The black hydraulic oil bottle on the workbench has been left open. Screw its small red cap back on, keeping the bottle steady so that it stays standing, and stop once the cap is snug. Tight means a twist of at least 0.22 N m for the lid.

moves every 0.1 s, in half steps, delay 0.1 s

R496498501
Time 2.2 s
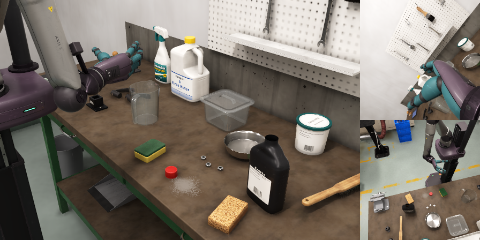C528 R454577498484487598599496516096t515488623i521606624m504606625r487607622l472604602e417503448

hold
Ri501500500r500489501l500498501
Ri502500500m501500500r500458494l502476507
Ri502500500m502500500r502437467l506446496
Rr503451448l507440468
Rl505463455
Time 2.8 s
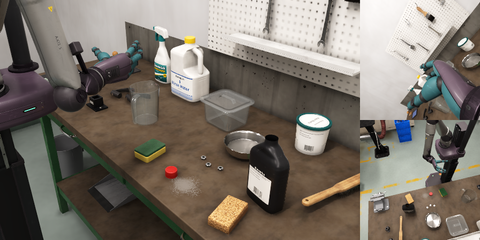C528 R454577499484487598599496516096t515488623i523605624m505606625r488561612l474575609e417503448

Rl501490466
Rl500500486
Rr500500498l500502495
R502506498496500499500t500501500r500501496l500501497
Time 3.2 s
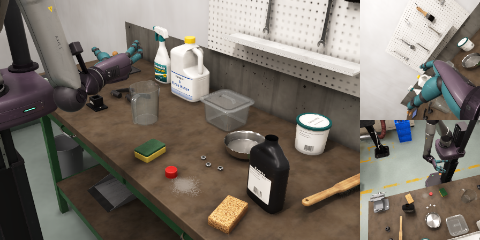C528 R454577499484487598599496516096t515488623i523606624m506606625r490540570l478538563e417503448

R511516492488502498500i500499501m500499500
R524530486477502497500t500503501i500497501m500498500r500500497l500500498
R536544482465504497500m500497500r500500499l501500499
R543554479459504498500
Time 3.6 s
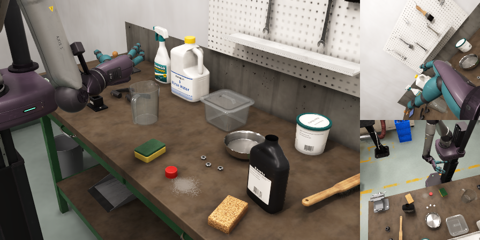C528 R456580498485492598599496515096t515489623i523603625m506605625r490540567l478539560e417503448

R547560477455504497500t500502500
R547562477453504497500t500504501m500499500
R547562477453506497500t500509502i501500500m500496500r500500498l500500499
R545564479453506497500t500503501i501502499m500498500r499500500l500500501
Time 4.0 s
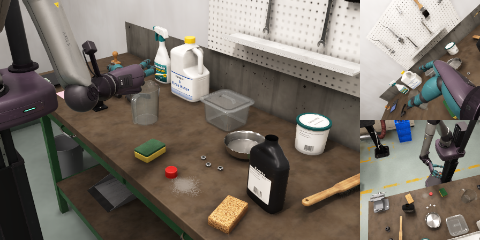C528 R464591494486516598599499514094t515493624i523600626m506603625r490540566l479539559e418503451

R544564481453506497500t500508501i500499500m500496500r500500499l500500499
R542566483453506497500t500498499i500500499m500498500r500500501l500500501
R542568483453506497500t500498499i500502499m500497500
R538570484453506497500
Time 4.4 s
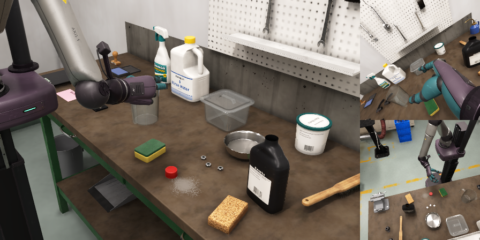C528 R472603490490542590599501511082t515500626i523596627m506599625r490540565l479539559e419503454

R538570484453506497500t500500499m501498500
R534570487453504497500e520510537
R535572489453504497500i501507498m500499500e525514541
R531574489453504497500t500511501i500502499m500493500r500500498l500500499e527518542
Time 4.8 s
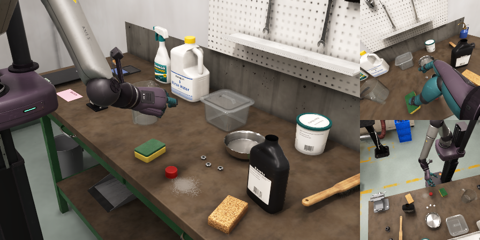C528 R479616487493565576600502508084t515497624i523595627m507597625r490540566l479539560e422505459

R529576491453506497500t500503500i500503498m500497500r500500499l501500500
R527576492453506497500t500505500i500501499m500498500
R523580494453506497500t500510500i500502499m500496500r500500499l500500498
R521580495453506497500t500499500i501504498m500499500r500500501l499500500
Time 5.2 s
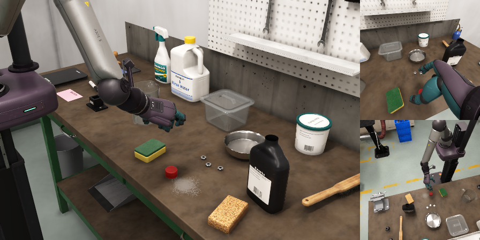C528 R485630484495583556600503505076t515503625i523594628m506593625r490540565l479539559e427508466

R518582497453504497500t500497500i501499498m500499500l500500501
R516584498453504497500e536552600
R512586500453504495500t500500499i500498498m500498500
R509584503455506495500t500504500i500506499m500497500
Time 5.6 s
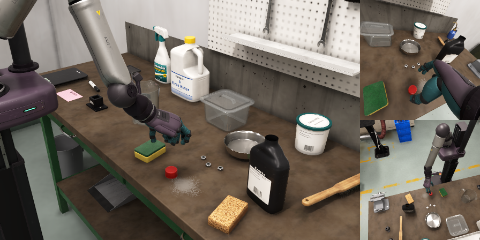C528 R489644482497595532600503502073t515504625i524592627m506591625r490540566l479539560e433514476

R507576505459504496500t500515500i500500501m500492500r500500498l500500498
R503564504465504497500t499500500i500497499m500499500r500500499l500500499
R500550502471502496500t500496500i500498499m500502500r500500501l500500501
R498534502481502497500i500499499r500500501l500500501
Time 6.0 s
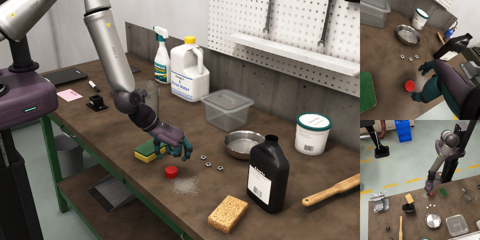C528 R491658482499600509600501499061t515512625i524592626m506585625r490540565l479539559e436526497

R498518502490502498500i500497500
hold
Ri500498500
hold
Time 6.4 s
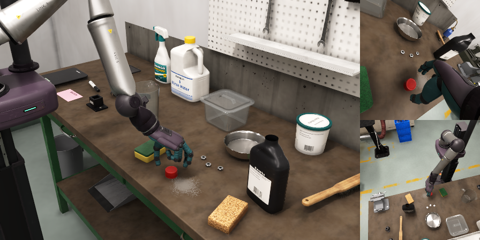C528 R491663482500600500600500497068t515505625i524589625m506589625r490540566l478539560e436532507

hold
hold
hold
R496496499
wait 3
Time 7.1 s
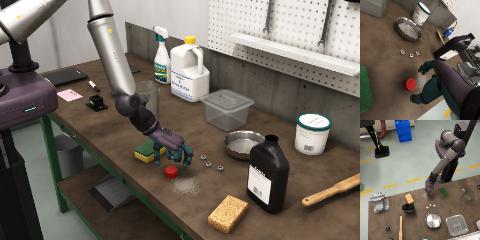C528 R491662482500600500600500497068t515505625i524589625m506589625r490540566l478539560e435532507

Ri500499500m500499500
R496500503t500502500i500498500m500498500
R495504507t500510500i500495500m500495500r500500498l501500498
R493506509t500504500i500498500m500498500r500500499l501500500
R494508511t500499500m500501500r500500501
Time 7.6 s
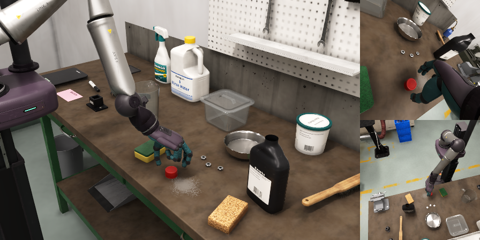C528 R491663482500600500600500497060t515511625i524585625m506585625r490540565l479539559e435532507

R495508509i500502500m500502500r500500501l500500501
R495510507i500501500m500501500
R497510505
R498512502
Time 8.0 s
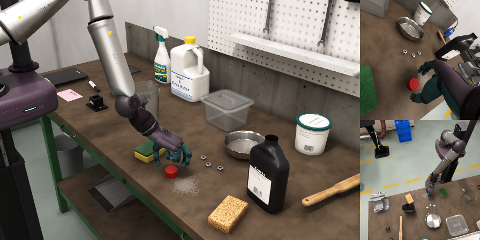C528 R490665484500600500600500497064t515508625i524586625m506587625r490540566l479539560e435534509

R498512500
R498514500
R496514501
R498514500
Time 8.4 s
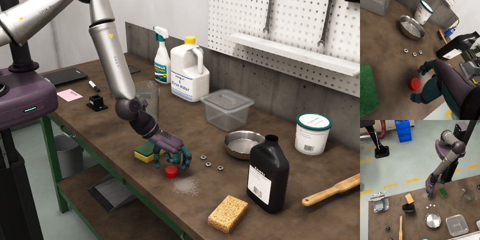C528 R490667484500600500600500497064t515508625i524586625m506587625r490540566l479539560e436536510

R498514500e502518512
R498514498
R496514499
R498512498
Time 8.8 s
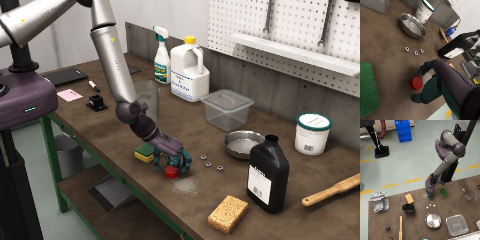C528 R490670484500600500600500498064t515508625i524586625m506587625r490540566l479539560e437539511

R498512500
R498512500
R498514500
R498514500
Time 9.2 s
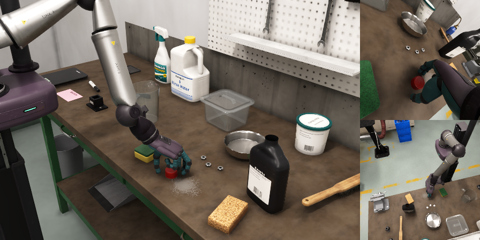C528 R490672484500600500600500497064t515508625i524586625m506587625r490540566l479539560e437541512

R498514500
R498514498
R496498499
hold
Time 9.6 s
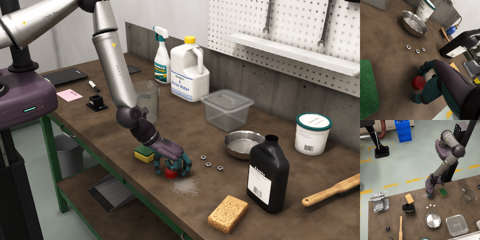C528 R490673484500600500600500497065t515507624i524586625m506586625r490540566l479539560e438543512

hold
hold
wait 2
R500496498t500504500i500495500m500495500
R500492498t500510500i500489500m500489500
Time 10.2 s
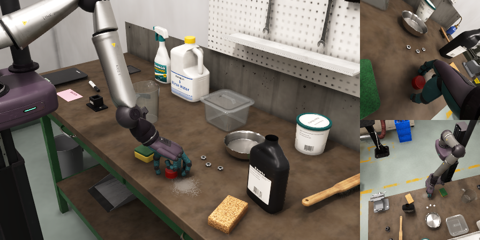C528 R490673484500600500600500497064t515507625i524586625m507587625r490540566l479539560e438542512

Rt500511500i500488500m500488500
Rt500511500i500488500m500488500
Rt500510500i500488500m500488500
Rt500510500i500495500m500495500
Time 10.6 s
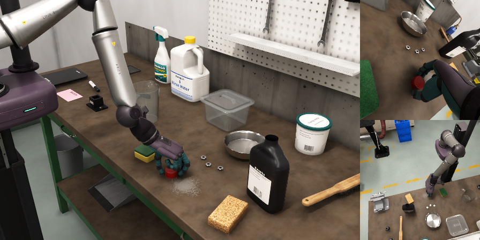C528 R490672484500600500600500497040t515518625i524573625m506574625r490540566l479539560e438542511

Rt500500499i500499500m500500499
R498498500t501509498i499497499m500497498r500500499l500500499
Rt501516496i499492498m499492497r500500497l500500497
Rt502521495i499489497m499490497l501500497
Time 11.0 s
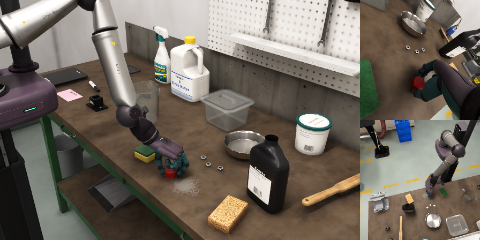C528 R490672484500600500600500497034t515521625i524570626m507570625r490540566l479539559e438542511

Rr500500497
Rt502521494i498488497m500489497r500500497l501501498
Rr500500497l500500498
Rr500500497l500500498
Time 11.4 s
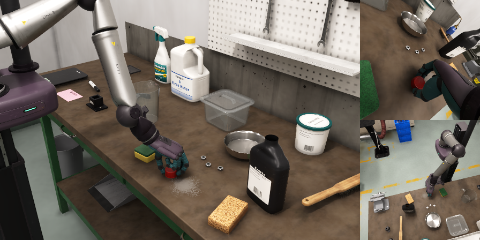C528 R490672484500600500600500497032t515522624i524569625m506569625r490540562l479539556e438541511

Rr500500497l500500498
hold
R498486498t501521495r500501498l500501498
R498464498
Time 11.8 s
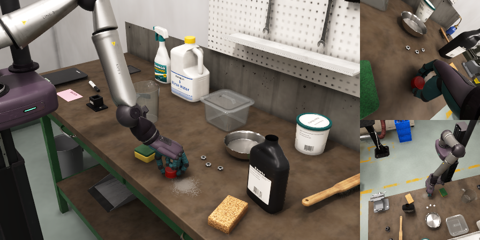C528 R490672484500600500600500497032t515522624i524569625m506569625r491540559l479540553e438541511

R500432498500496500500
R504400497500492500500r499501499l500501499
R509376495500486500500e462384435
R515366490500482500500
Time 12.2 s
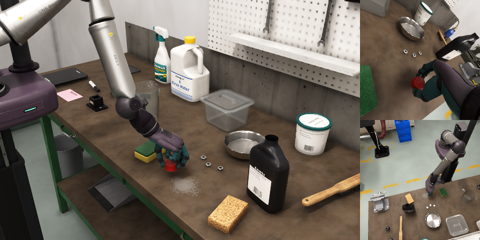C528 R491663484500600500600500499032t515522624i523568625m506569625r490541557l478541552e435532508

R520364487500480500500i499489497r500501499
R528366484500478500500
R528382484500480500500
R524414484500486500500
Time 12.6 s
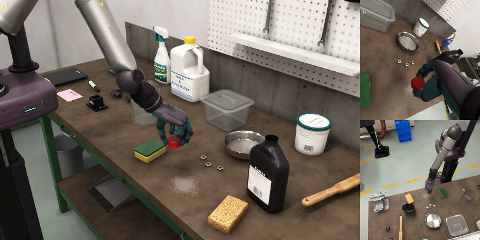C528 R494641482500600500599500510032t515522624i524568625m506569625r490542556l478541551e427512491

R517442489500490500500
R513462494500494500500e487482429
R508474497500494502500
R505474495500494502500e491500380
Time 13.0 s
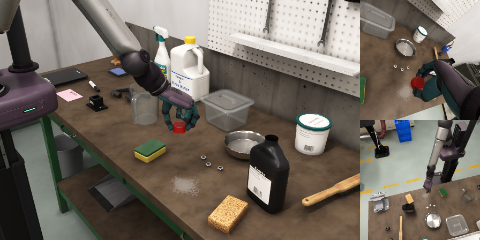C528 R498629480500600500598500517031t515522624i524568625m506569625r490542556l478541551e422504473

R511468492500494500500e488510356
R514460488e483514367
R522450488499492496500
R534436485502488498500
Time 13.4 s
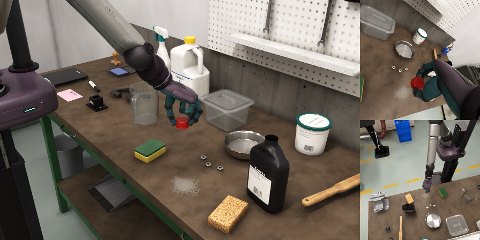C528 R500624479499600500598501520031t515522624i524568625m506569625r490542556l478541551e420504453

R547422478502484500500
R564410468502482500500
R575406460502478500500
R588412456502476500500
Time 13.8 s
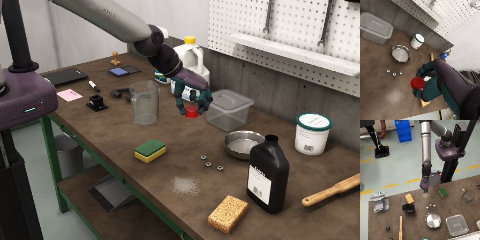C528 R508613475500600500596500527031t515522624i524568625m506569625r490542556l478541551e417511431

R600424452500476500500
R607440447500476500500
R613454444500478500500
R616470441500478498500
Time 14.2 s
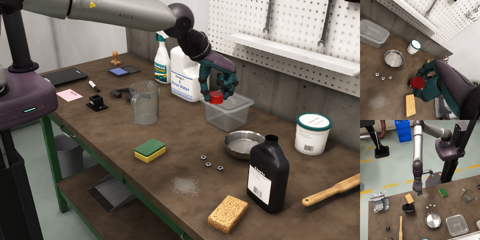C528 R524599467500600500592500540031t515522624i524568625m506569625r490542556l478541551e421525419

R616482441500478498500
R605494447500480498500
R590500452500482498500
R571504461500486498500
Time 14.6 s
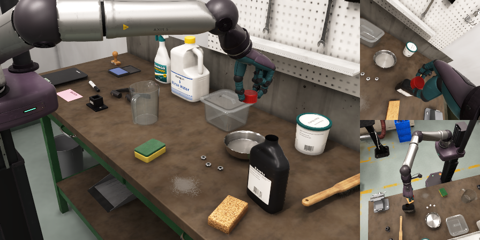C528 R544595457500600500586500552031t515522624i524568625m506569625r490542556l478541551e435542424

R552504470500490498500
R537504478500494498500
R520504487
R507502493498498498500
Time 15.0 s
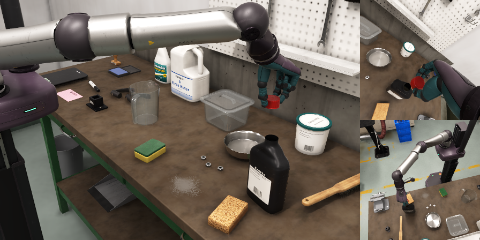C528 R555597452500600501582500558031t515522624i524568625m506569625r490542556l478541551e447554440

hold
hold
hold
hold
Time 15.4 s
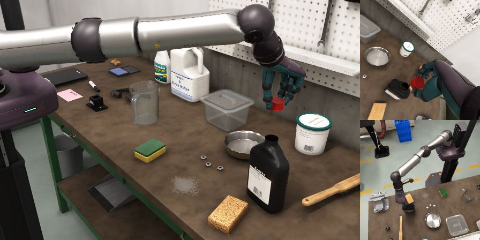C528 R557597451501600500581500559031t515522624i524568625m506569625r490542556l478541551e450557448

R494524503500498500500
R497550505500494500500t503522495i497488497r500501499
R497578505500492500500
R495584505500492500500
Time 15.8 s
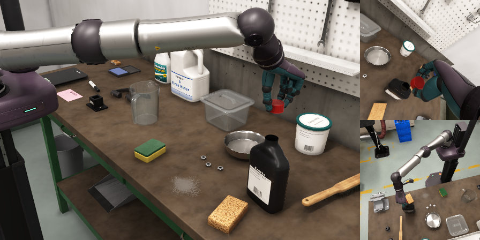C528 R557600451500600500580500560031t515522624i524568625m506569625r490542556l478541551e450559448

R492562503500494500500
R492532501e503518504
Re505510517
hold
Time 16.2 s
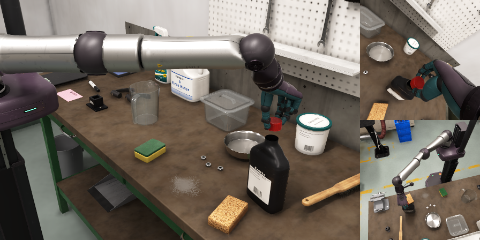C528 R557612451500600500578500563031t516522624i523568625m506568625r490543556l478541551e451564447

hold
hold
Rt501522494
hold
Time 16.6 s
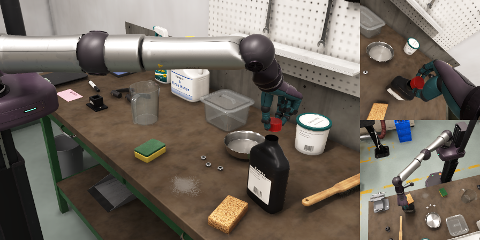C528 R558612452500600500578500563031t516522624i523568625m506568625r490543556l478541551e451565449

hold
hold
R492500501
R492502501
R492506499
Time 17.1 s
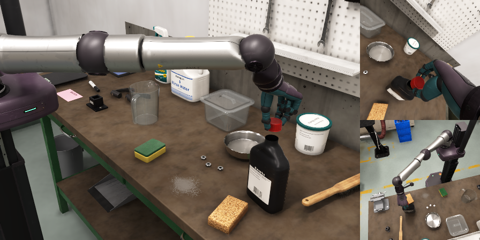C528 R558612452500600500578500563031t515522624i523568625m506569625r490543556l478541551e451565449

R492510499
R494512501
R494512501
R494512501
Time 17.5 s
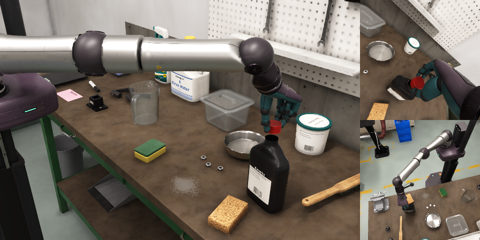C528 R557614451500600500578500563031t515522624i523568625m506569625r490543556l478541551e450564446

R494512501t500521495m501490497
R494512501
R494512501
R492514503
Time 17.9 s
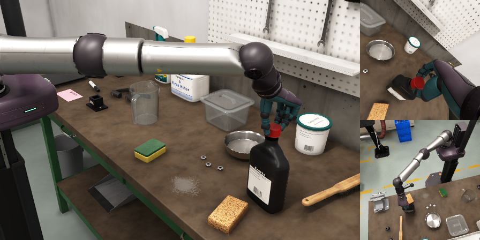C528 R557616451500600500578500563032t514522624i523568625m506569625r490543556l478541551e450565446

R494498501
hold
R494496503t503522494i499489497
hold
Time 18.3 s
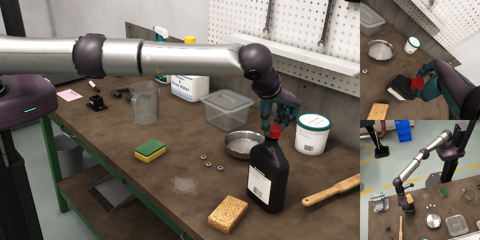C528 R558616451501600500578499563032t513522625i523568625m506569625r490543556l478541551e451566446

hold
hold
hold
R492500501
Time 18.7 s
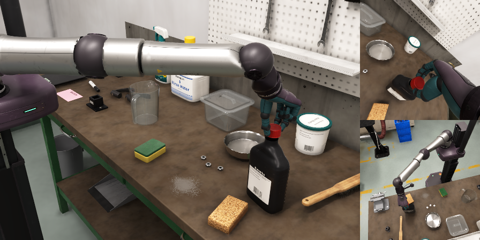C528 R558616451500600500578500563031t514522624i524568625m507569625r490543556l478541551e451566446

R492502501
hold
hold
R494504501
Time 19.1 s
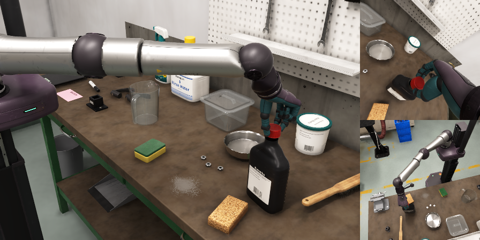C528 R557616451500600500578500563031t514522624i524568625m507569625r490543556l478541551e450565445

Rt504522494
hold
R492500503
hold
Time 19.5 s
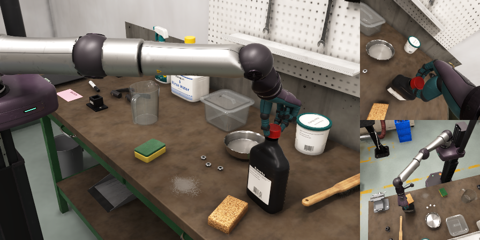C528 R557617451501600500578499563031t515522624i524568625m507568625r490543556l478541551e450565445

R492500503
R494498503
R496498501
hold
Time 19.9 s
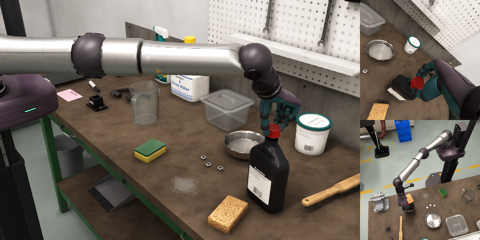C528 R557616451500600500578500563031t516522624i524568625m507568625r490543556l478541551e450565445

R492496501
R490496500
R490498498
R491500497
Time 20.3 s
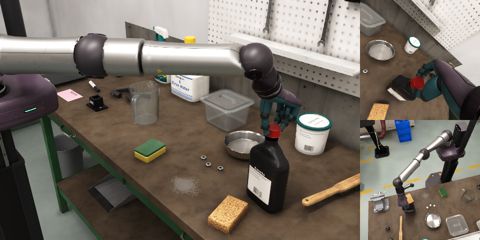C528 R557616452500600500578500563031t516522624i524568625m507568625r490543556l478541551e450565445

R494504501
R494506501
hold
R492506501
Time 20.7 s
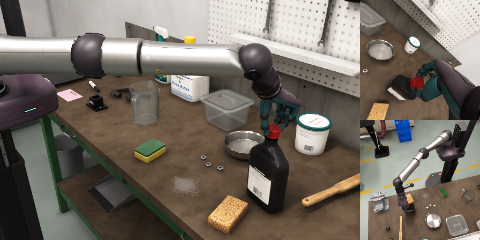C528 R557617451500600500578500563031t516522624i524568625m507568625r490543556l478541551e450565444

hold
R494502501
hold
R494502501
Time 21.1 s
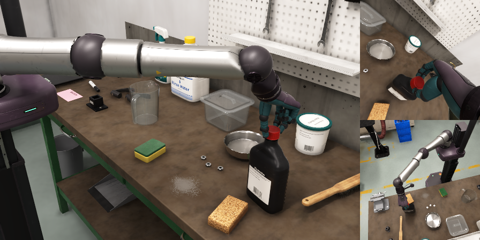C528 R557618451500600500578500563031t516522624i524568625m507568625r490543556l478541551e450565443

R494504499
R494506499
R494506499
R494504501t500522494
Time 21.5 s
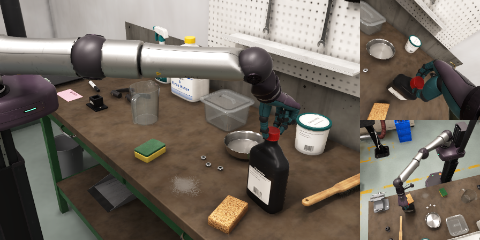C528 R557619451500600500578500563031t516522624i524568625m507568625r490543556l478541551e450566444

R494504501
R494504501
R494504501
R494504501500500502500
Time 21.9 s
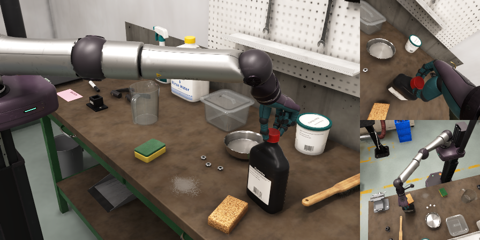C528 R557620451500600500578500563031t515522624i524568625m507569625r490543556l478541551e450566444

R494506501
hold
R492508501500498500500
R492508499502498498500
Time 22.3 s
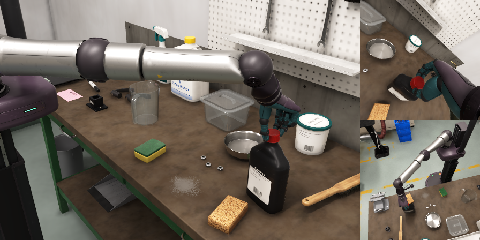C528 R557620452500600501578500563031t515522624i524568625m507568625r490543556l478541551e451569448

hold
R492506499
R494504501
Rt502521495i497488497m500490496
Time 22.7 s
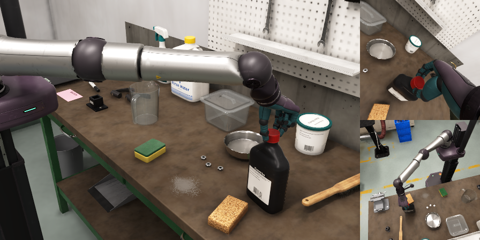C528 R557620451501600502577498563031t515522624i524568625m507569625r490543556l478541551e450567444

hold
R494498501
hold
hold
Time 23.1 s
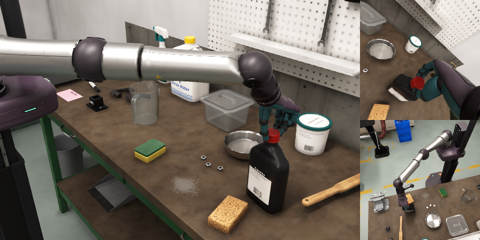C528 R557620451501600501577499563032t515522624i523568625m507569625r490543556l478541551e450567444

hold
hold
R499496494500524498500t502527492i498485495m499488495
R498504498500560498500t502528491m499487495
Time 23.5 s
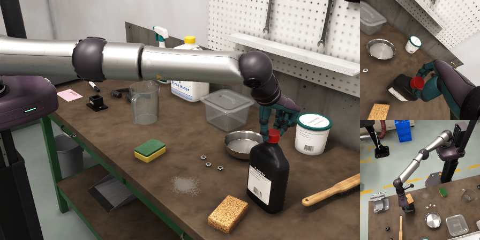C528 R557620451501600501577499563032t515522624i523568625m507569625r490543556l478541551e450567445

R494508501500596500500
R489514506502614500500
R489518506502622500500
R491518505500624498500
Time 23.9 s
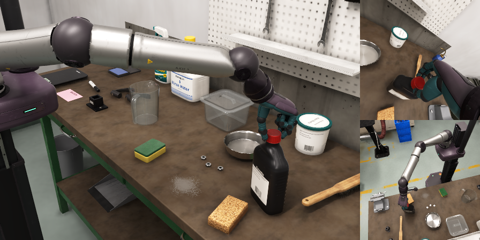C528 R558621451501600500597499524031t513522624i523568625m506568625r490543556l478541551e444551435

R492516503500624500500t506528492
R494516503500624500500
R496516503500626500500
R495518505498626502500
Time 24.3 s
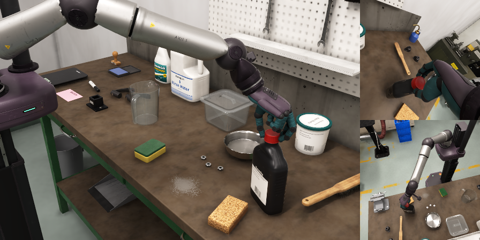C528 R557621451502600501589499455031t512523624i523568625m506569624r490543556l478541551e447540455

R493518507498604502500t502515497i499493499m500493498
R489516510498566502500t499500500i500499500m500500501
Rt499498500i500502500m500502500
Rt499496500i500503500m500503500
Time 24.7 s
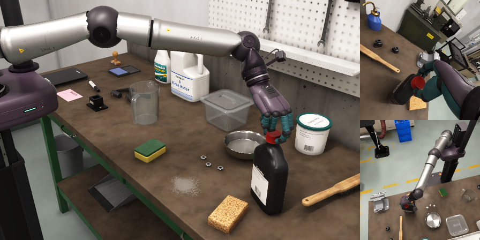C528 R558621451502600499548498412032t513522624i524569625m506570625r490543556l478541551e453557470

Rt500490500i499510500m500510500r500499502l500499502
Rt502490500i499513500m500513500r500498506l500499504
Rt502493500i499512500m501511500r500499504l500499503
R494494501t502498500i500505500m501503500r500497504l501499505
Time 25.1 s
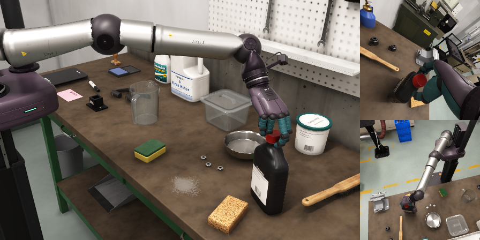C528 R557623452501600499544498410052t513513624i523579625m506580625r490541558l478541553e453560472

R494490499i501499500r500498503
R494484499m500498500r500499503l501499504
R496482499500478500500r500500502l500500502
R496484499500442500500r500500502
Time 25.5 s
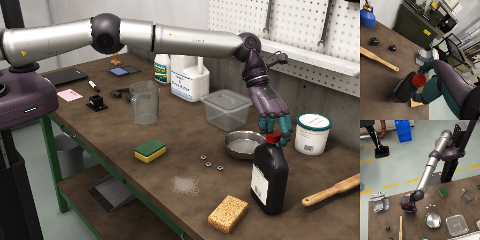C528 R557622452501600499544498410057t515511624i524583625m507583625r490539563l479539558e453559472

R494488499500408500500
R492492499500388500500r500501501
R492496501502380498500r500501501
R494496503502380498500
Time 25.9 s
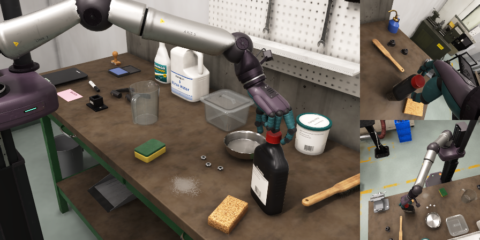C528 R557621451500600499577499436057t515511624i524583625m506583625r490539565l479539559e449542464

R496496503502380498500
R498494500502380498500
R500494498502380498500
R501492494502380498500
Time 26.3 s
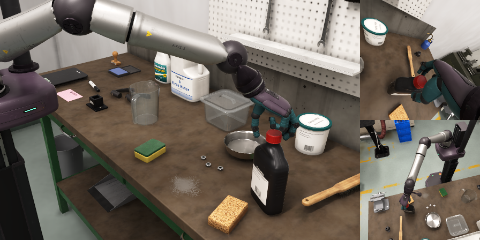C528 R557621452500600500600500501057t515511624i524583625m506583625r490540566l479539559e444542442

R499496492504400497500t500512500i500488500m500488500
R495500493504436497500
Rt500511500i500488500m500488500
Rt500506500i500495500m500495500
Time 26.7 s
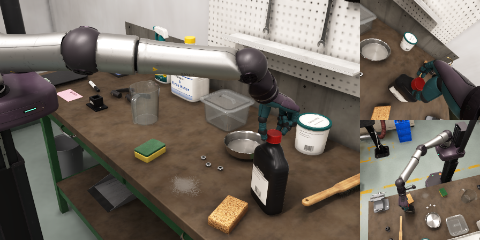C528 R558620452501600501583499556039t515519624i524573625m506574625r490540566l479539559e448561439

R492500499t500496500i500495500m500501500
R494504501t500503499i499498499m500496499
R494510501t501515496i499493498m499491497r500501498l500500498
R496514501t501520496i499491498m499489497r500500497
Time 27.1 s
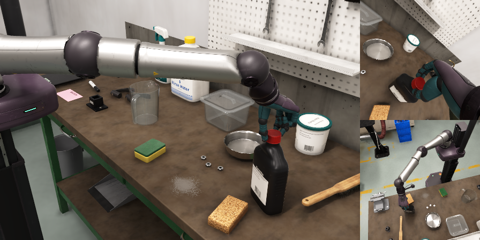C528 R557620451501600501581498559035t515520624i524568625m507572625r490540566l479539559e448563439

R494516501t501521495i499490498m500489497r500500497l501500497
Rt501522494i498489497m500487496r500500497
Rt502525492i498488496m500486495r500500497l501501498
Rr500500497l500501498
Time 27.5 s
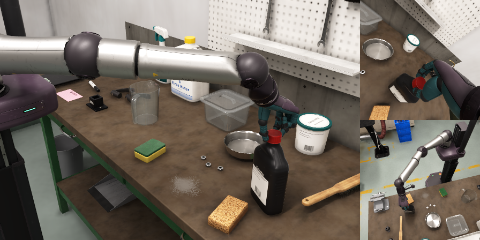C528 R557621452502600501581498559030t516523624i524567625m506571625r490540562l479540556e448563440

R496512501500520502500t501525493r500500497l500500498
R496512501500556502500l500500498
R494514501500588502500t502525493r500501497l500501498
R492516499500608500500
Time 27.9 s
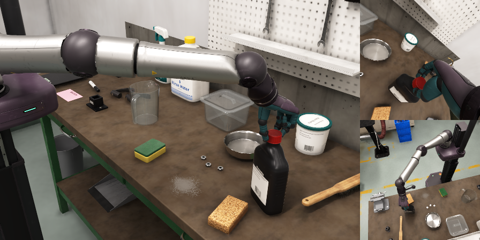C528 R558621452501600501587498550030t514523624i524566624m506570624r491540559l479540554e447560437

R492516499500614500500
R492514499500616500500r499501499l500501498
R492514499500616500500
R494516499500618500500
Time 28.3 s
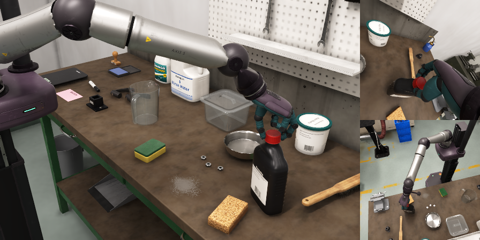C528 R557621452501600501599499490030t513524623i524566624m506571624r490541557l478542552e445541446

R494516499498618500500t506525493r500502499
R494518499498618500500
R492518503498598500500
R490518504498562502500
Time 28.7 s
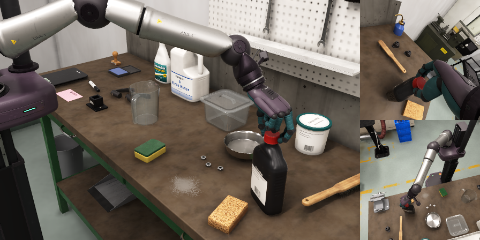C528 R558621451502600500571498430030t514523624i524566624m506571624r490543556l478542550e450544467

hold
hold
R491516505500502502500
hold
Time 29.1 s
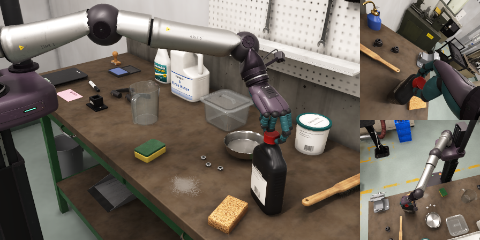C528 R558621451502600499551498414030t515524624i524566624m506571624r490543555l478542550e452554472

R496498501500500500500
R496496503502500502500
R497494507503500504500t503519495i499492498m499489497
R495494507t501507499i499497499m500496499
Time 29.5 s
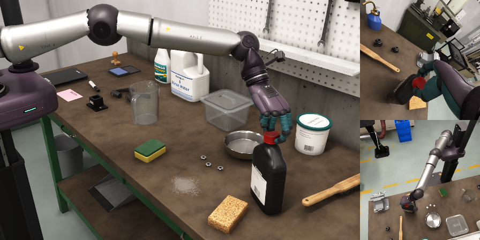C528 R558621451501600499551498414030t515524624i524566624m506571624r490543555l478542550e452554472

Rt499499500i500501500m500501500
Rt499497500i500503500m501503500
Rt500496500i500504500m500505500
Rt500488500i500514500m500512500r500498504l500498504
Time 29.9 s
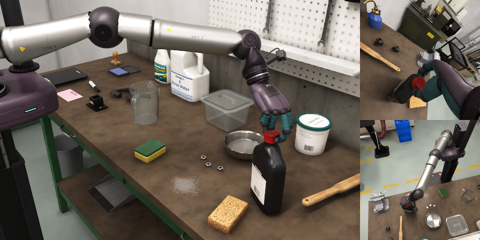C528 R558621452500600499551499414034t515522624i524569625m506573625r490543555l478542550e453556472

Rt500491500i499515500m500512500l500499503
Rt500494500i499513500r500498507l501498505
Ri500503500m500499500r500499504l500499502
Ri500498500l500500502
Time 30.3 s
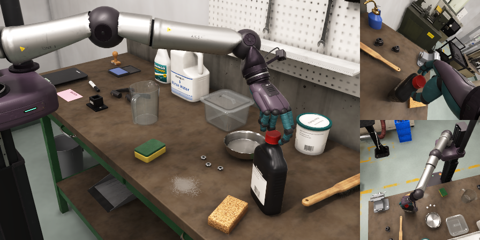C528 R558621452500600500551500414059t515512624i524585625m506586625r490541560l478540554e453556472

R494498499500498500500r500500502l500500502
R493498497500486500500r500500502
R491498495500466500500r500500502
R491496495500428500500r500500502l500500502
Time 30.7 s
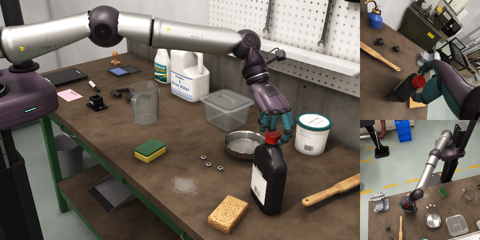C528 R558621452500600500552500415057t515511624i524583625m506583625r490541564l478540557e452554472

R491498497500396500500
R492498499500380500500l501500501
R494498501502378498500l501500501
R496496503502384498500l501499501
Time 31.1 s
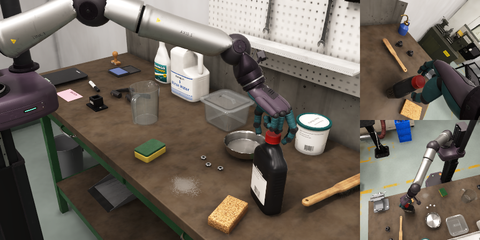C528 R557621451499600499587501450057t515511624i524583625m506583625r490541566l478540559e448539462

R500494500502388498500
R500492498502394498500
R499494496502422498500
R497496494504456497500
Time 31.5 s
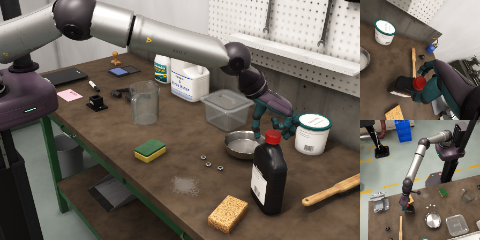C528 R557621452499600499599501514057t515511624i524583625m506583625r490541566l479539560e445545441

hold
hold
hold
hold
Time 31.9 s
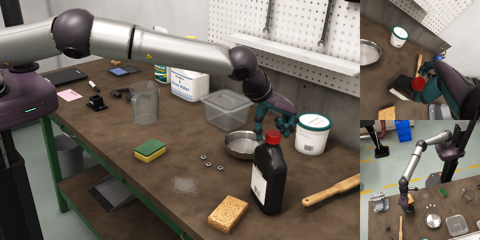C528 R557621451500600500595500533057t515511624i524583625m506583625r490541566l479539560e445550437

hold
Rt500505500i500495500m500496500
R496498499t500512500i500487500m500488500
Rt500512500m500488500
Rt500511500i500489500m500488500
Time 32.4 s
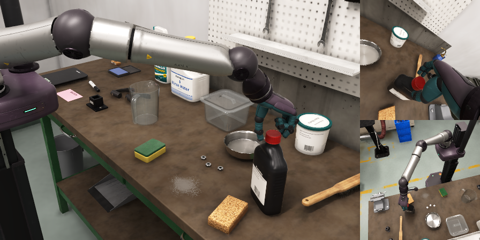C528 R557621451500600500595500532047t515516624i524577625m506578625r490541566l479539560e445550437

R496498499t500508500i500496500m500501500
R494500499500512500500t500501500i499500500m500498499
R492506499500528500500t501511497i499496499m500493497r500500498l500501498
R492512501498552500500t502518495i499491498m500488497r500500497l500500497
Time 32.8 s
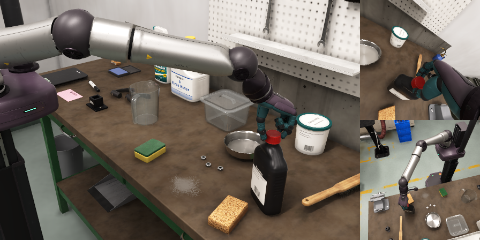C528 R557621451500600500595500531034t515522625i524571625m506573625r490541566l479539560e445550437

R492516501498572500500t502519495i499490498m499488497r500500497l501500497
R494518501498588500500t502520494i499489497m499487496r500500497l501500497
R494520501500594500500t502523493i498489497m499486496r500500497
R494520501500596500500t503524493i498489497r500500497l500500498
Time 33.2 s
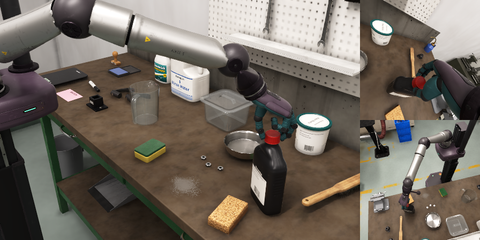C528 R557621451500600500600500496031t515524624i524569625m506572625r490540562l479539556e445541446

R494518499500594502500m500486496r500500497l500500498
R494518499498570502500l500500498
R492518499498540502500r500501497l500501498
hold
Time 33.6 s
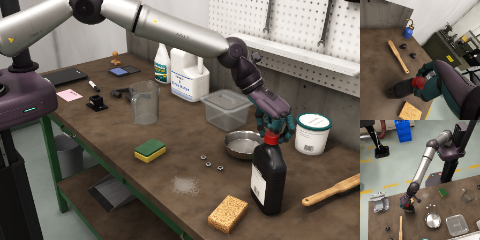C528 R557622451501600500585499447031t515524624i523569625m506571625r490540559l479539553e448540464

hold
Rr499501499l500501499
hold
R494516501
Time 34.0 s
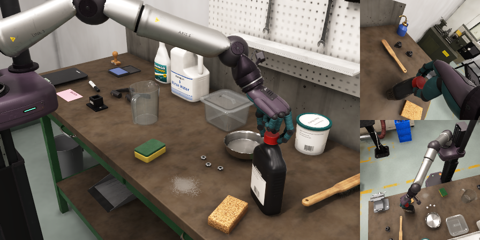C528 R557622451501600500581499441031t515524624i523569625m506571625r490541557l479541552e448540466

R496510501t502524492m500487496r500501499l500501499
R496506501t501514497i499494499m500493498
Rt500501500i500499500m500499500r500499500l500499500
Rt500498500i500502500m500502500r500499501l500499501
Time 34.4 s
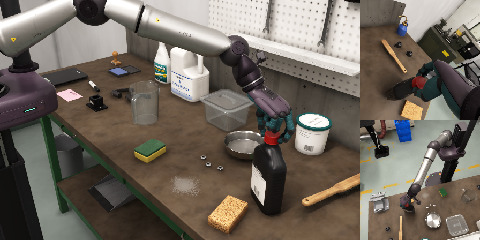C528 R557621451501600499581499441031t515524624i523569625m506571625r490542556l478542551e448541466

Rt500497500i500504500m500504500
R494504501t500491500i500510500m500509500r500500502l501500501
Rt500488500i500513500m500510500r500498503l500500503
Rt500492500m500506500r500499506l501499503
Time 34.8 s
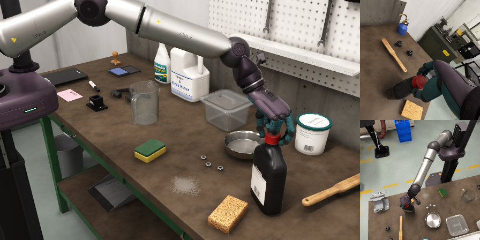C528 R557623451500600500581500441041t515519624i524575625m506576625r490541557l478541552e448541466

R496492501i500504500r500500504l501497504
R496490501i500499500r500499503l501498503
R496488501r500500502l501499503
R496492501500484500500r500500502
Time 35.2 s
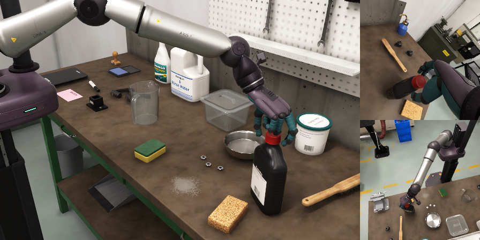C528 R557622451500600500581500441057t515511624i524583625m506582625r490540563l479538556e448541466

R494496501500448500500r500500502
R496498499500414500500r500500502l500500501
R496496499500392500500
R498494498502386500500l500501501
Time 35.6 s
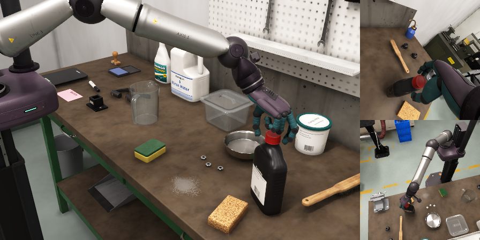C528 R557621451499600499592500461056t515511624i524582625m506582625r490540565l479538558e447538459

R498494498502384498500
R499492496501400496500t500511500i500489500m500490500
R497494496501436496500t500513500i500488500m500489500
R495496497502470498500t500512500i500488500m500489500
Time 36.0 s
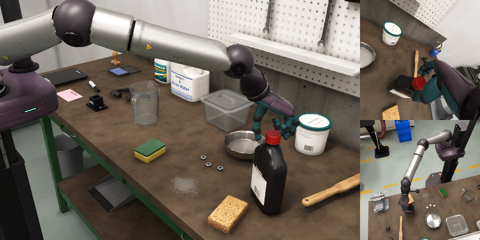C528 R557621451499600499597501525051t515513624i524579625m506580625r490540566l479539559e445547439

Rt500510500m500490500
R496500501502498500500t500501500i500499500m500499500
R496506501t501512497i499495499m500495498r500501498l500500499
R496512501t502522494i499491498m500491496r500500497l500500497
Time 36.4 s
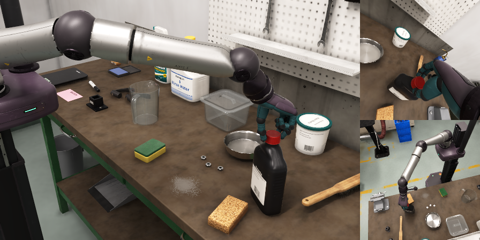C528 R557621451500600499593500537034t515522625i524570625m506571626r490540566l479539559e445551437

R496516501t502523493i499489497m500489496r500500497
R496520501t502525492i498488497m500488496r500500497l501501497
R496526501r500500497
R494530501r500500497l501501498
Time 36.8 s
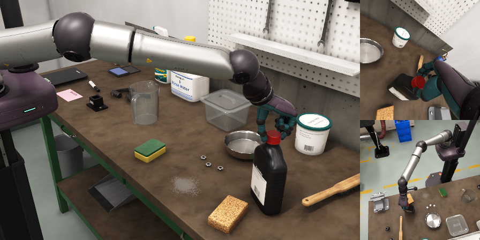C528 R557622451501600500593499537031t515524624i524569625m506571624r490540562l479540556e445552437

R494532501r500500497l500500498
R494536501
R494536501r500501497l500500498
R494538501
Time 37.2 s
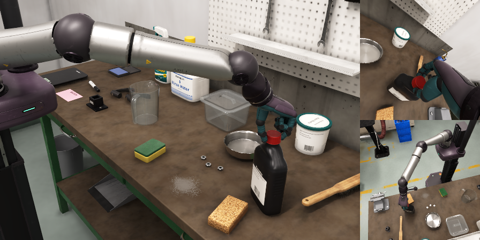C528 R557622451502600500593498537031t515524623i524569625m506571624r490540559l479540554e446553437

R494538501
R494542501499506504500r499501499l500501499
R492546501499522504500
R488548504501538504500
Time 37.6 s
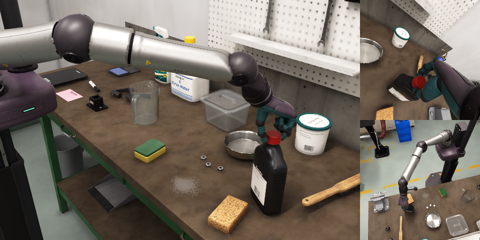C528 R557623451502600500593498536031t515523623i524569625m506570623r490541557l479541552e446553437

R484542504500546502500r500502499l500501499
R486530504500550502500t503525493i499487497m499488497
R486532502500550502500
R488536502501550504500m499487497
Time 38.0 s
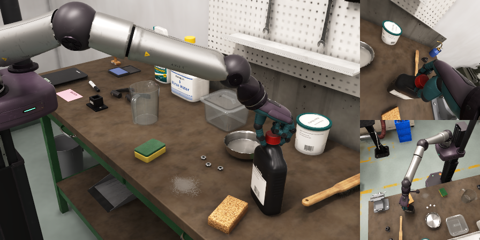C528 R557626451502600500599498514028t511526623i524567624m507570623r490543556l478542551e445546441

R488538502501550506500
R488540502499552506500
R488542502499552506500
R488542502499552506500
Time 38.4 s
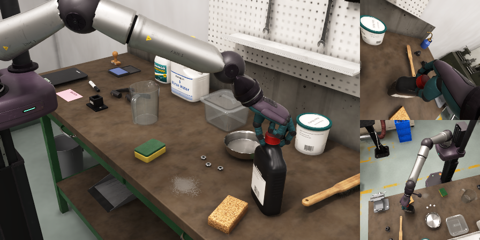C528 R557626452503600500599497486027t508526623i524565624m506572624r490543556l478542551e446541452

R488542500501552506500
R488544500501552506500
R486544500503552506500
R486544502503546506500
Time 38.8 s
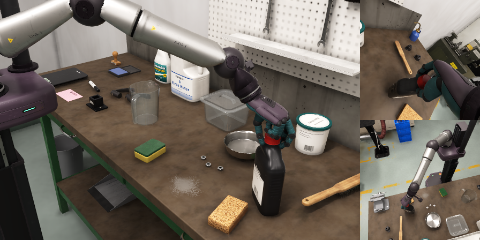C528 R557627452503600499591497459028t505526622i524564624m507574625r490543556l478542551e448541464

hold
R486544502501516508500
hold
R488544502
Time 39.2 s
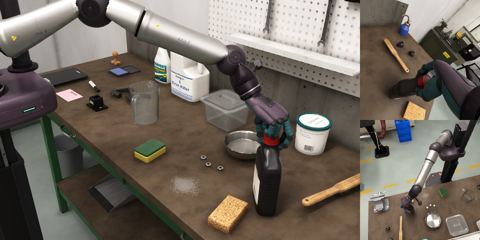C528 R557627452503600499582497443027t509527623i524563624m507574625r490544556l478542551e449543470

hold
Rt508520494i498494498m499484496
Rt507515496i499497499m499487497r500499500l500499501
R488532500503490506500t507509498i499500500m499490498r500499501l501499502
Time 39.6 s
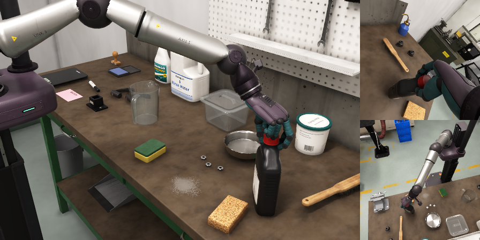C528 R557627452503600498581497442027t509527623i524563624m507574625r490544556l478542551e449544470

R490520498503476506500t506503500i499502501m499492499r500499502
R491510497503464506500t505502500i499502501m499493499r500499504l501499503
R495500497503458506500l500499503
R496498499503454504500t502503500r500499503l500499503
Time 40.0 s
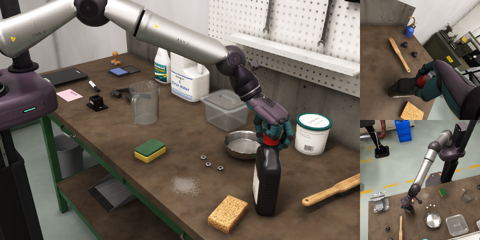C528 R557627452501600499589499454029t514526623i523566625m507573625r490542559l479541554e449541467

R494498499502450500500t500504500r500499502
R492498499502448500500m500496500
R490500500502448500500
R491500497500448500500t496504499
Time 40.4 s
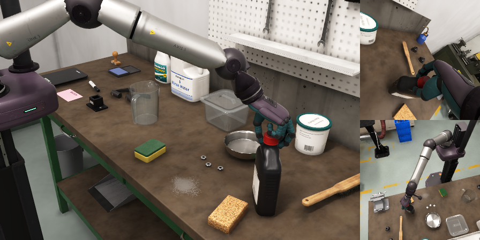C528 R557627452500600499598500481028t517526624i523566625m506572625r490541562l478540556e447540457

R493500497500450498500
R493500495500452498500
R493500495502456500500t497502499m500498499
R495500495502468500500t499501500m500499500
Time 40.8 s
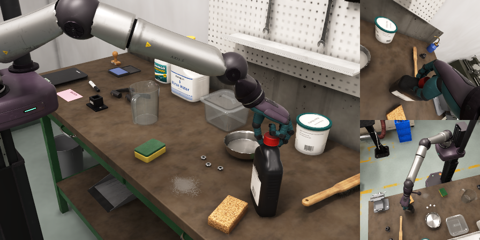C528 R556627452500600499600500509026t515527624i523566625m506570625r490541562l478540556e445543445

Rt501498500i500501500m500502500
Rt501496500i500503500m500504500
Rt500494500i500506500m500506500
Rt498483501i500516501m500513500r500500502l500500501
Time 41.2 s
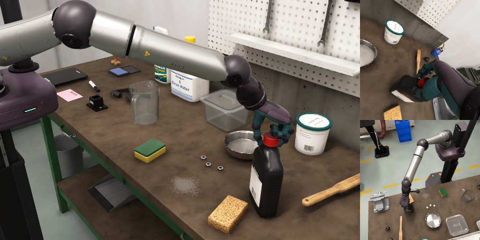C528 R556627452500600500598500520032t517524623i523568625m506573625r490541562l478540556e445546440

Rt497482500i500515500l500500502
Rr500500502
Rt499497500i501504500m500502500r500500502l500500502
Rt500502500
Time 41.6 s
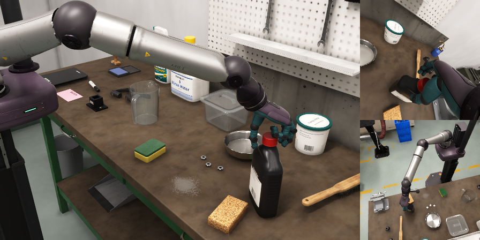C528 R556627451500600500598500520063t515506624i523584625m506585625r490541564l478540558e445547440

R496496501r500500502
R498484498t500502500l501499501
R499468496
R501458492t500506501i499497500m500497500
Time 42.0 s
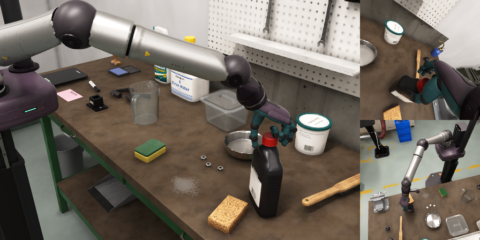C528 R556626451500600500598500520061t515509624i524585626m506585625r490541566l479539559e445546440

R501458492t500502501i500498500m500498500
R501470494t500506500i500498500m500497500r500500499
R499482496t500499500m500499500r499500500
hold
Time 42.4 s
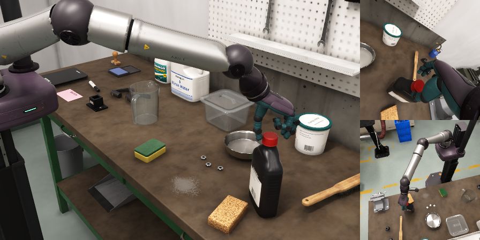C528 R557620450500600500598500520054t515513625i524582626m506582625r490541566l479539560e444544440

Rm500501500
hold
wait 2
R491498497500486500500
R487498494500474500500
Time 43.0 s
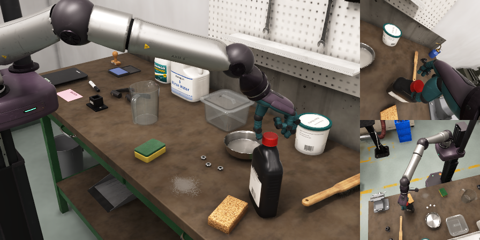C528 R557619450500600500598500520056t515511625i524582626m506583625r490540566l479539560e444544440

R485498492500466500500
R485498492500468498500
R488498498500478500500
hold
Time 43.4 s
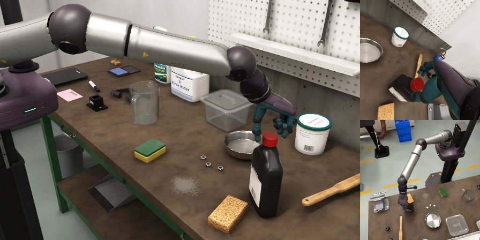C528 R555619449500600500593500537056t515511625i524582626m506583625r490540566l479539560e444548436

R494498501500496500500
Rt500505500i500494500m500494500
Rt500511500i500488500m500488500
Rt500512500i500488500m500488500
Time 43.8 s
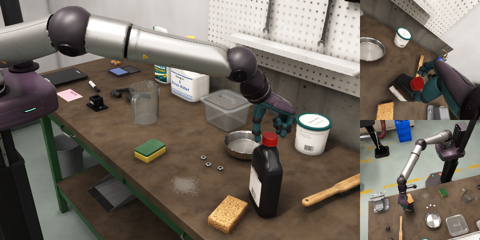C528 R555619449500600500592500540050t515514625i524579626m506579625r490540566l479539560e444549435

Rt500511500i500487500m500488500
Rt500511500i500494500m500498500
Rt501507498i499497499m500496498
Rt502522493i498491496m499490495r500500498l500501498
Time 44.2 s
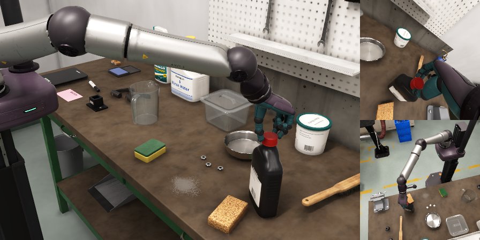C528 R555619449500600500592500540033t515522626i524569626m506572626r490540566l479539560e444548435

Rt504534486i498483494m499482492r500500497l501500497
R496500501t504538485i498481494m499480492l501500497
R496506501t504538485i497480494m500480493r500500497l501500497
R494518501r500500497
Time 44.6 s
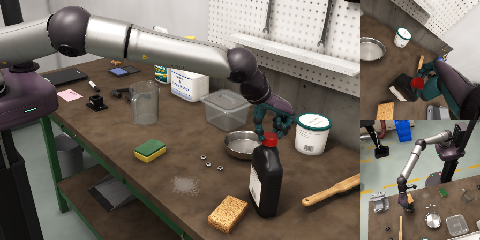C528 R555620449500600500592500540030t515524624i524568625m506571625r490540563l479539557e443549435

R492528501l500500498
R490538502r500501497l500500498
R490546502
R488550500r500501497l500501498
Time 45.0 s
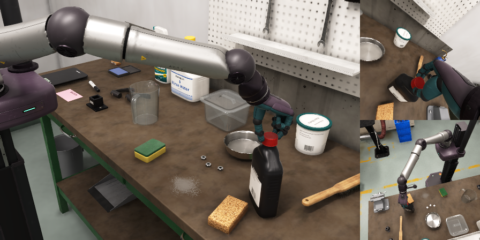C528 R555620449502600500592498539030t515524624i523568625m507570625r490541559l479539554e444549435

R490552500
R490550500
Rr500501498l500501499
hold
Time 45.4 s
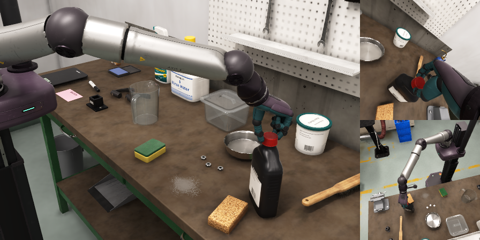C528 R555621449503600500592497539030t515524624i523568625m507570625r490541557l478540552e444549435

hold
R490548502499512506500
R490548502499526506500
R490548502499536506500
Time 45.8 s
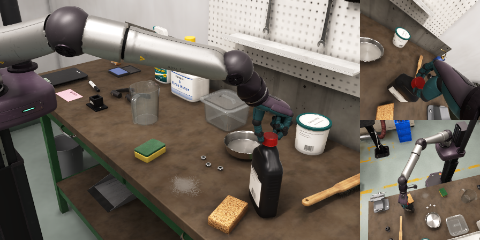C528 R555621449503600500593497536030t515524624i523568625m507570624r490542556l478541551e443549435

R490548502501540506500
R488548502501540506500
R488548502501542506500
R488548502501542506500
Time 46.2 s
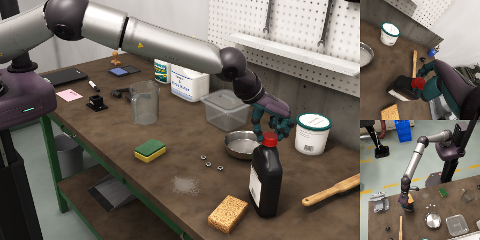C528 R555621449503600500599497514030t514524624i523567625m507571624r490542556l478541551e443542439

R488548502501540506500
R488548500499534506500
R502502498500492500500
hold
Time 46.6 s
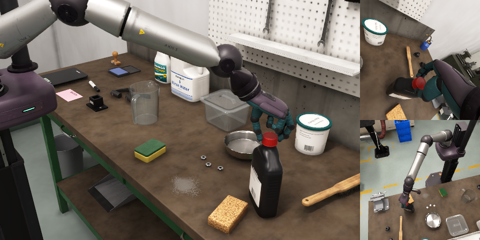C528 R555621450503600499600496493030t509524623i523567625m508572625r490542556l478541551e444537448

hold
hold
Rt505538485r500501500l500501499
R492510501
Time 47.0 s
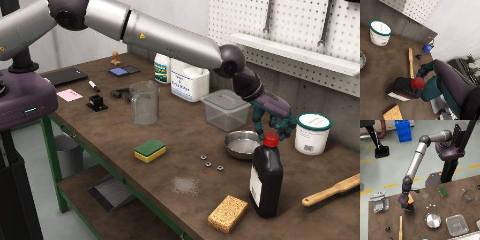C528 R556620449503600500600497503030t513524624i523567625m507571625r490542556l478541551e443538444

R490520500500500502500
R488532500501500504500
R486542500499500506500t504538485
R486550500499504508500
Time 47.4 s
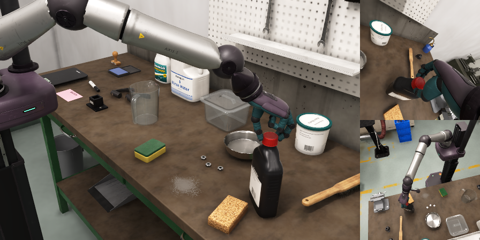C528 R555621449504600500600496502030t513524624i523567625m507571625r490543556l478542551e443538444

R486550502499516508500t506538485
R486550502501528508500
R486548502501538506500
R488548500501542506500
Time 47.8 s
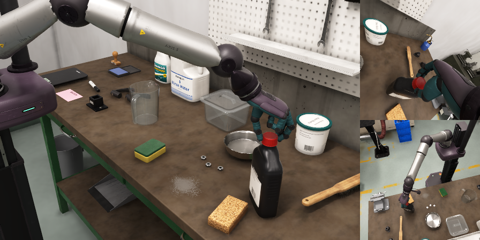C528 R555621450503600500600497492030t509524624i523567625m507571625r490543556l478542551e444537448

R488548500501542506500
R488548500501542508500
R486546498501544508500
R486546498501544508500
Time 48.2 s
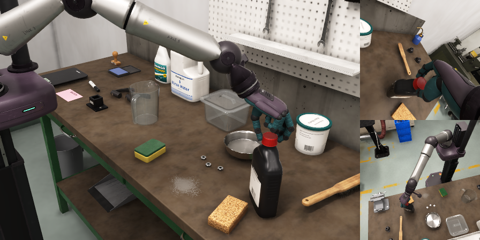C528 R555621450503600500595497470029t504525623i523565624m508572625r490543556l478542551e445535458

R486546498501544506500
R488544500501540506500
R488544500501530506500
hold
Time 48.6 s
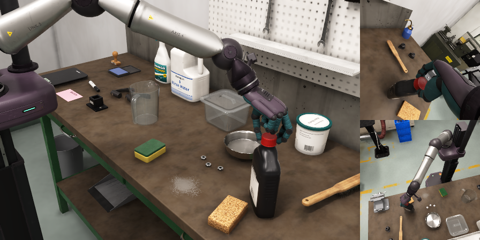C528 R555621450503600499586497449028t501526622i523564624m509573625r490543556l478542551e447536468

hold
R486542498
hold
hold
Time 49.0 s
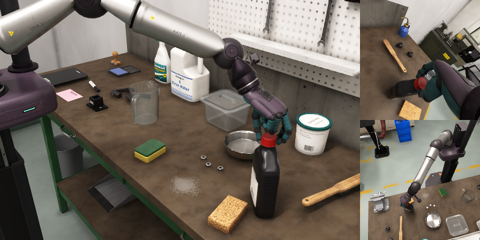C528 R555622450503600499584497445028t501526622i523564624m509573625r490543556l478542551e447537470

R486540498503490508500
R485540496503476508500
R487528494503462506500
R489512492501456504500
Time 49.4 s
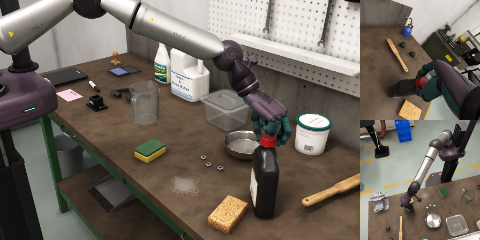C528 R555623450502600499588498452025t508527623i523562624m508573625r490543556l478542551e447537468

R491502493501452504500
R495492495501452504500
R497488496502452502500
R497490496502452500500
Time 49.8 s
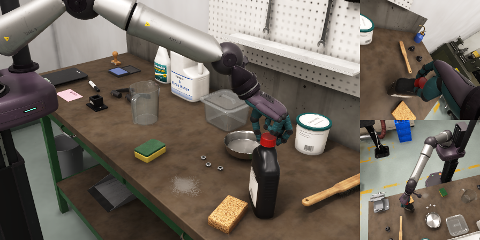C528 R554623450500600499597500477026t514526624i523562624m507571625r490543556l478542551e445535458

R496490499502452500500
R496490501500452500500t502530490i499489496m499483494
R496490501500462498500t501514497i499495499m499492498
Rt500499500i500501500m500500499
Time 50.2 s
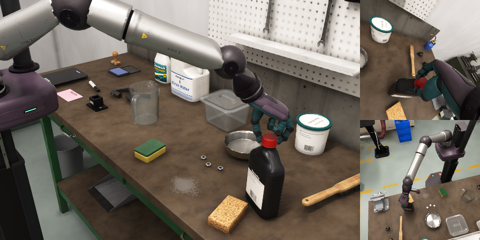C528 R554622449499600499600501505026t513526624i523563624m507571626r490543556l478542551e444538446

Rt501498500i500503500m500502500
R496494501502498500500t500496500i500504500m501504500
Rt500488500i500514501m500512500r500499502l500499501
Rt501485500i500516501r500499504l501498505
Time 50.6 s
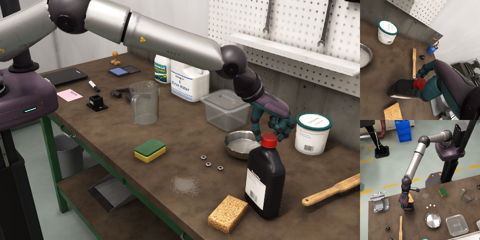C528 R554621449500600500599500511035t514520624i523567625m507575626r490543556l478542551e443539443

Rm499505499l501498504
R496500501t501497500r500498506l501499506
Rt500502500i500502500m500499500r500499505
Rr500499505l500499504
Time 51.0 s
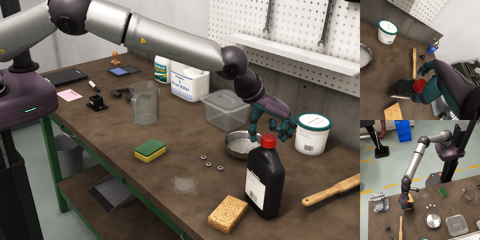C528 R554621449500600500599500511058t515509624i523581626m506583625r490541562l479540557e443540442

R496494501500488500500r500500502l500500502
R496486499500474500500t500501500r500500501l500500501
R497478496500460500500r500500501
R497474494500456500500
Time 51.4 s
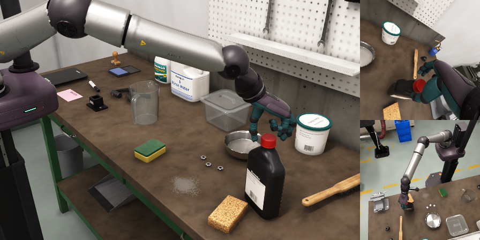C528 R554620449500600500598500519056t515511624i523582626m507583625r490540565l478539559e443541441

R497478496500464498500
R496488499
hold
R496498499500498500500
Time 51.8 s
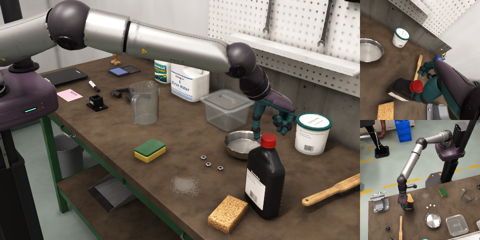C528 R555617449500600500593500538056t515511624i523582626m507583625r490540566l478539559e443546437

R496498501
hold
R494498499t500502500i500499500m500499500
R491498491t500507500i500497500m500497500r500500498l501500499
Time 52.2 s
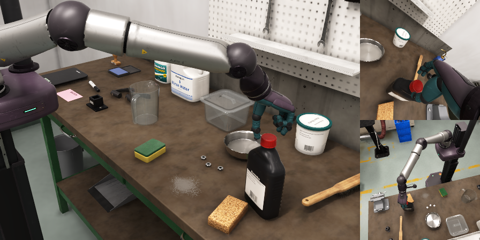C528 R555617448500600500593500538056t515511624i523582626m507582625r490540566l478539559e443546436

R488498486t500507500i500493500m500493500r499500500l501500500
R488498490t500503500i500498500m500498500
R491498495t501515498i500492499m500492498r500500499l500500499
Rt500504500i500495500m500495500r501500500l500500501
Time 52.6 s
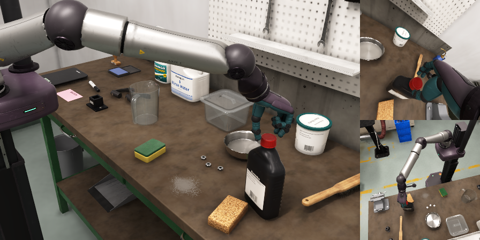C528 R553618447500600500593500538045t515517624i523577626m507578625r490540566l479539559e442545435

Rt500503500i500495500l500500501
Rt499496501i500497500m500497501r500500501
Rt500505499m500498499r500500499l500500499
Rr500500498l500500498
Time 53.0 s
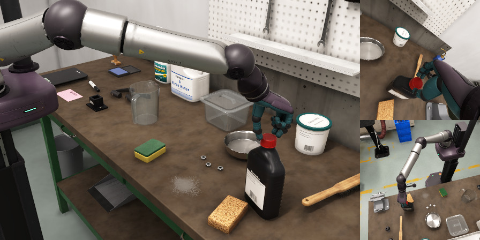C528 R553617447500600500593500538034t515522624i523571625m507572625r490540566l479539560e442545435

R496502501t500508498i500497499m500497499l500500497
R494512501t500505499r500501498
R492522501
R490532500
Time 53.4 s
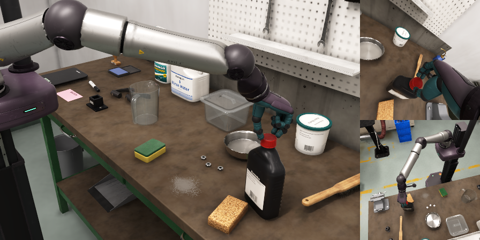C528 R553618447500600500593500538030t515525623i524570625m507571625r490541563l478539557e442545435

R490542500
R490548500t501505500
R492540501t501507499i499496500m500495499
Rt501508499m500494499
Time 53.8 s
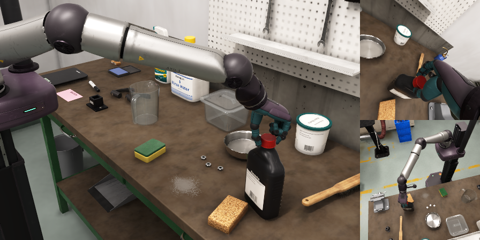C528 R553623447500600500593500538033t515524624i524570625m507573625r490541563l478539557e443547434

Rt500509499i499496500r499500499l501500499
Rt501510498i499495499m500493499
Rt501511498r500500499l500501499
Rt501512497i499494498m500492498r500500499
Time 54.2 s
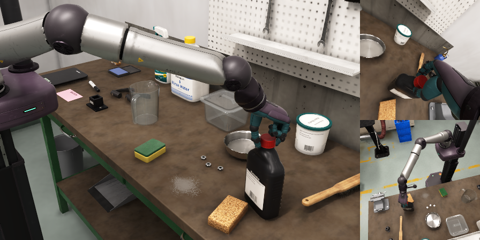C528 R552624447501600500593499538032t515525624i523570625m507573625r490541562l479539556e443547434

Ri499494499
R494506499t500505499i500498500m500496499
R494500499t500499500i500501500m500501500r500500501l500499500
Rt500497500i500503500m500503500
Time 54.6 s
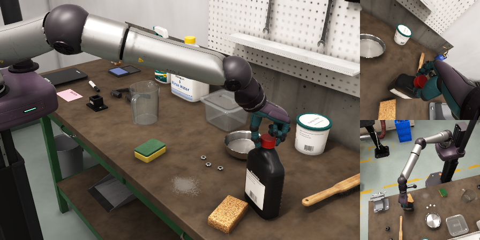C528 R552624447501600500593499538032t515524624i524570625m507573625r490541561l478540556e443547434

Rt500495500i500504500m500504500
R498486500t500489500i500510500m500509500r500500501l501500501
R502466500i500511500m500510500r500500502l501500502
R504462499i500507500m500506500
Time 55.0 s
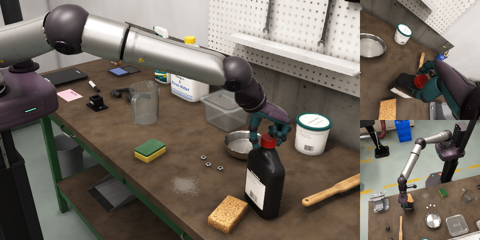C528 R552624447500600500593500538048t515516624i524578625m507581625r490541563l478539556e442547434

R500474500i500501500m500499500r500500502l500500502
Rl500500502
R496496501
Rt500503500i500498500m500498500r500499501
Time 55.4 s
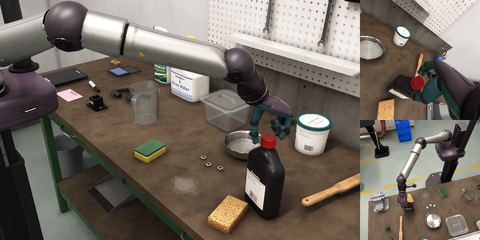C528 R553620447500600500593500538055t515512624i524582625m507582625r490541565l479539559e442546435

Rt500512500i500488500m500488500
Ri500488500
Rt499511500i500488500m500489500
Rt499505500i500490500m500502500
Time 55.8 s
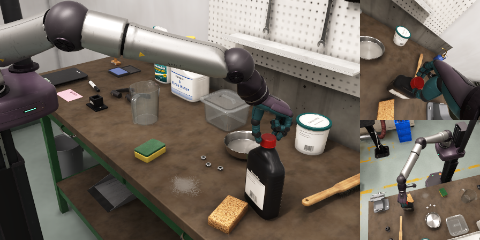C528 R553620447500600500593500538035t515522624i524571625m507573625r490540566l479539559e442546435

Rt501508499i499496499m500496499r500500499
Rt502524493i498490497m499489496r500500497l500500498
Rt503527491i498488496m499487496l501500497
Rt503528491i498485496m499485496r500500497
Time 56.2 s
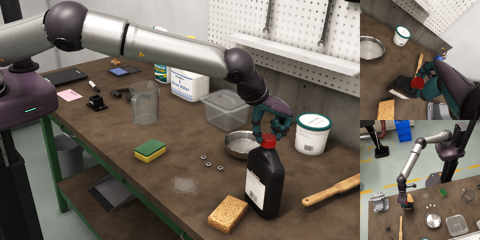C528 R553620447500600500593500538032t515524624i524570626m506572625r490540564l478539558e442546435

R496504499i498484495m500484495r500500497l501501498
R494514499r500500497l501501498
R492524499t502527491i498485496r500500497l500500498
R490534500t502531489i498484496m500484495r500500497l500500498
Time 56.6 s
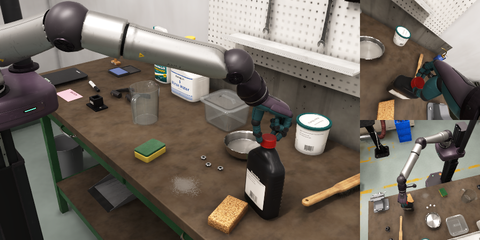C528 R553620447501600500593499538030t516524624i524568625m506571625r490540561l479540555e442546435

R490542500t503534487i497482495m499482494l500500498
R490550500t503537484i497480493m499480492r500501498l500501498
R490552500t503537484m499479492l500501498
Rr500501499
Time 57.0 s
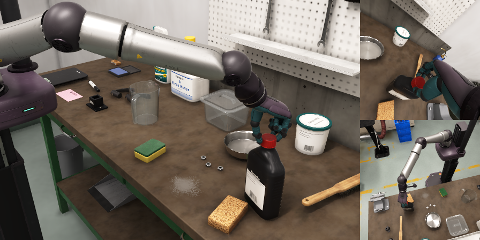C528 R553621447502600500593498537029t516525623i524568625m505571624r490540558l479541552e443547434

Ri497481494m500480494r500501499l500501499
hold
hold
R490548500501510506500r499501499
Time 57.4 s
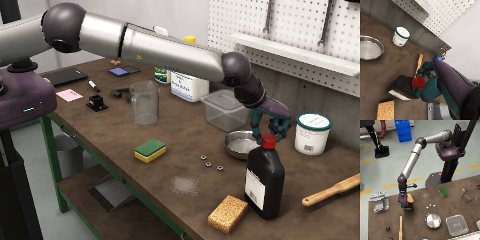C528 R553621447503600500593498537029t516525623i525567624m505571624r490541557l478542551e443547434

R490548500501522506500
R490550500501532506500
R490550502499534506500
R490550502499534506500
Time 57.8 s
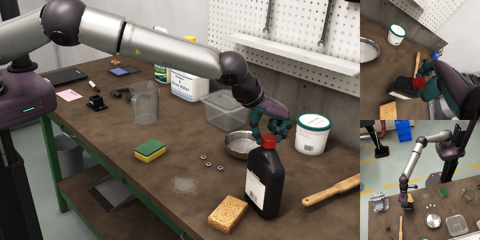C528 R553621447503600501597497526029t513525623i525566624m506572624r490542556l478542551e442544436

R490552502499536506500
R490552500501536506500
R490552500501538506500
R490554500501538508500
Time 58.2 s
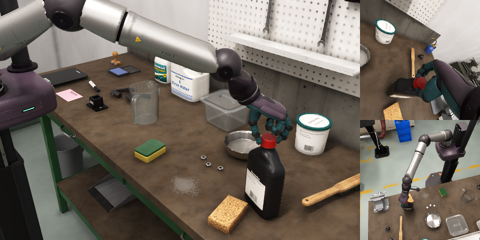C528 R553622448503600500600497506028t506526622i525564624m507573624r490542556l478542551e443538442

R490554498501536508500
R490552498501526508500
hold
hold
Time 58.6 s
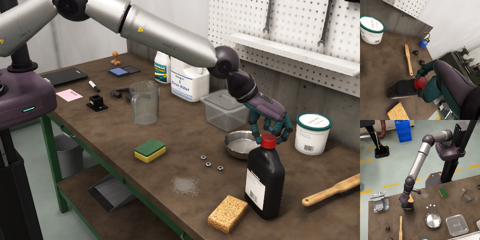C528 R553622449503600499599497489026t502526622i525562623m507573624r490542556l478542551e444535451

Rt516536487i496487496r500501500
hold
hold
R487552492501486508500
R488550490501470508500e499538439
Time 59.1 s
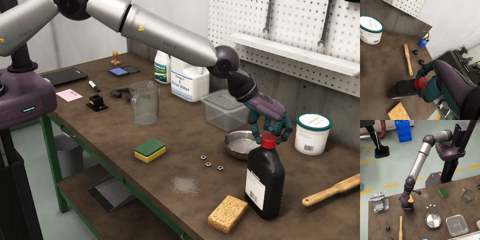C528 R553622449503600499599497488026t501526621i524562624m507573624r490543556l478542551e444535452

R490538487501458508500e496546422
R492524489501456508500e494548424
R495510491501458506500e497542440
R497498492501466506500t508529491i498488496m500483495
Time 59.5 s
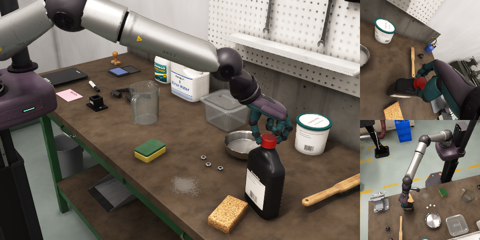C528 R553622448502600499599498510028t508525623i524564624m506572625r490543556l478542551e443538443

R497498492503476504500t500511498i499495499m500495499
R495500495502488502500t496500499i500500499m500502500
Rt496498499i500502500m500504500
R494500501t497497499i500504500m500506500
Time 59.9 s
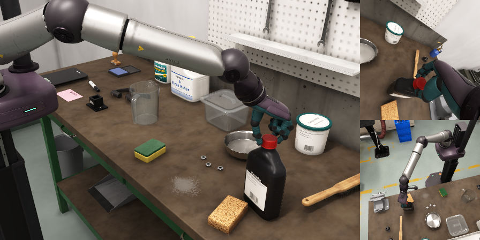C528 R553621447500600500597500523032t508522623i524565624m506573625r490543556l478542551e442543437

Rt502484500i501520501m501517500r500499502l501498502
Rt506481501i500524500m501513500r500498506l501497503
Rt507488501i499515500m500506500r500499504l500498505
Rt505498501i499503500
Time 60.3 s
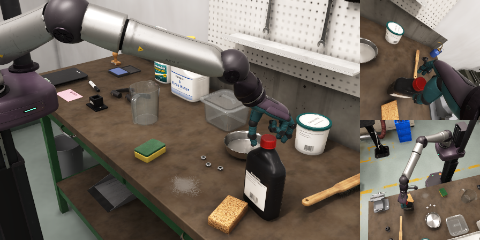C528 R553622447500600500597500523066t511506624i525587625m506588625r490541560l479539554e442542437

Rm500499500r500500502l500500502
R496496501t501500500i500500501m500501500l501500502
R496480501i500501500r500500502
R494460501500500498500t500497500i500504500m500503500r500500502l501500502
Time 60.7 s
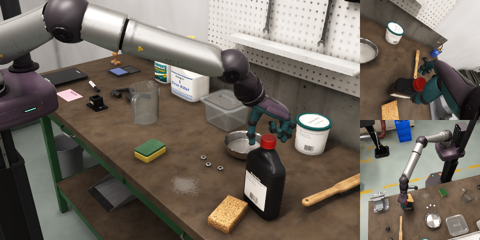C528 R553621447500600500597500523067t515506624i524587626m506587625r490541562l479539557e442542437

R488434502498498490500m500503500r500500502l500500502
R480418503499496482500t500496500i500504500m500505500r500500502
R470410503500496472500m500503500
R464412502501494465500t501496500i500504500m500504500r500499501
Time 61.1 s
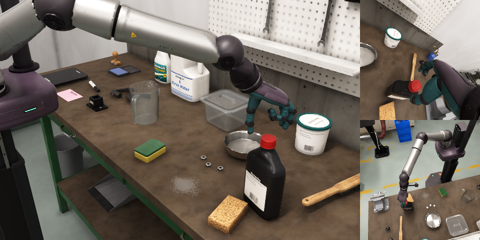C528 R552611448506600500597494524074t515502624i524592626m506592625r490541565l478539559e439536436

R456418505502494461500
R452422505502492461500t500496500i500504500m500504500
R448428506500492462500
R446434504500494464500t500497500i500503500m500503500
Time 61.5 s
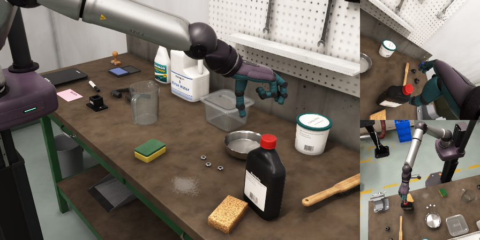C528 R546597448528596501592473528083t515498624i524596626m506596625r490540566l478539559e427523429

R448444506501494467500
R454454505502496473500
R468470505501496484500
R482486503501498492500
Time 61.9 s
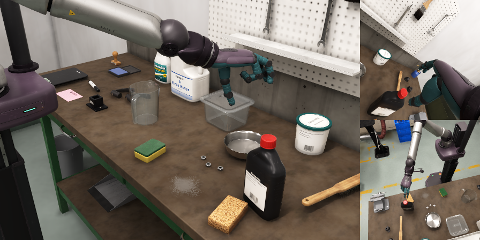C528 R539588449545589502585456530088t515495624i524598626m506598625r490540566l478539559e415517421

R492496501
hold
hold
hold
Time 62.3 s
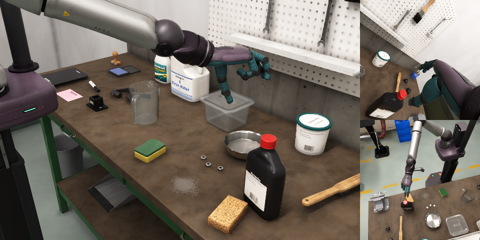C528 R538587449547588503584455531088t515495624i524598626m506598625r490540566l478539559e412517419

hold
hold
hold
hold
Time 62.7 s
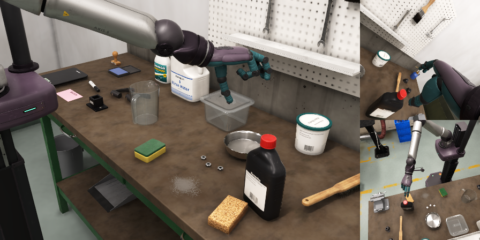C528 R538587449547588503584455531088t515495624i524598626m506598625r490540566l478539559e412517418

hold
hold
hold
hold
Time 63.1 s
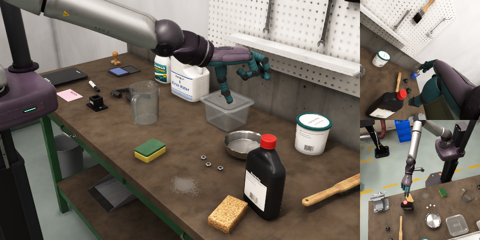C528 R538587449547588503584455531088t515495624i524598626m506598625r490540566l478539559e412517418

done
